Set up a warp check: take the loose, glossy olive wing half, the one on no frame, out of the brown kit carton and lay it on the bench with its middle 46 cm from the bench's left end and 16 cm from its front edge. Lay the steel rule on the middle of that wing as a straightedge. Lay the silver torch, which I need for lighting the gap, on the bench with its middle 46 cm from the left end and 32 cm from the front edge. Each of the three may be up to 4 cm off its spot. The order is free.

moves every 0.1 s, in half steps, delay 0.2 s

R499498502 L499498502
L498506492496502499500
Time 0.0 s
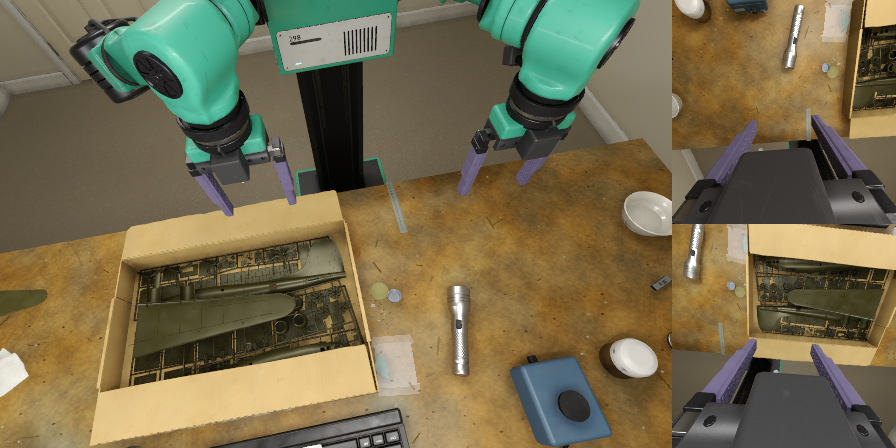C561 R468597314500600500401500484080e418568361 L554605324500600500401500484080e583575386

L497520478491504499500e501496502
L495540457485508498500e504492505
L496554439476512497500e500502500
R501500502 L494566425470516497500e496520495
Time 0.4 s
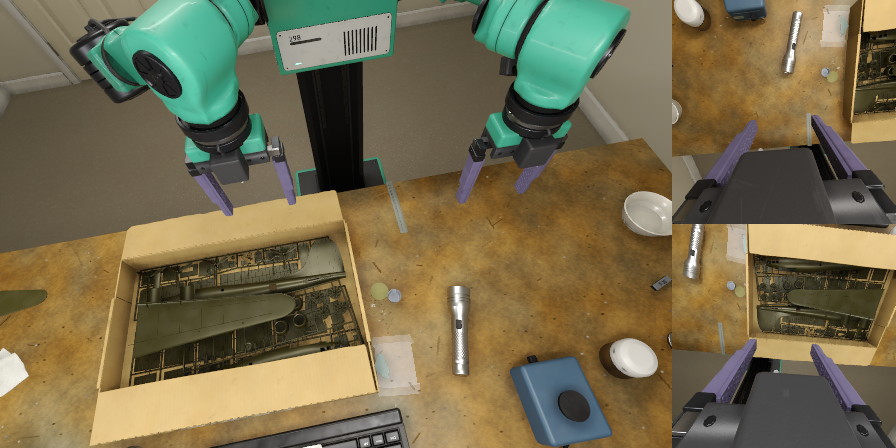C561 R468597314500600500401500484080e418568361 L554608322501600497401500485080e583575386

Re502500499 L493572416468518497500e491540492
L490574413466518500500
L491576415465516500500
L491574415465516500500
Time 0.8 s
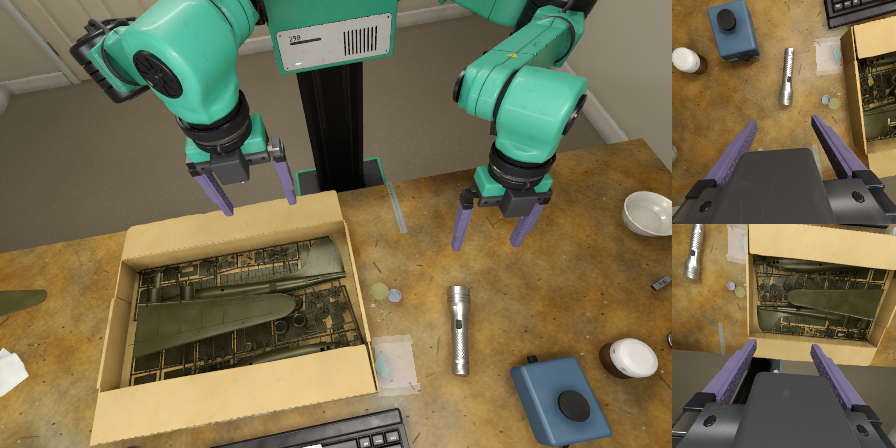C561 R468597314500600500401500484080e418568361 L552623304501597476400500497080e582579385

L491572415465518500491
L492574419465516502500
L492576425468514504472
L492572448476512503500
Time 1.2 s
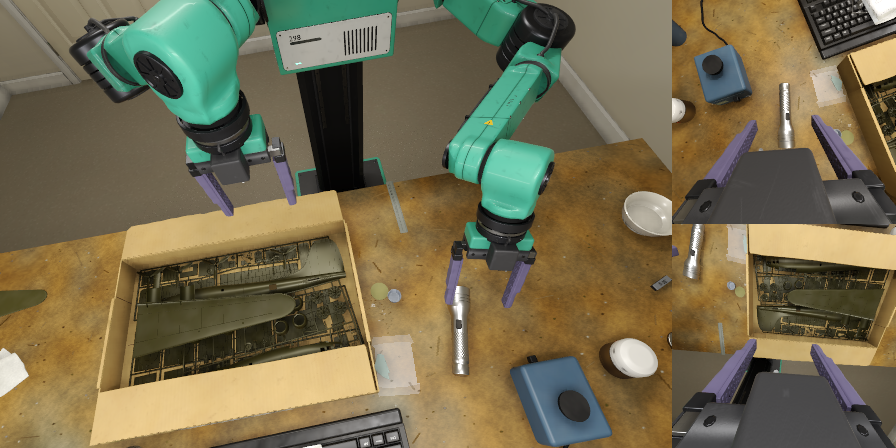C561 R468597314500600500401500484080e418568361 L550639286496589455400500510071e578588384

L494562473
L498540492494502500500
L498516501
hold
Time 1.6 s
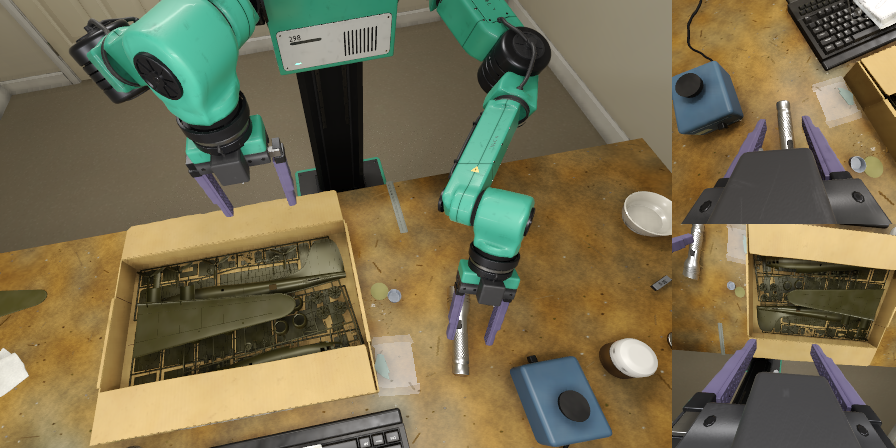C561 R468597314500600500401500484080e418568361 L549653276491583445401500516052e572596382

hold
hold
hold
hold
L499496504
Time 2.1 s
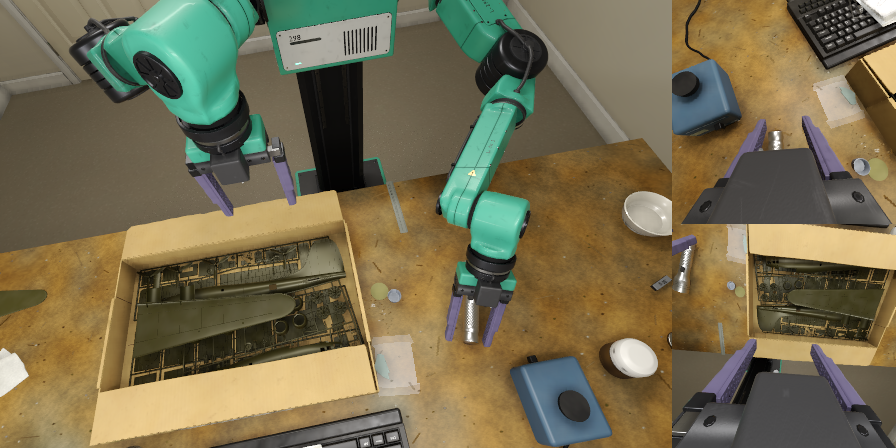C561 R468597314500600500401500484080e418568361 L549655276491582444401500516052e572597382

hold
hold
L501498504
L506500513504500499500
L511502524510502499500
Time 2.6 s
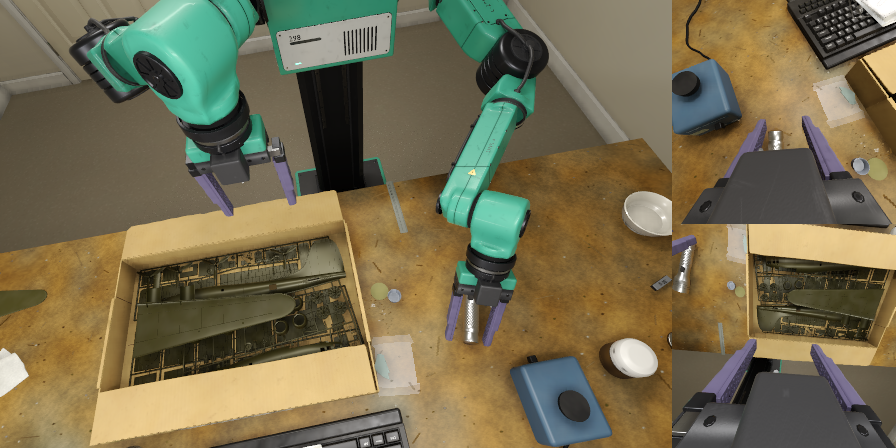C561 R468597314500600500401500484080e418568361 L549654276491582444401500516052e572597382

L519506536516504497500
L527508546520504496500
L530508551524504497500e513482502
L530510549524504497500
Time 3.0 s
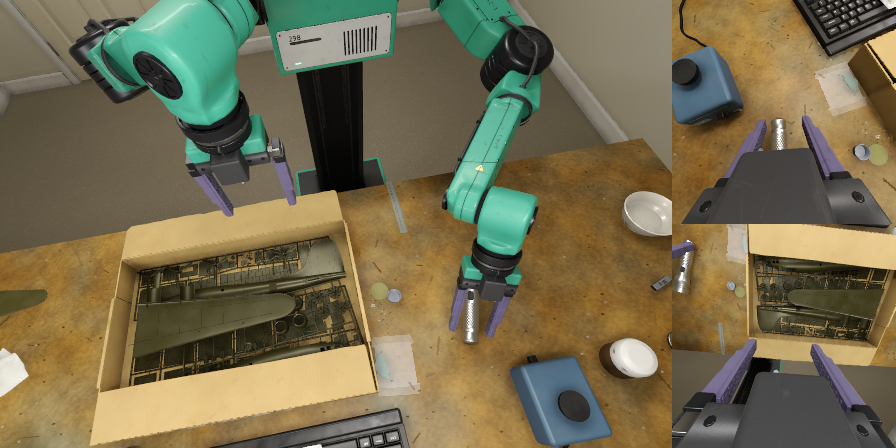C561 R468597314500600500401500484080e418568361 L551655280491586449402500518052e574596383

L523522541520504496500
L517534528513504496500
L507542517508502498500
L502542508
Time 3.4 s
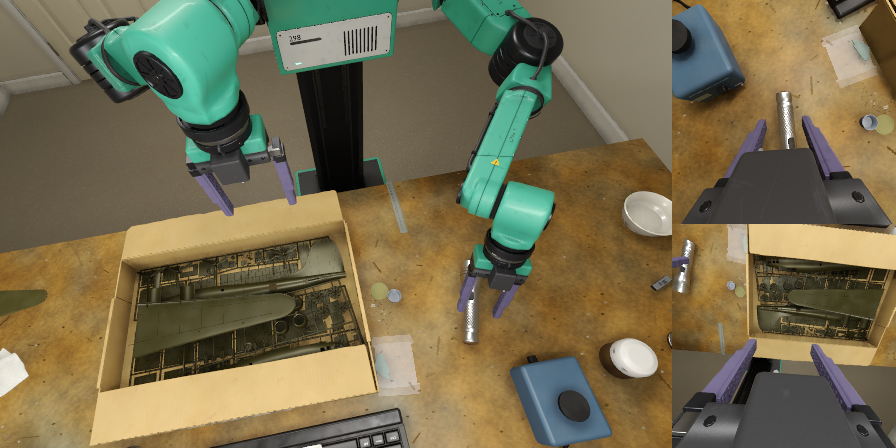C561 R468597314500600500401500484080e418568361 L557660290492593464402500521052e577594384

L501538504
L499528502
L499516502
hold
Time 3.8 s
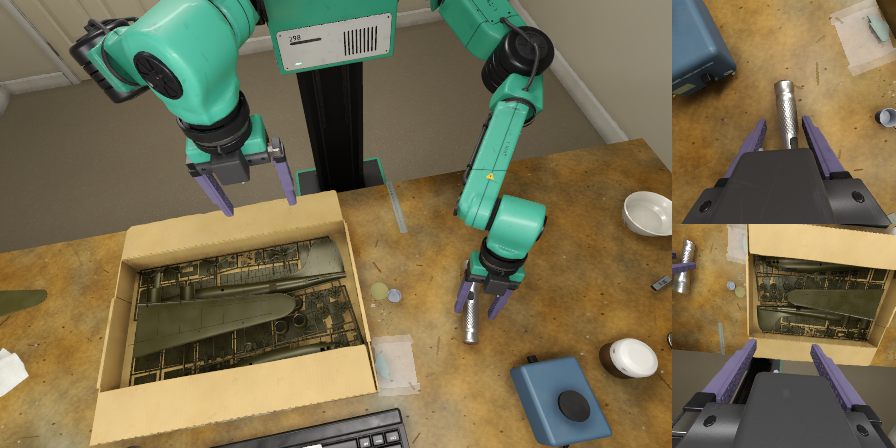C561 R468597314500600500401500484080e418568361 L558668291493594467402500522052e575597384

hold
L499496502500500500460
L501496502500500500460
L501498502500500500460
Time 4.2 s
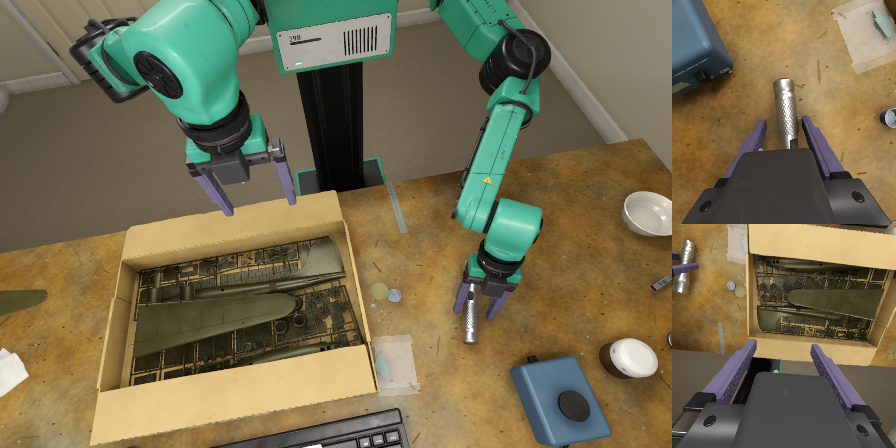C561 R468597314500600500401500484080e418568361 L558670291493594466402500521052e574598384

L499498502500500500490
L499496504500500500490
L504482505500500500490
L507466504
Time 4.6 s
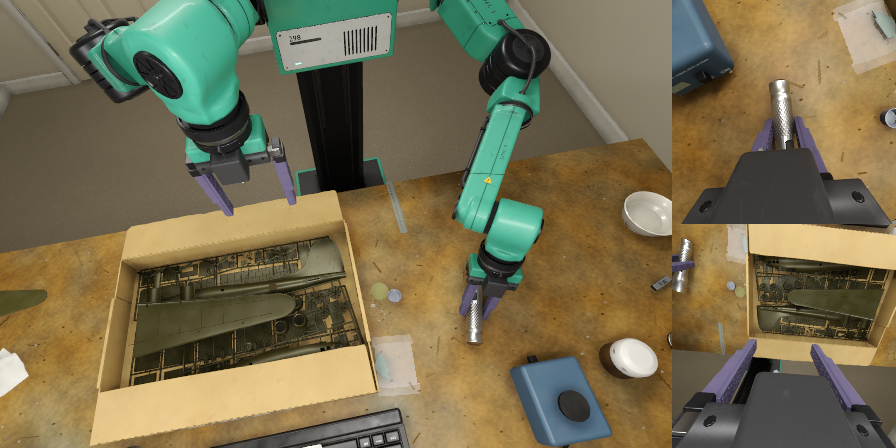C561 R468597314500600500401500484080e418568361 L558670291493594467402500521029e574598384

L512454505
L512454507
L507468504
hold
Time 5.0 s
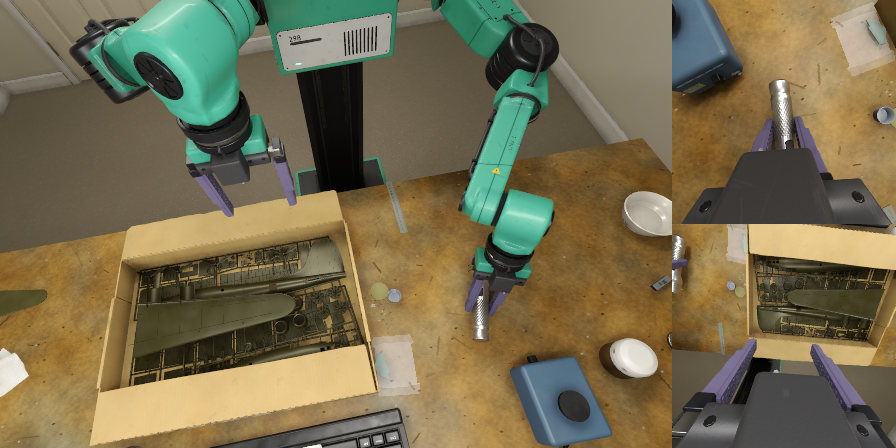C561 R468597314500600500401500484080e418568361 L560663291493594466402500521029e576596385

hold
hold
L512498507500502500500
L531498513500506500500
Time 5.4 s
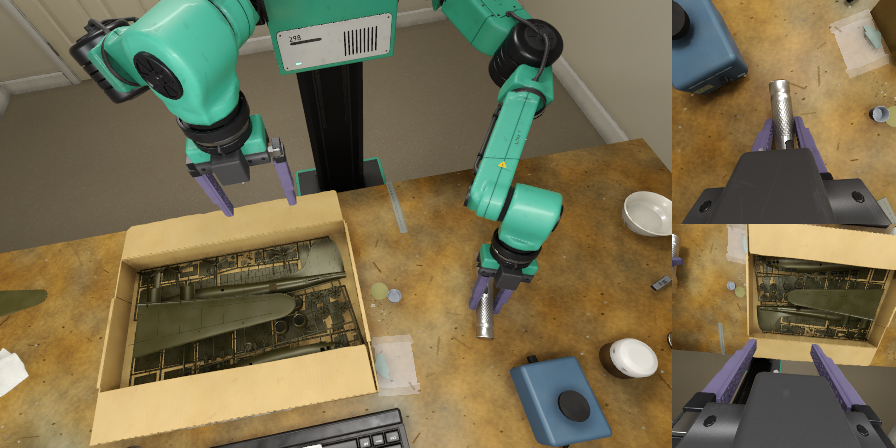C561 R468597314500600500401500484080e418568361 L561661291493594467402500521029e577595385

L556500518500512500500
L573500521500516500500
L583502525500516500500e521490514
L580504524500516500500
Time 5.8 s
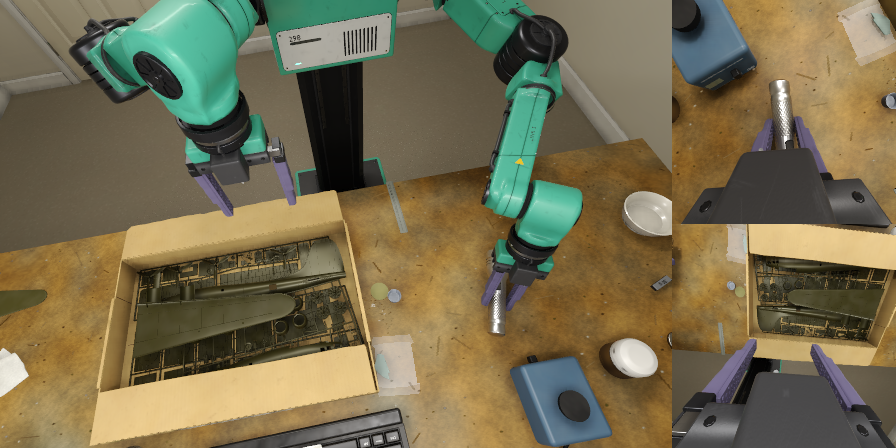C561 R468597314500600500401500484080e418568361 L569661294491594467404500527029e580595387

L560516519500512500500
L536530514502508499500
L517532507
L505524503
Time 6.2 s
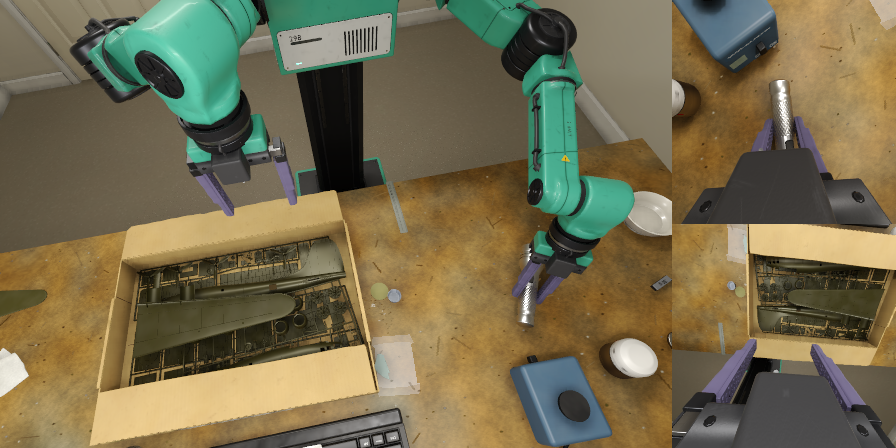C561 R468597314500600500401500484080e418568361 L583664297487594468407500537029e584594390

L499512504
hold
L499496504
hold
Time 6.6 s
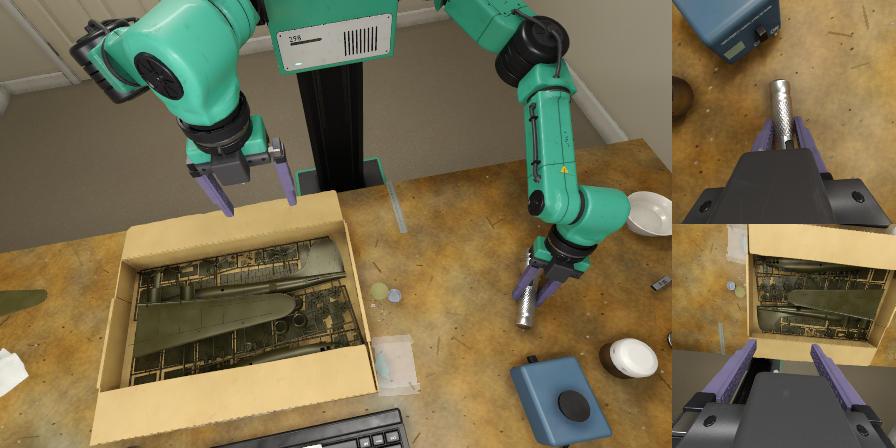C561 R468597314500600500401500484080e418568361 L585670298487594469408500538029e582596389

L499498502498500501514
L499498502498500501510
L499498502
hold
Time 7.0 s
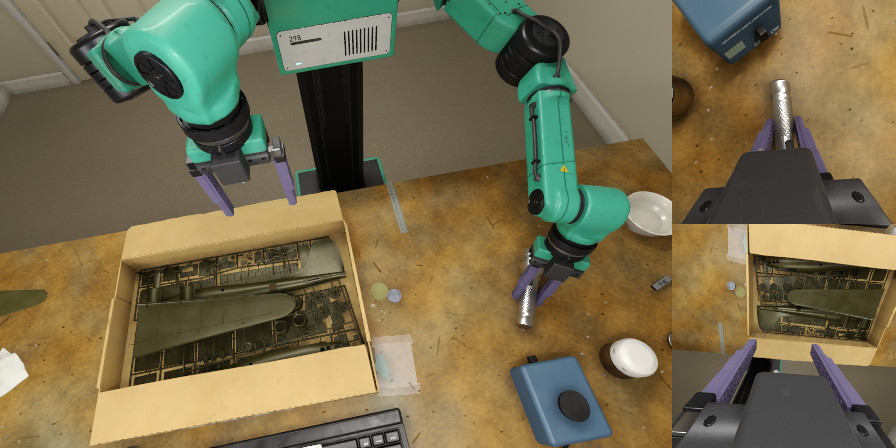C561 R468597314500600500401500484080e418568361 L585670298487594468408500538029e582596389

hold
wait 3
L497496503
hold
hold
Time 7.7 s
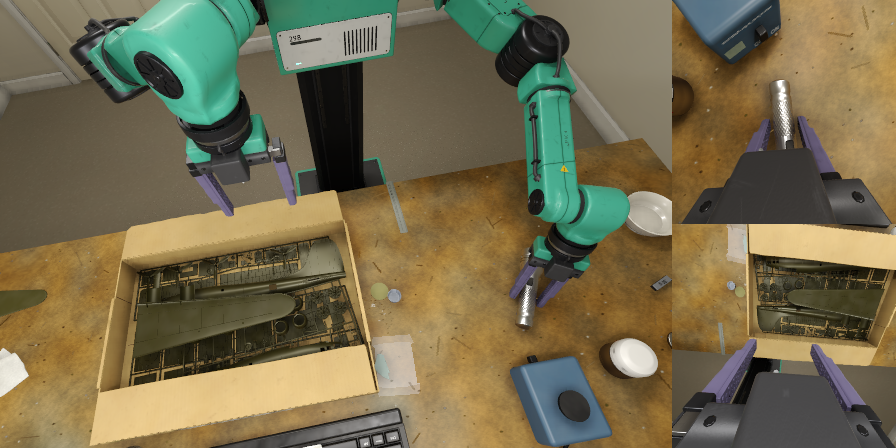C561 R468597314500600500401500484080e418568361 L585670298487594468408500538039e582596389

hold
R484508501e487498506 L497480503
R464522498500500500495e471496515 L497458503
R439536493e455494524 L500434508501500498500
R422546490500500500491e447496533 L504424520504500499500
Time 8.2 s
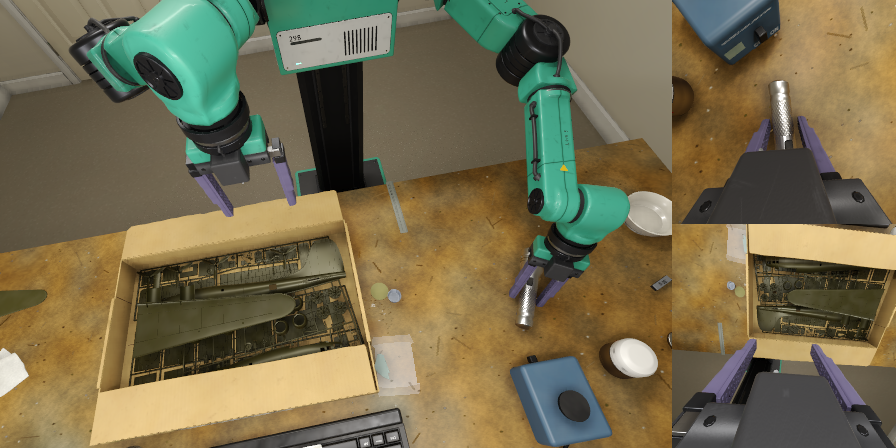C561 R467598314500600500401500484080e417568361 L585668298487594468408500538039e583596390

R410554488e449506532 L518426545508500498500
R407558489500500500496e453522531 L530442572511500496500
R407558489e459526529 L542450590515500495500
R409560490498502501496e461526531 L544454597517500495500
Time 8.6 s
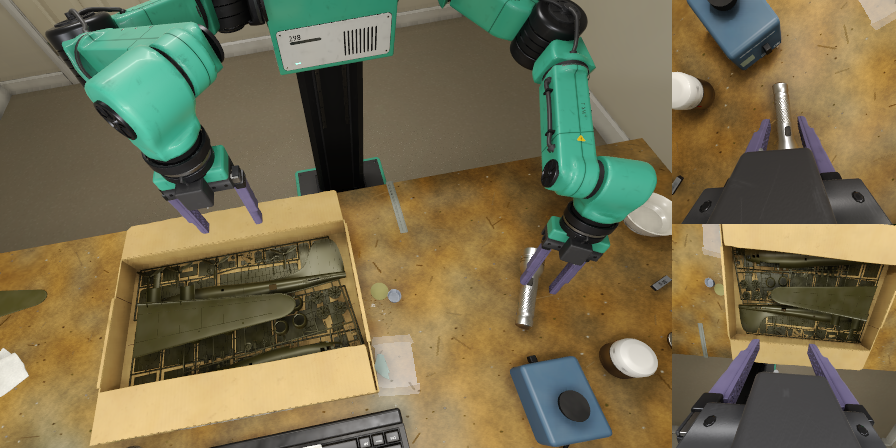C561 R452608311500600500401500484071e407568367 L587654302488595470407501538039e589590394

R409558488 L545456599519500494500
R407558489498500501496 L543458600519500494500
R404558487 L543460600519500494500
R404558487500500500493 L542458598519500494500
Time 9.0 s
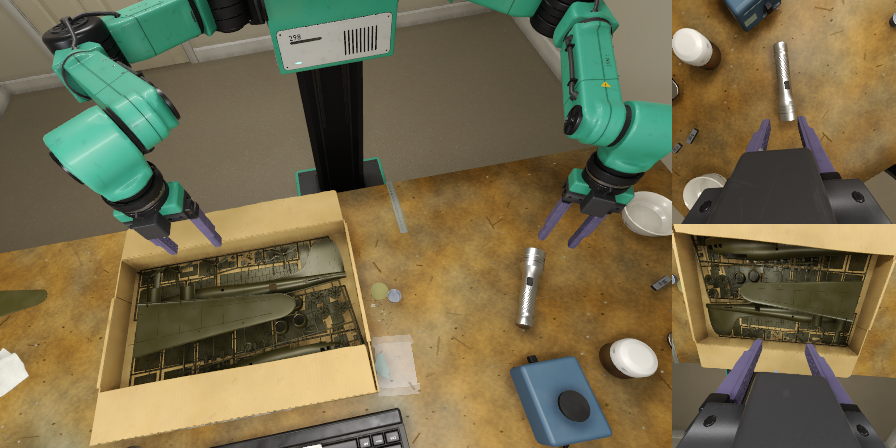C561 R432621309500600500401500485063e398573374 L596644321493598480407501538039e598585408

R406558487 L542460596519502494500
R409560488 L540462588517502495500
R415562488 L532470570513500496500
R428564489 L521480548510500499500
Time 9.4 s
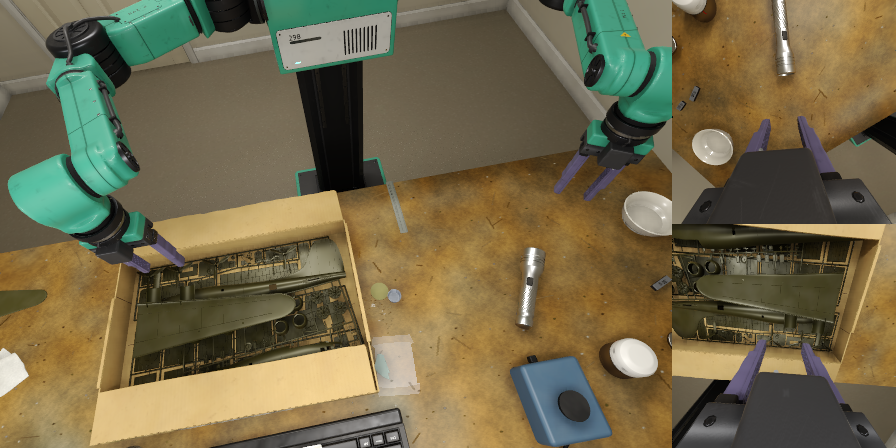C561 R415632306501600501401501484052e394577378 L604637339498600491407501538039e603580420

R456560493 L510490524506500500500
R480552498
R496528501
R501508502
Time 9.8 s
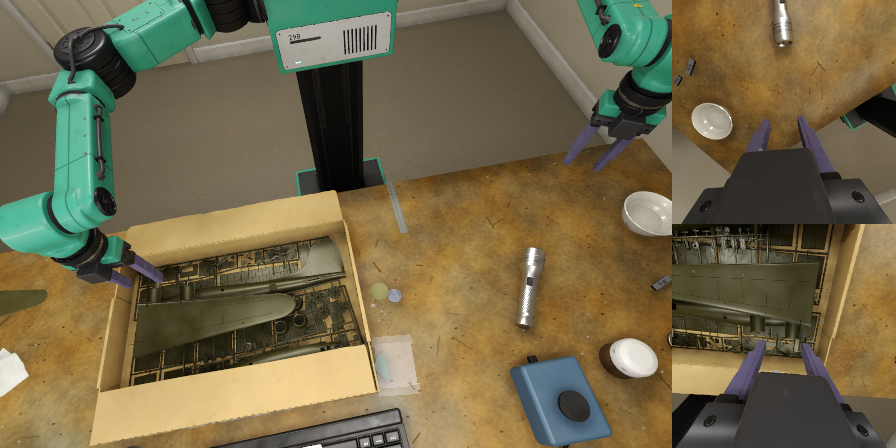C561 R398645304501600501401501484052e395581378 L610631351500600499408500538039e604579426

R501498502498502501500
hold
hold
hold
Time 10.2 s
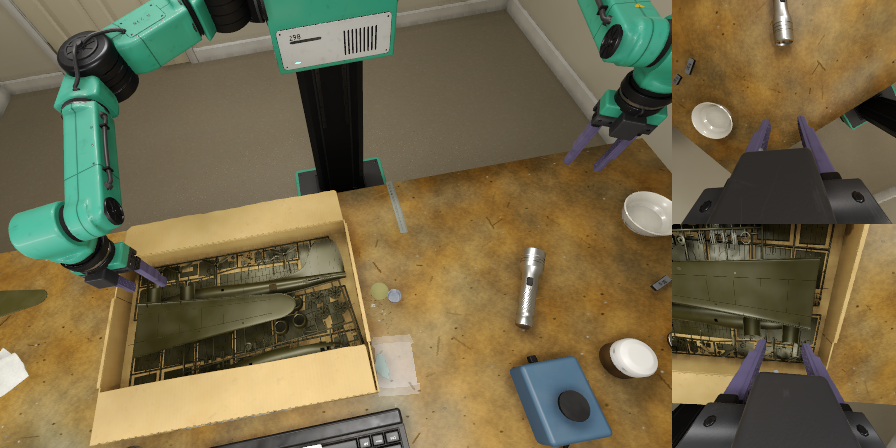C561 R396651304500600500401500485052e395582378 L610631351500600500407500538039e604579426

R502498501
L501500502
hold
L501500502
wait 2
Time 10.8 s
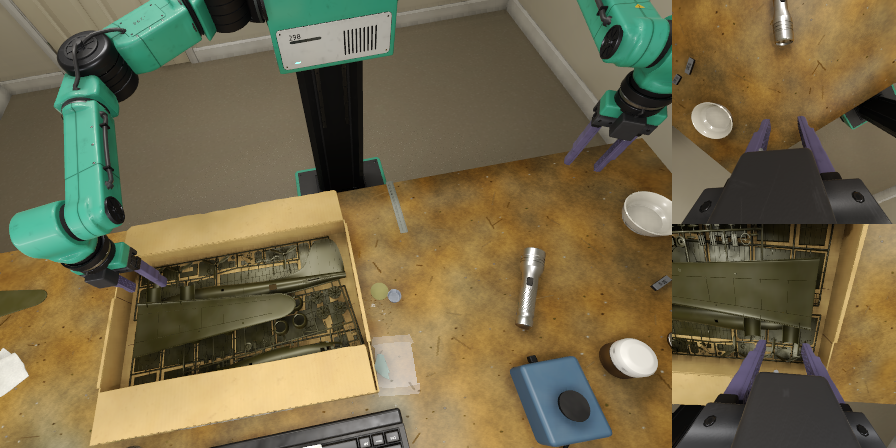C561 R397651304500600500401500485052e394582378 L610631351500600500407500538039e604579426

R494514502500498500500
R488530502e506502494
R486542502500498500500
R488546502
R492542502
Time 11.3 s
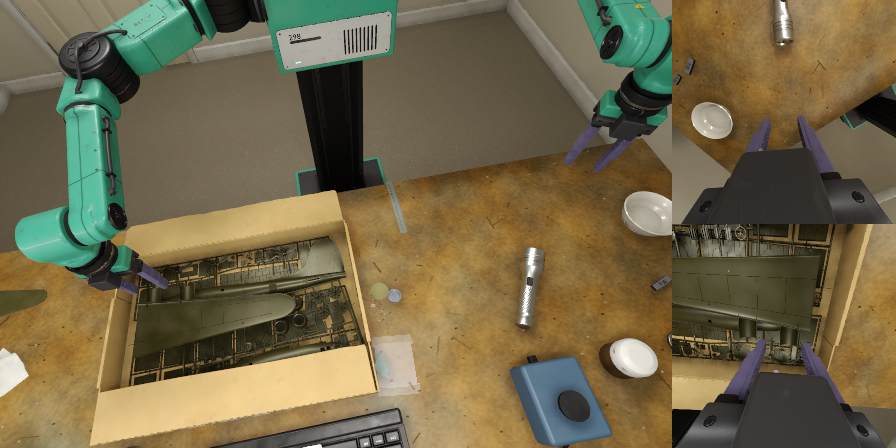C561 R395655304500600500401500484052e395582378 L610631351500600500408500538039e604579426

R498530501
R501514502
R501504502
hold
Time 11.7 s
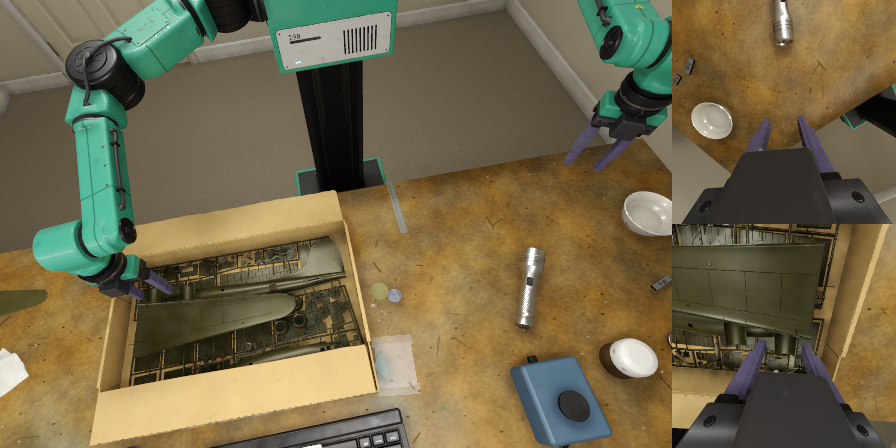C561 R394663304500600501401501484052e397585376 L610631351500600500407500538039e604579426

R499498502498500501469
hold
R499498502500500500500
hold
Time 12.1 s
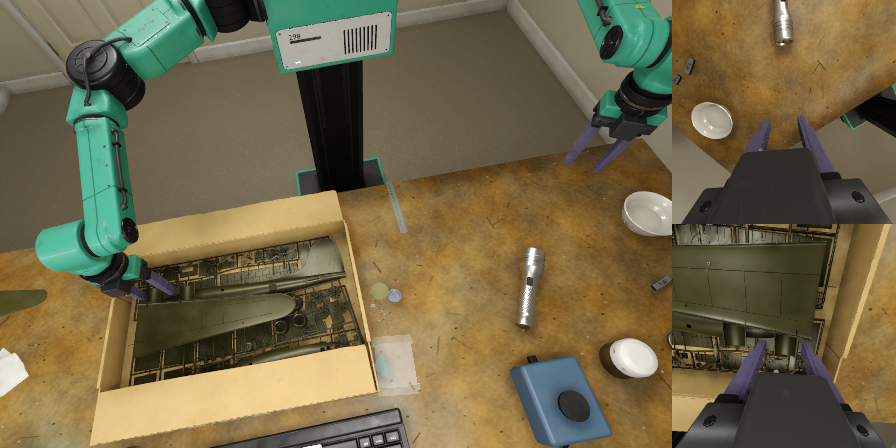C561 R394664304500600500401500484052e396585376 L610631351500600500407500538039e604579426

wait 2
R501496502
R501486502
R501470502
R499454502
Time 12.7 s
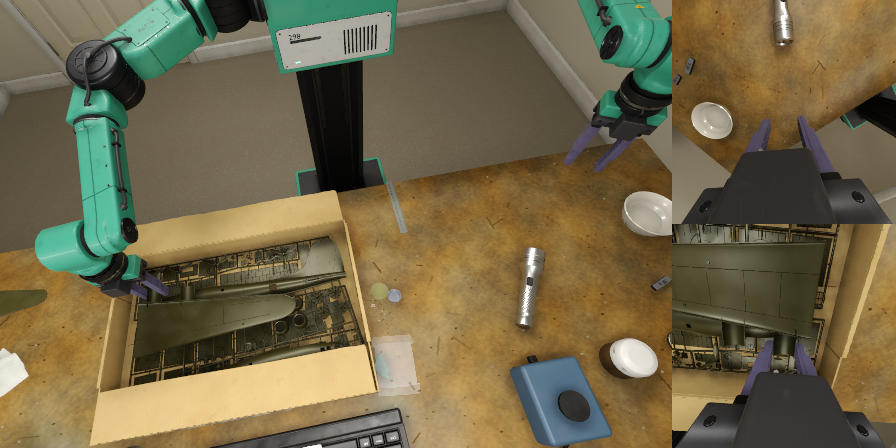C561 R394663304500600500401500484030e396585376 L610631351500600500407500538039e604579426

R501446502
R501448502
R501458502
R500476500
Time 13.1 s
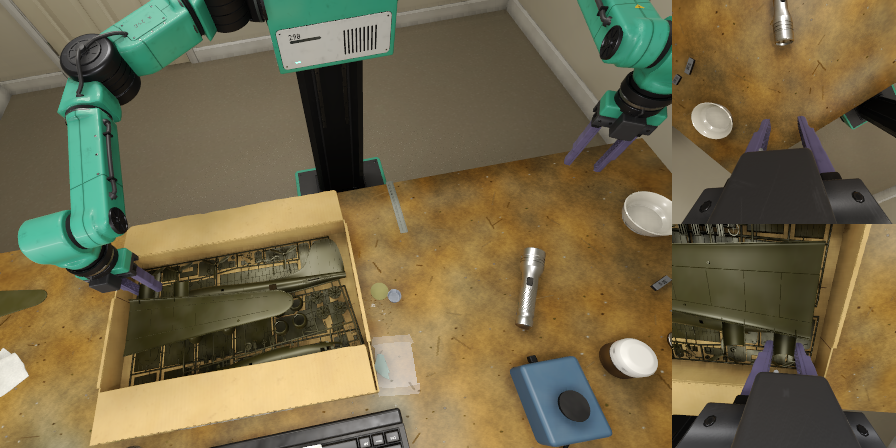C561 R394655303500600500401500484030e395583378 L610631351500600500408500538039e604579426

R501492502
hold
hold
hold
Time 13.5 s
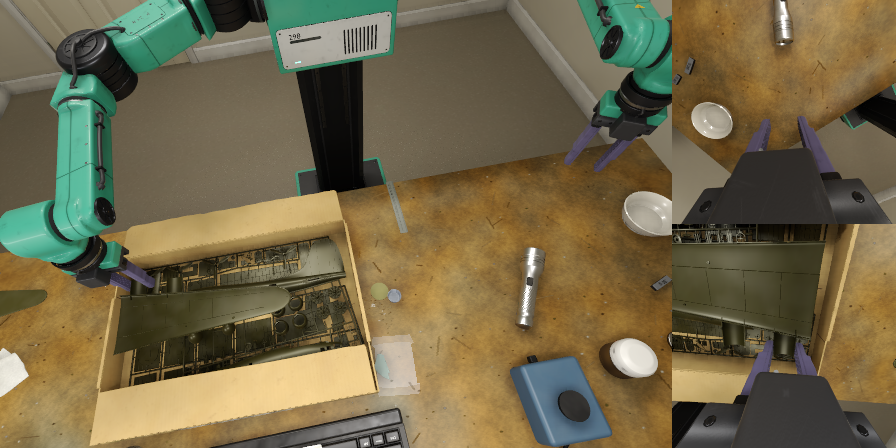C561 R394650303500600500401500484030e395581378 L610631351500600500407500538039e604579426

hold
hold
R501496504
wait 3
R517496507
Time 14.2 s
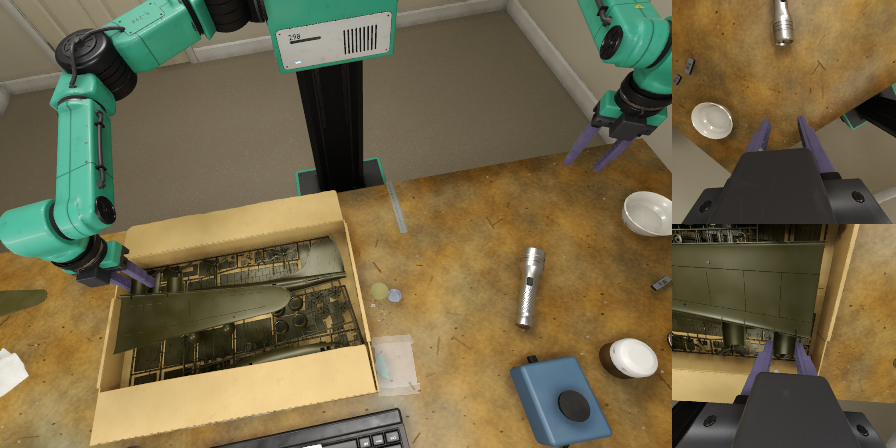C561 R394650304500600500401500484030e394581378 L610631351500600500407500538039e604579426

R538492516
R566486524
R587484530502500499500
R598486535e498492501
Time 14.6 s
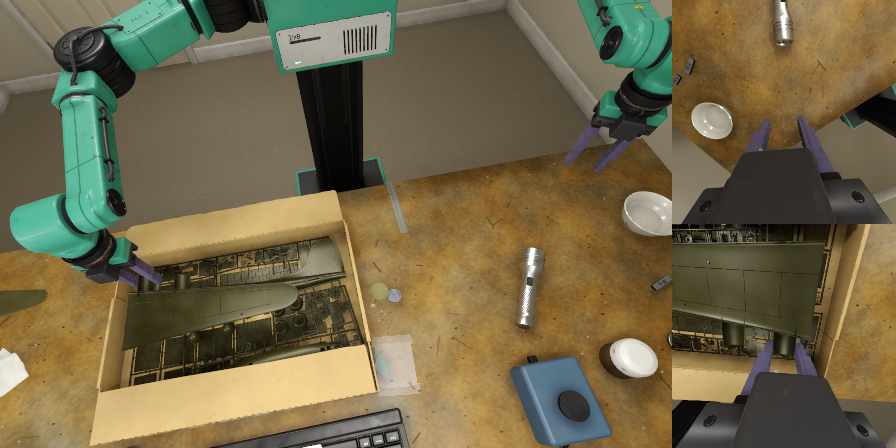C561 R399649305500600500401500484030e393581380 L610631351500600500407500538039e604579426

R605490537503500497500
R607492536503500497500
R610494538
R610496538504500499500
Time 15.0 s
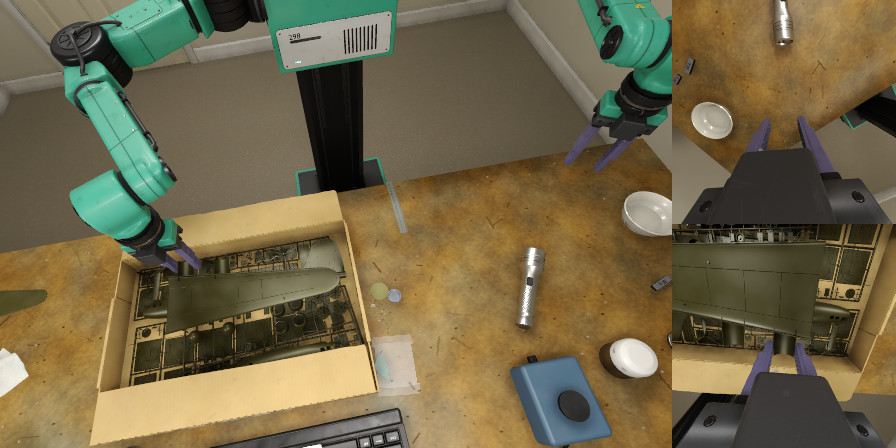C561 R421646312500600501401500484030e392580381 L610631351500600500407500538039e604578426

R607498536e524500470
R607500536504498499500e529498466
R607500534e536500462
R605498537503500497500
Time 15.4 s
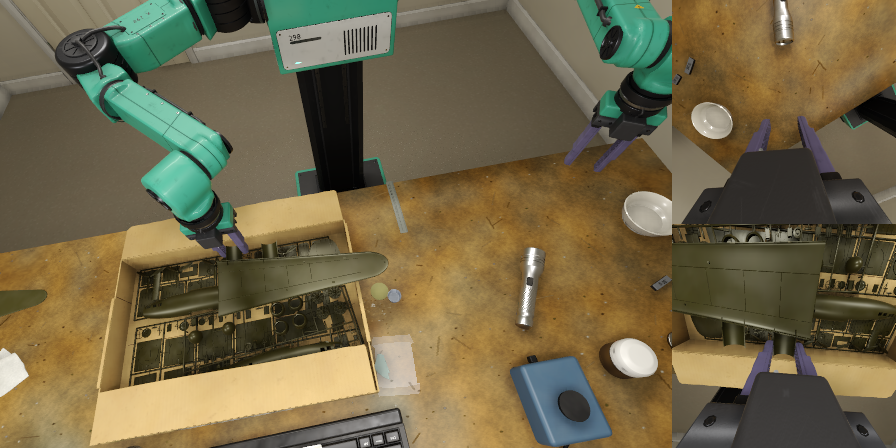C561 R441646319500600502401500484030e396580377 L610631351500600500407500538039e604579426

R606498539
R606498539502500499500
R605498535502500499500
R605500535503500497500
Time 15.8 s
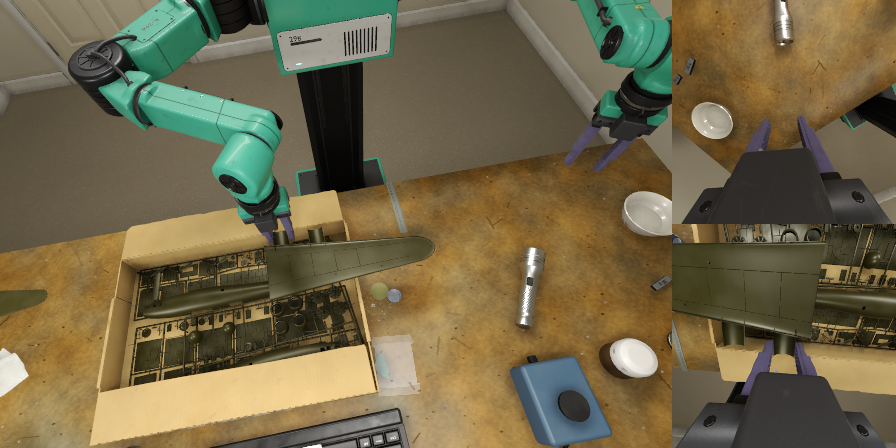C561 R464646326500600504401501484030e404581368 L610631351500600500407500538039e604579426

R603500535e569502466
R603500537501500498500e576500468
R605502537501500498500e584504472
R605508535e588512479
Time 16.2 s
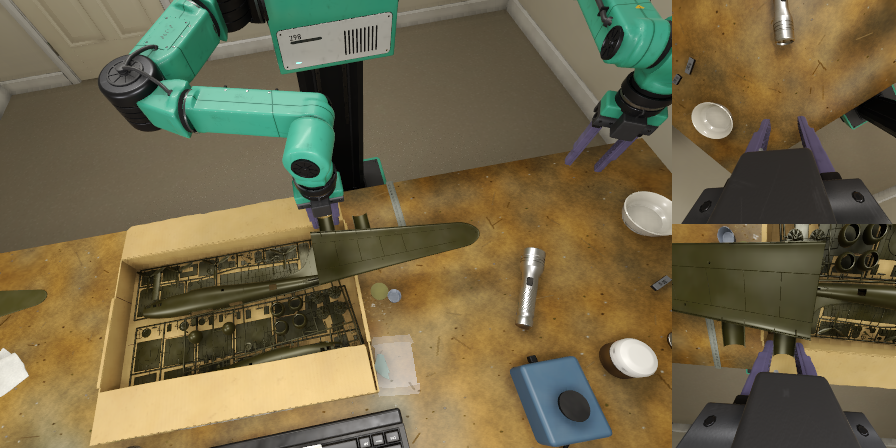C561 R489646334500600506401501484030e418582360 L611631351500600500407500538039e604579426

R604512533501500498500e588510486
R600520532 Le501502496
R597524531
R599530530501500498500
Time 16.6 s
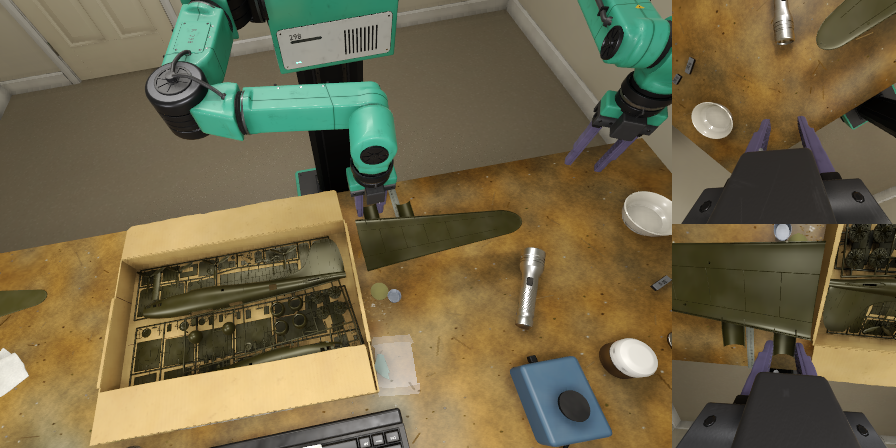C561 R509648340500600508401501484030e437583355 L611632351500600500407500538039e604579426

R598538533
R593540532
R588542529
R570548525
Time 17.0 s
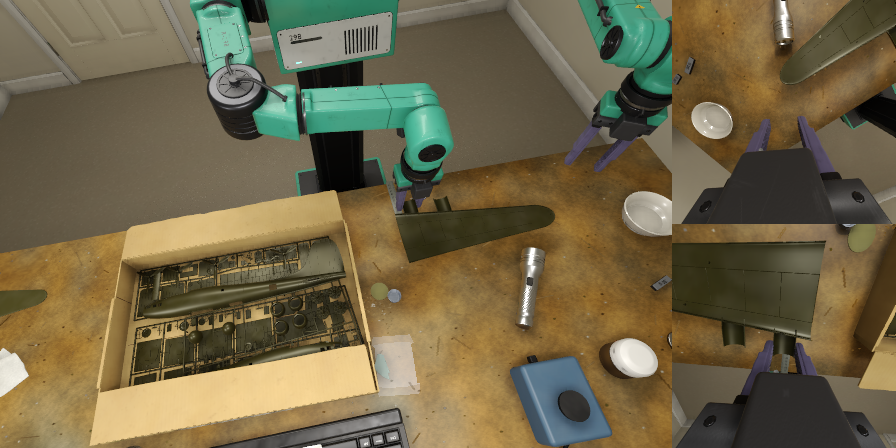C561 R530655347499600510401501484030e458587357 L611632351500600500407500538039e604578426

R547550517
R523544508
R506534500499500498500
R499518496
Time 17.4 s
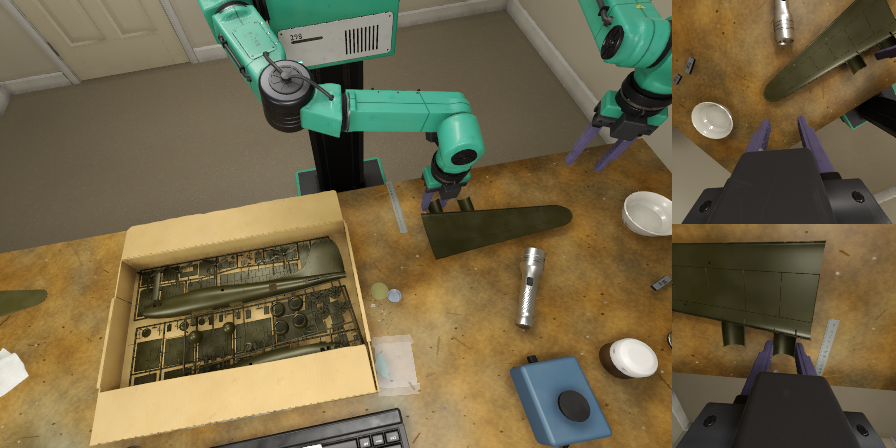C561 R547666352500600510401501484030e474592365 L611632351500600500407500538039e604578426

hold
R496500501
hold
R496498501500500500516
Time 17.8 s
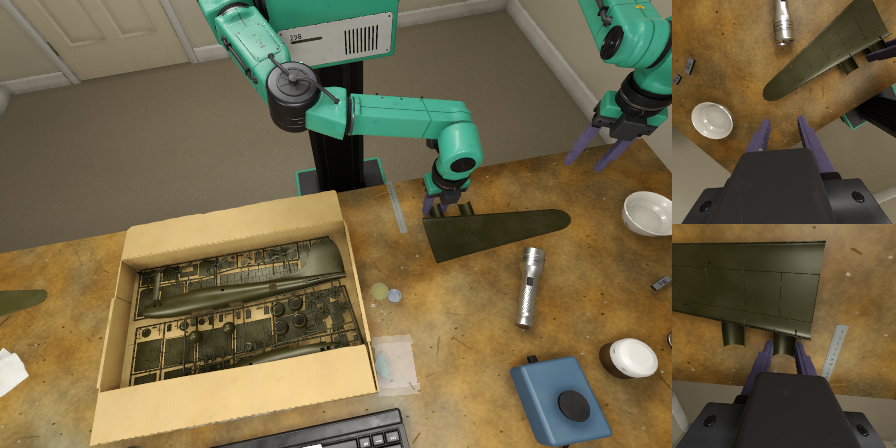C561 R547670352500600510401502484030e477594367 L610632351500600500408500538039e604578426

hold
hold
R499498502
hold
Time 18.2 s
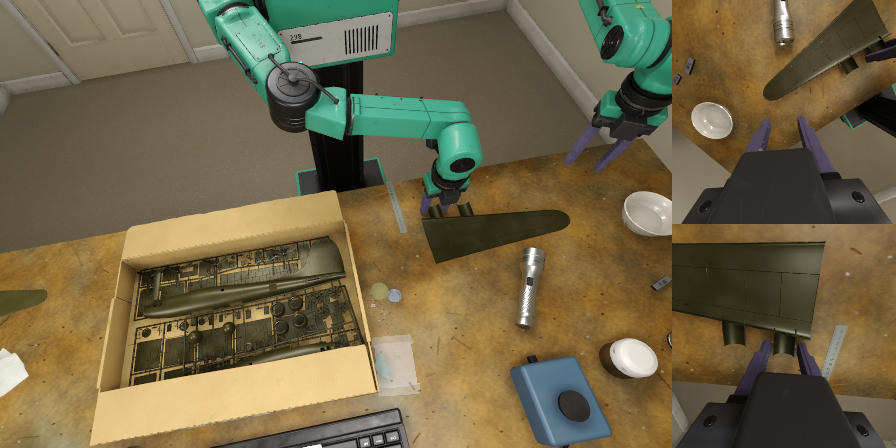C561 R547670352500600510401502484046e476594367 L611632351500600500407500538039e604578426

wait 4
R494498502
hold
hold
R498498501
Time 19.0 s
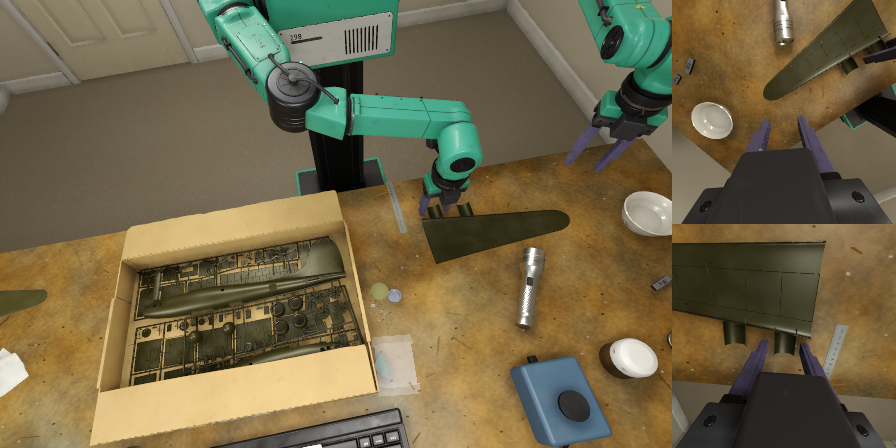C561 R547670352500600510401502484046e476595367 L611632351500600500407500538039e604578426

hold
R499494502
R499480502
R494462500
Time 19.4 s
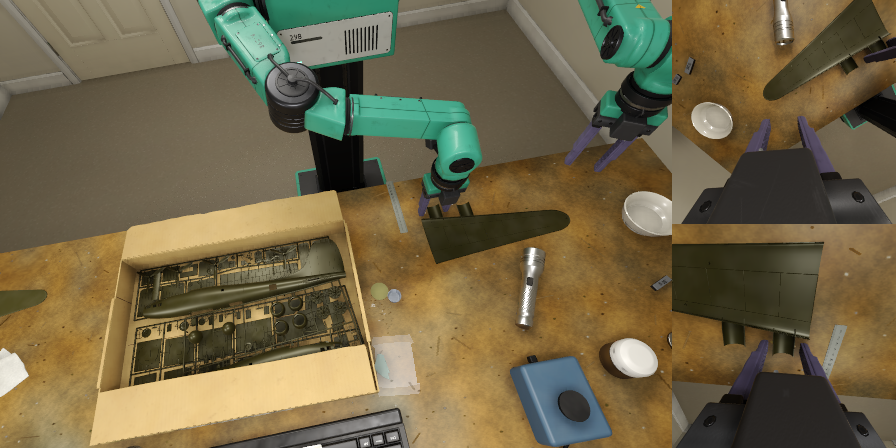C561 R547670352500600510401502484046e476594367 L611632351500600500408500538039e604578426

R483442499e477470478
R467428495500502500506 L494498502
R435438486500506500500 L480502502500496500500
R410456479500508500510 L459508504500492500500
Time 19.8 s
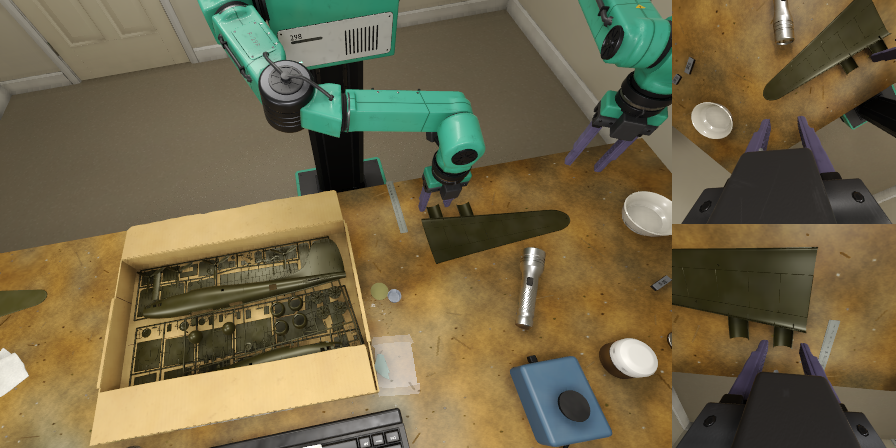C561 R546663352501600509401502484046e473591364 L611632351500600500407500538039e604579426

R397468477498510501500 L432518504499488498500
R397470479499510502505e406482481 L412524506499484498500
R397468479501510502500e409478488 L398528508500482500500
R399470477501508502504 L394530509501480502500
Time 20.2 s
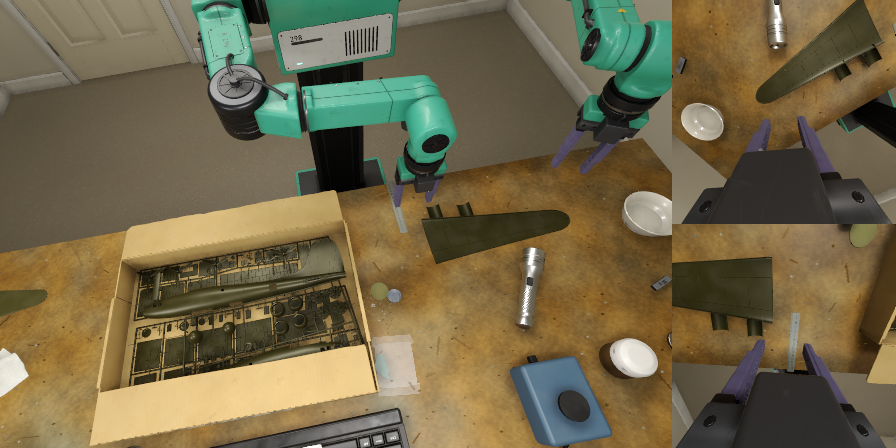C561 R533653348501600508401502488056e455587356 L605633352500600500406500534039e604579427

R397472477499508502500 L392532508501480502500
R397470477499510502505 L391530506501480502495
R397468479501510502500 L392530508501480502500
R397468479501510502504 L392530510501480502500
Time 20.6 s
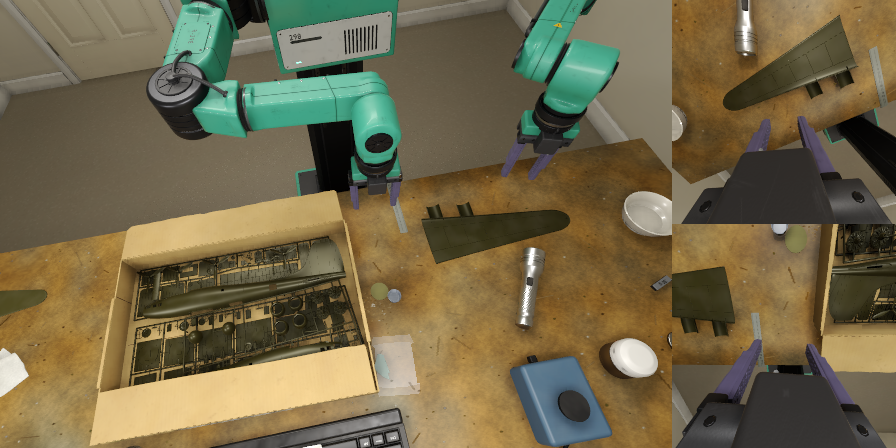C561 R509646343502600506400502496065e435583355 L581640353501600500402501519039e603581425

R397470477499510502500 L394530509500480500500e487518450
R397472477499510504506e426480533 L394530507498480501500
R401472476499508504500 L394528507498480501500
R408474478501508502500 L394530509501480502500
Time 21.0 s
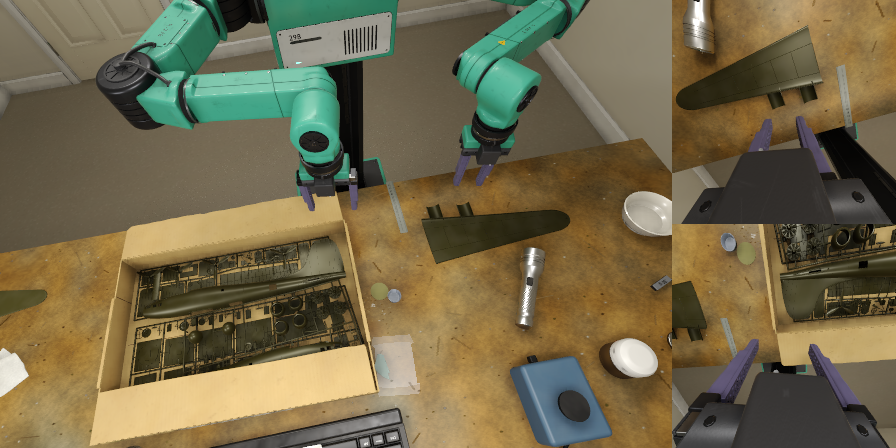C561 R488640338502600505400502503074e416581361 L558647355501600500400501505034e601585416

R429482486501506502500 L400536510501480502500
R451488492501504502500 L412540508499482502500
R476492497 L444544507498488501500
R494496500 L475544506
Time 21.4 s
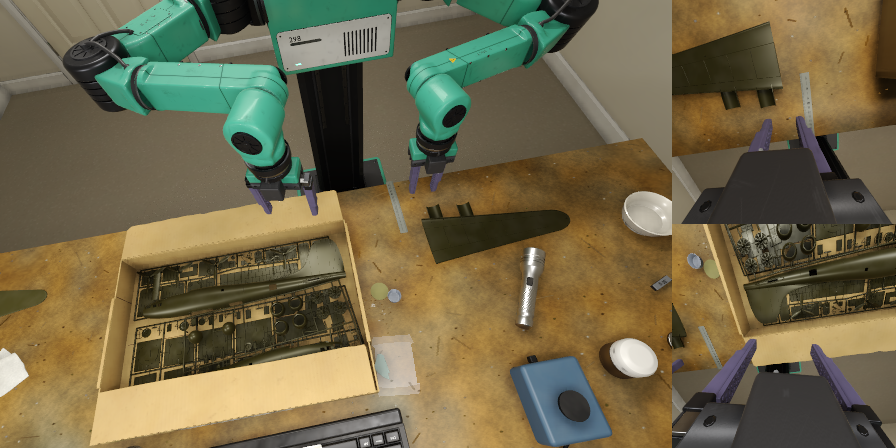C561 R469635334501600505400501509080e404578368 L536654356501600501400501490034e594591402

L493528504
L500508500499500502500
hold
L501498502
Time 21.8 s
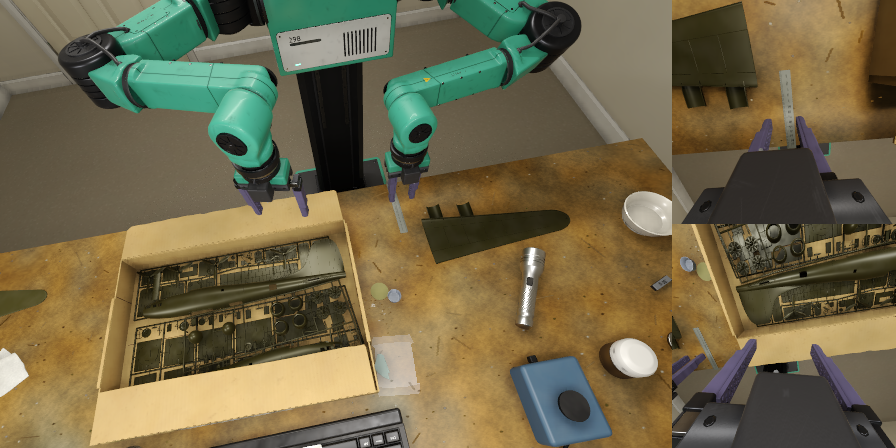C561 R466634333501600505400500509080e402577370 L528662357501600500401501485034e590596398

hold
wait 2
R502498501
hold
hold
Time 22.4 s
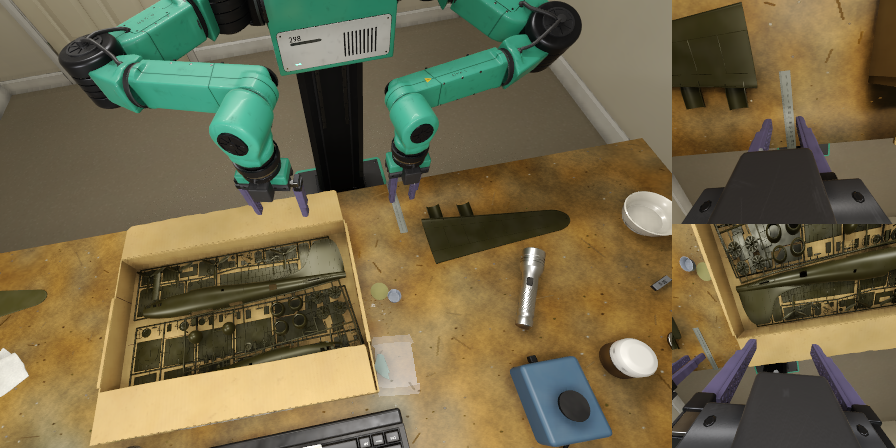C561 R466634333501600505400500509080e403577370 L528663357500600500401500485034e590596398

hold
L493512504500500500495
L488528508500498500500
R501500502 L490534507
L495532504
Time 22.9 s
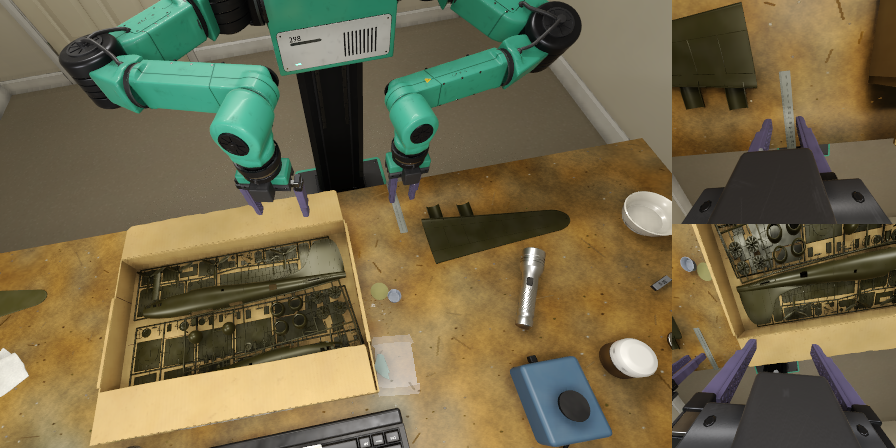C561 R467634333501600505400500509080e403577369 L528664357500600500401500485032e590597398

L499524502
L499514502
L499508502
L499506502
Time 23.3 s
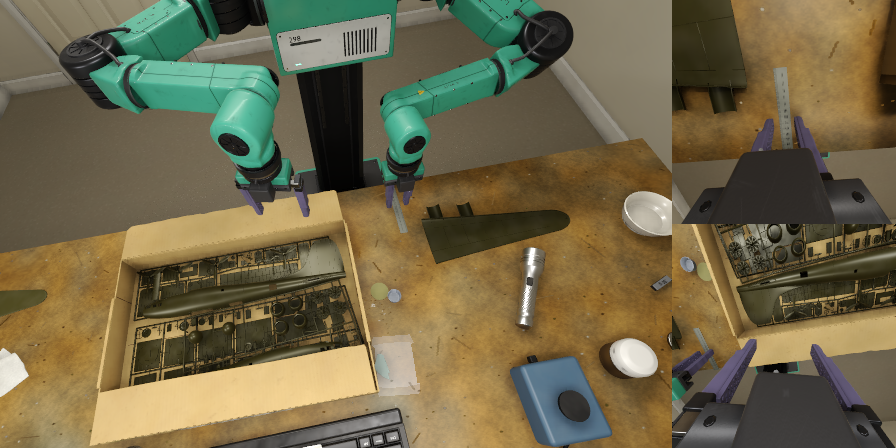C561 R467634333501600505400500509080e403577369 L527671358500600500401500484029e588600398

L501504502
hold
hold
L501504502500500500497
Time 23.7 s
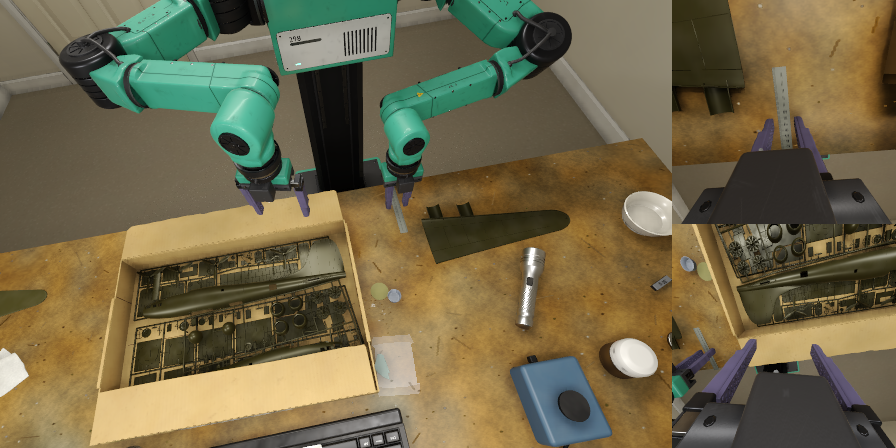C561 R467634333501600505400500509080e403577369 L526672358500600500401500484029e588600398

R501498502
hold
L501504502500500500497
hold
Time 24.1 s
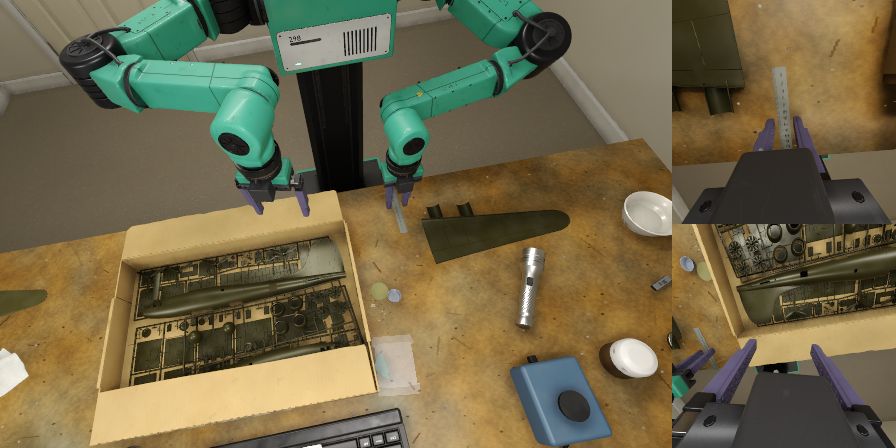C561 R467634333501600505400500509080e403577369 L526672358500600500401500484027e588600398

L501504502500500500497
hold
L501504502500500500497
hold
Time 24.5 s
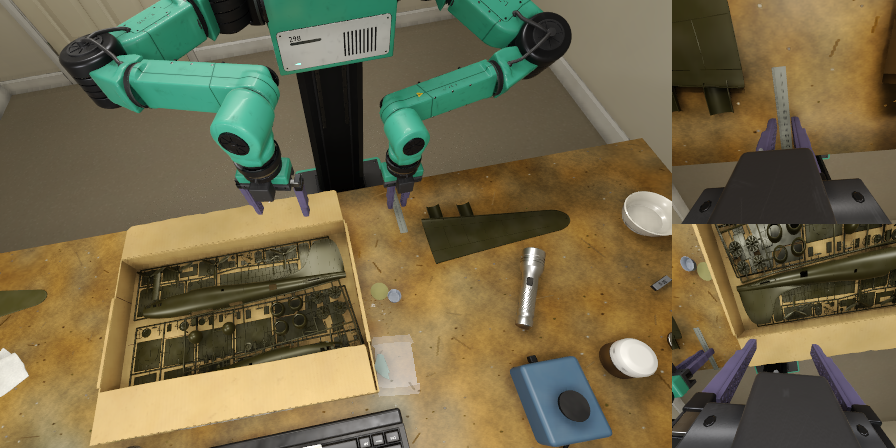C561 R467634333501600505400500509080e403577369 L526672358500600500401500484021e588600398

L502504499500500500497
hold
hold
L500498500
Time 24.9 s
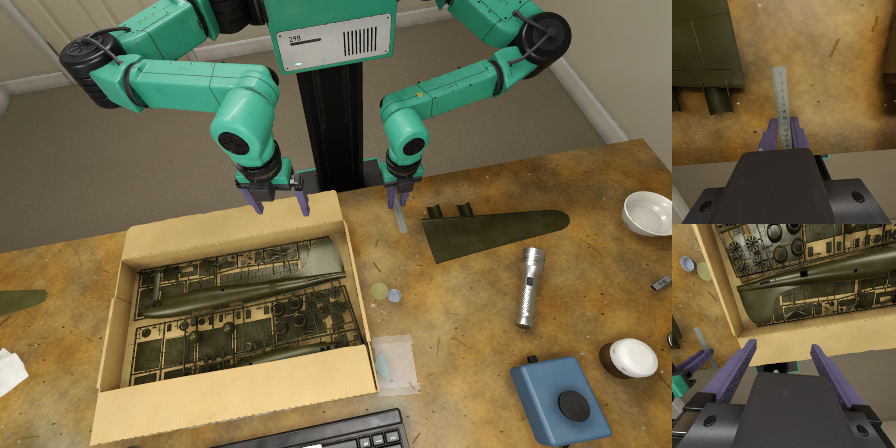C561 R467634333501600505400500509080e403577369 L526672358500600500401500484018e588600398

L501486502
L501468502
L501454502
L499450502e505476494
L500454500
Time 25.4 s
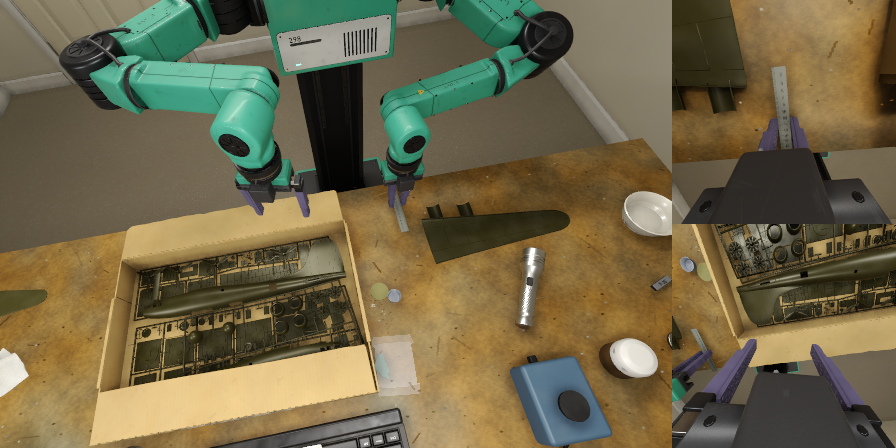C561 R467634333501600505400500509080e403577369 L526670358500600500401500484017e589599398

L502470501
L501486502
hold
hold
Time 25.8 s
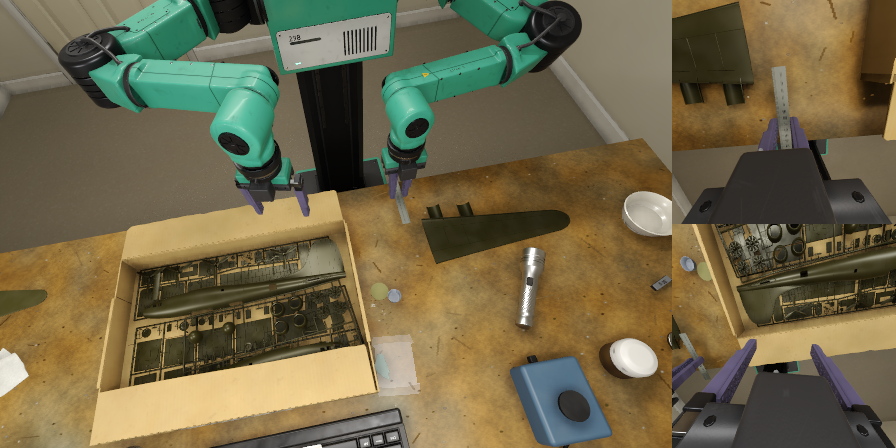C561 R467634333501600505400500509080e403577369 L526660358500600500401500484017e590595397

hold
L512500498500510500500
L527500494500522500500
L545500488500536500500
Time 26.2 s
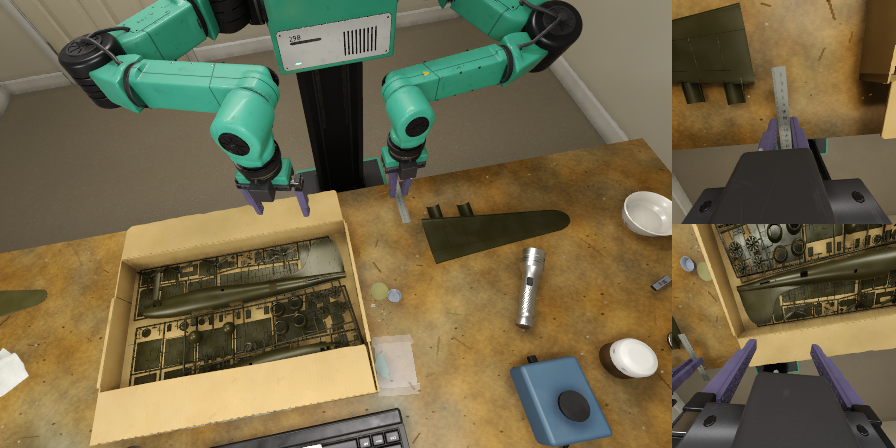C561 R467634333501600505400500509080e403577369 L526660358500600500401500485017e590595397

L560500484500546500500
L567500480500554500500
L569502479500558500500
L571502478499558498500
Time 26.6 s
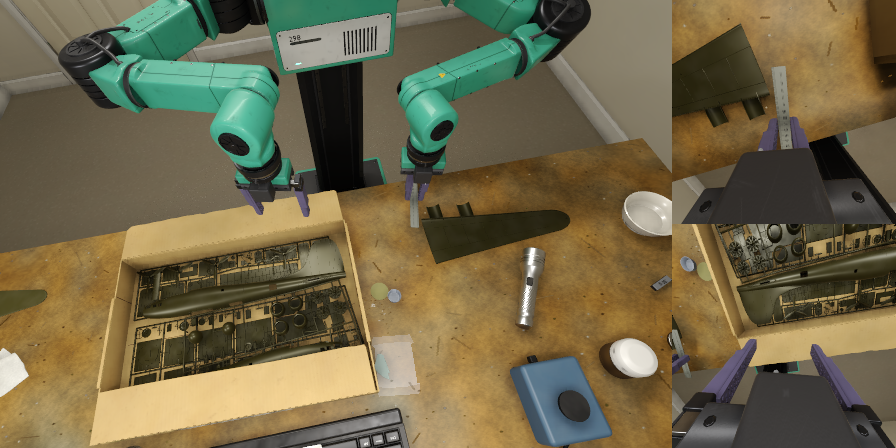C561 R467634333501600505400500509080e403577369 L535660355500600500400500508017e593593402

L573502478499558498500
L573500480499558498500
L573500480498560501500
L571500478498560501500
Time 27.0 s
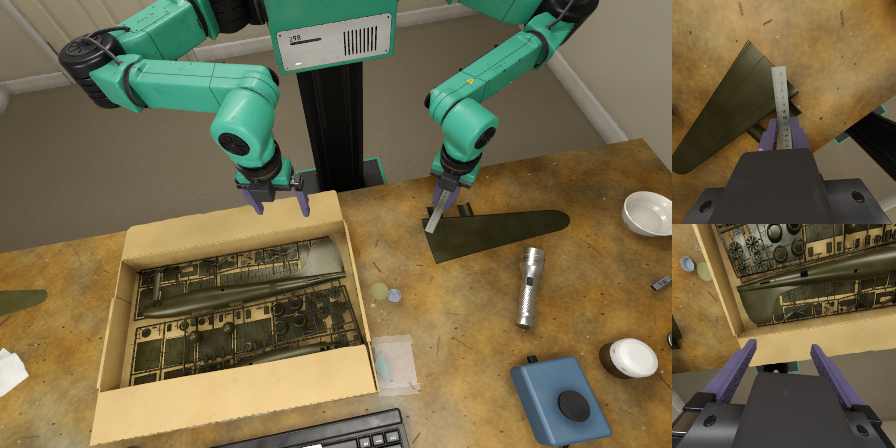C561 R467634333501600505400500509080e403577369 L550661350500600500413500549017e597590407

L573500478499558498500e505486509
L573498478499558498500
L571500478499558498500
L568504481499556498500
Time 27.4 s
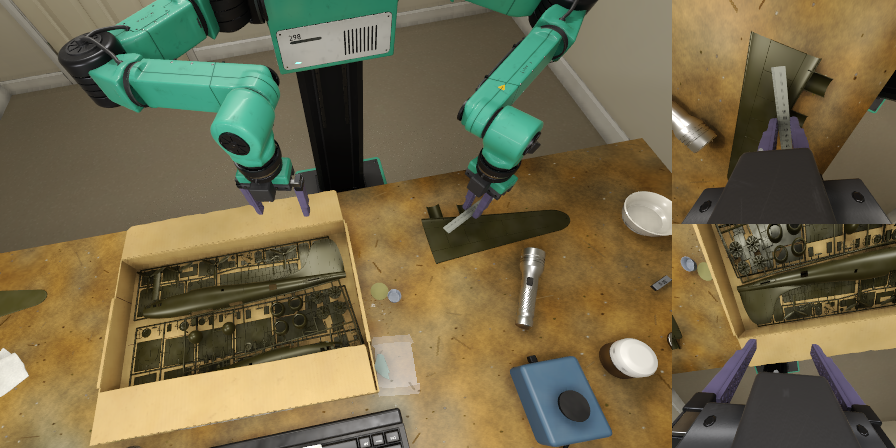C561 R467634333501600505400500509080e403577369 L567661345500600500445500584017e599588411

L558510484500550500500
L537524491498532501500
L515534495498516499500
L504534499
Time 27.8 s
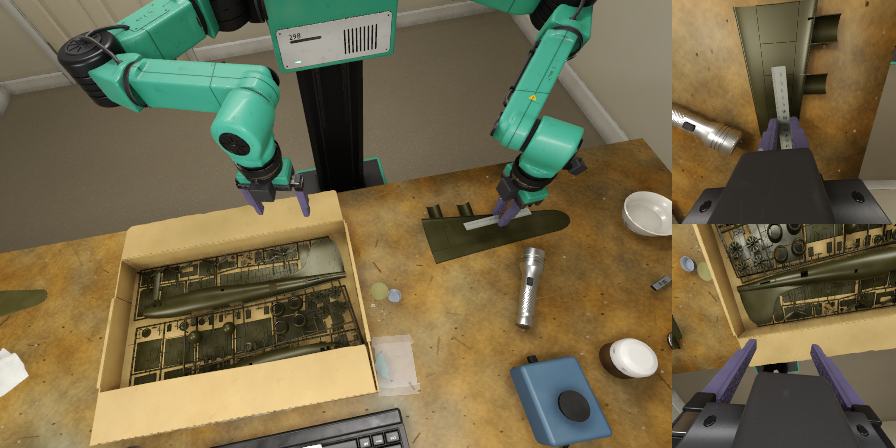C561 R467634333501600505400500509080e403577369 L580662341500600501477499597017e599587411

L499528502
L499516502
hold
hold
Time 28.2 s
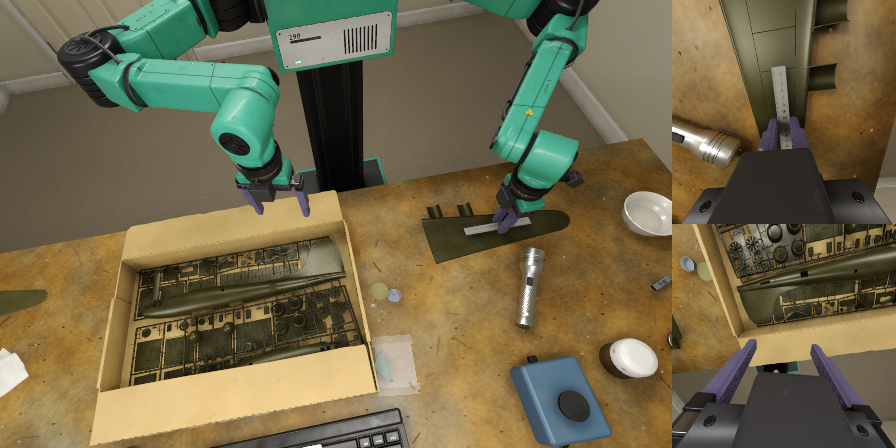C561 R467634333501600505400500509080e403577369 L582669340500600500484500599017e599589410

hold
hold
L499498502500500500508
hold
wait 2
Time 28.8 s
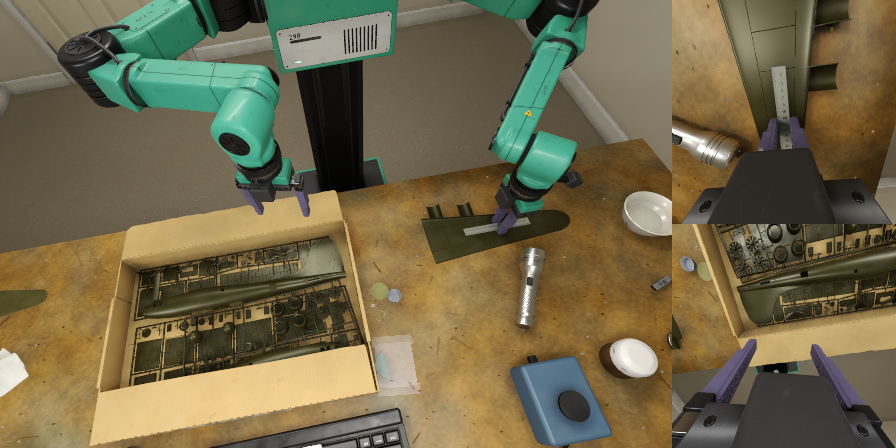C561 R467634333501600505400500509080e403577369 L582670340500600500484500599018e598589410

L500494500
L500478500
L501458502500500500507
L505436509
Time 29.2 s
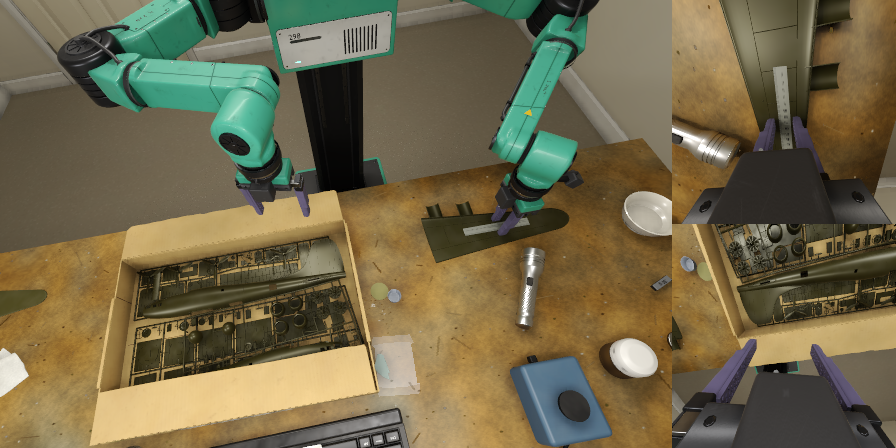C561 R467634333501600505400500509080e403577369 L582669340500600500484500599025e598589410

L510420520500500500520
L524412537
L538412549502500499520
L544416554
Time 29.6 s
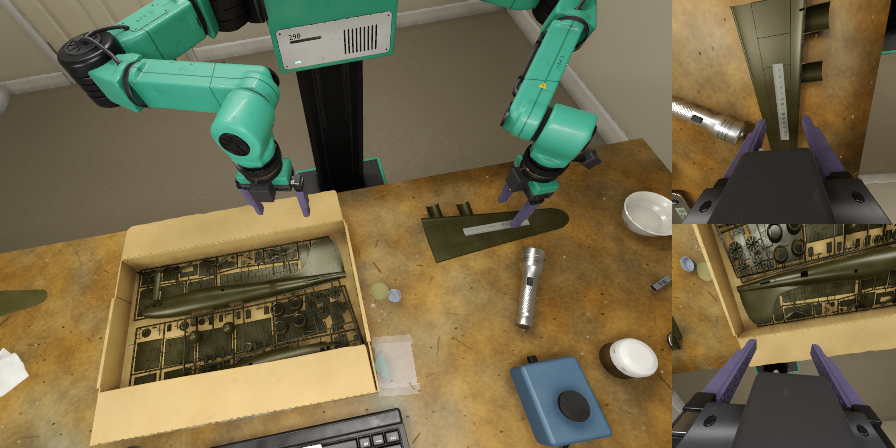C561 R467634333501600505400500509080e403577369 L584655343500600499484501599052e600585414

L541424552502500501507
L531440541
L521460527
L510480514
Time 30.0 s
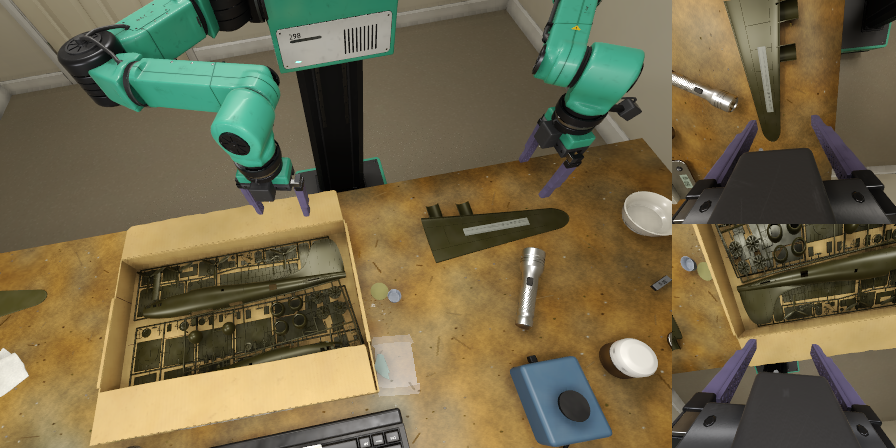C561 R467634333501600505400500509080e403577369 L593639353500600499484501599079e604579426

L504492505500500500500
hold
L499498502
hold
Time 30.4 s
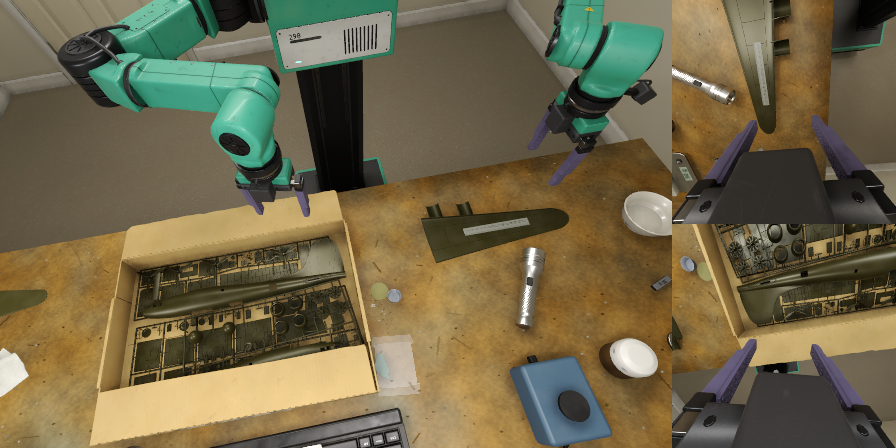C561 R467634333501600505400500509080e403577369 L595635355500600500484500599079e604578430

hold
hold
hold
hold
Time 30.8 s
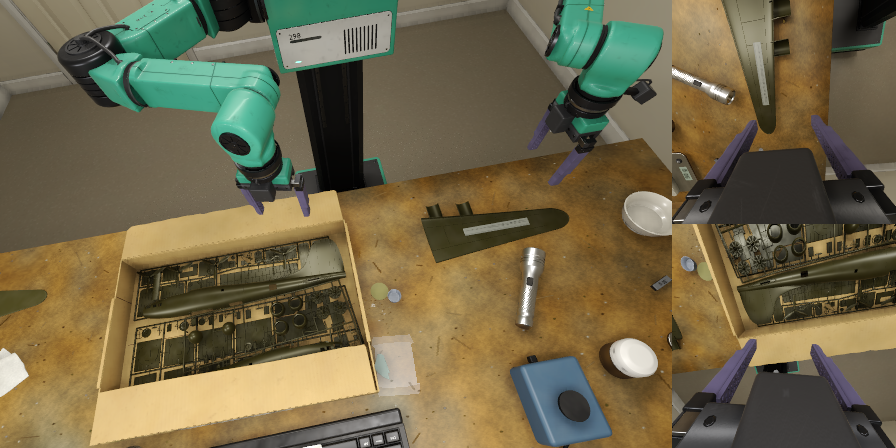C561 R467634333501600505400500509080e403577369 L595635355500600500484500599079e604578430

hold
hold
hold
hold
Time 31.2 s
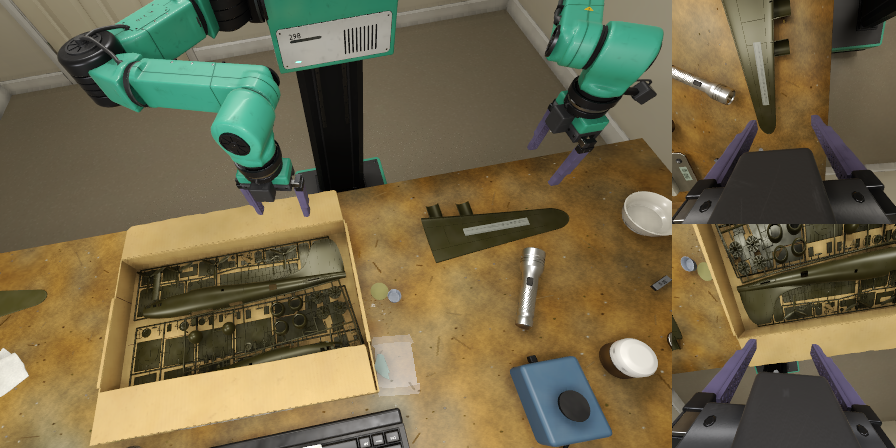C561 R467634333501600505400500509080e403577369 L595635355500600500484500599079e604578430

done
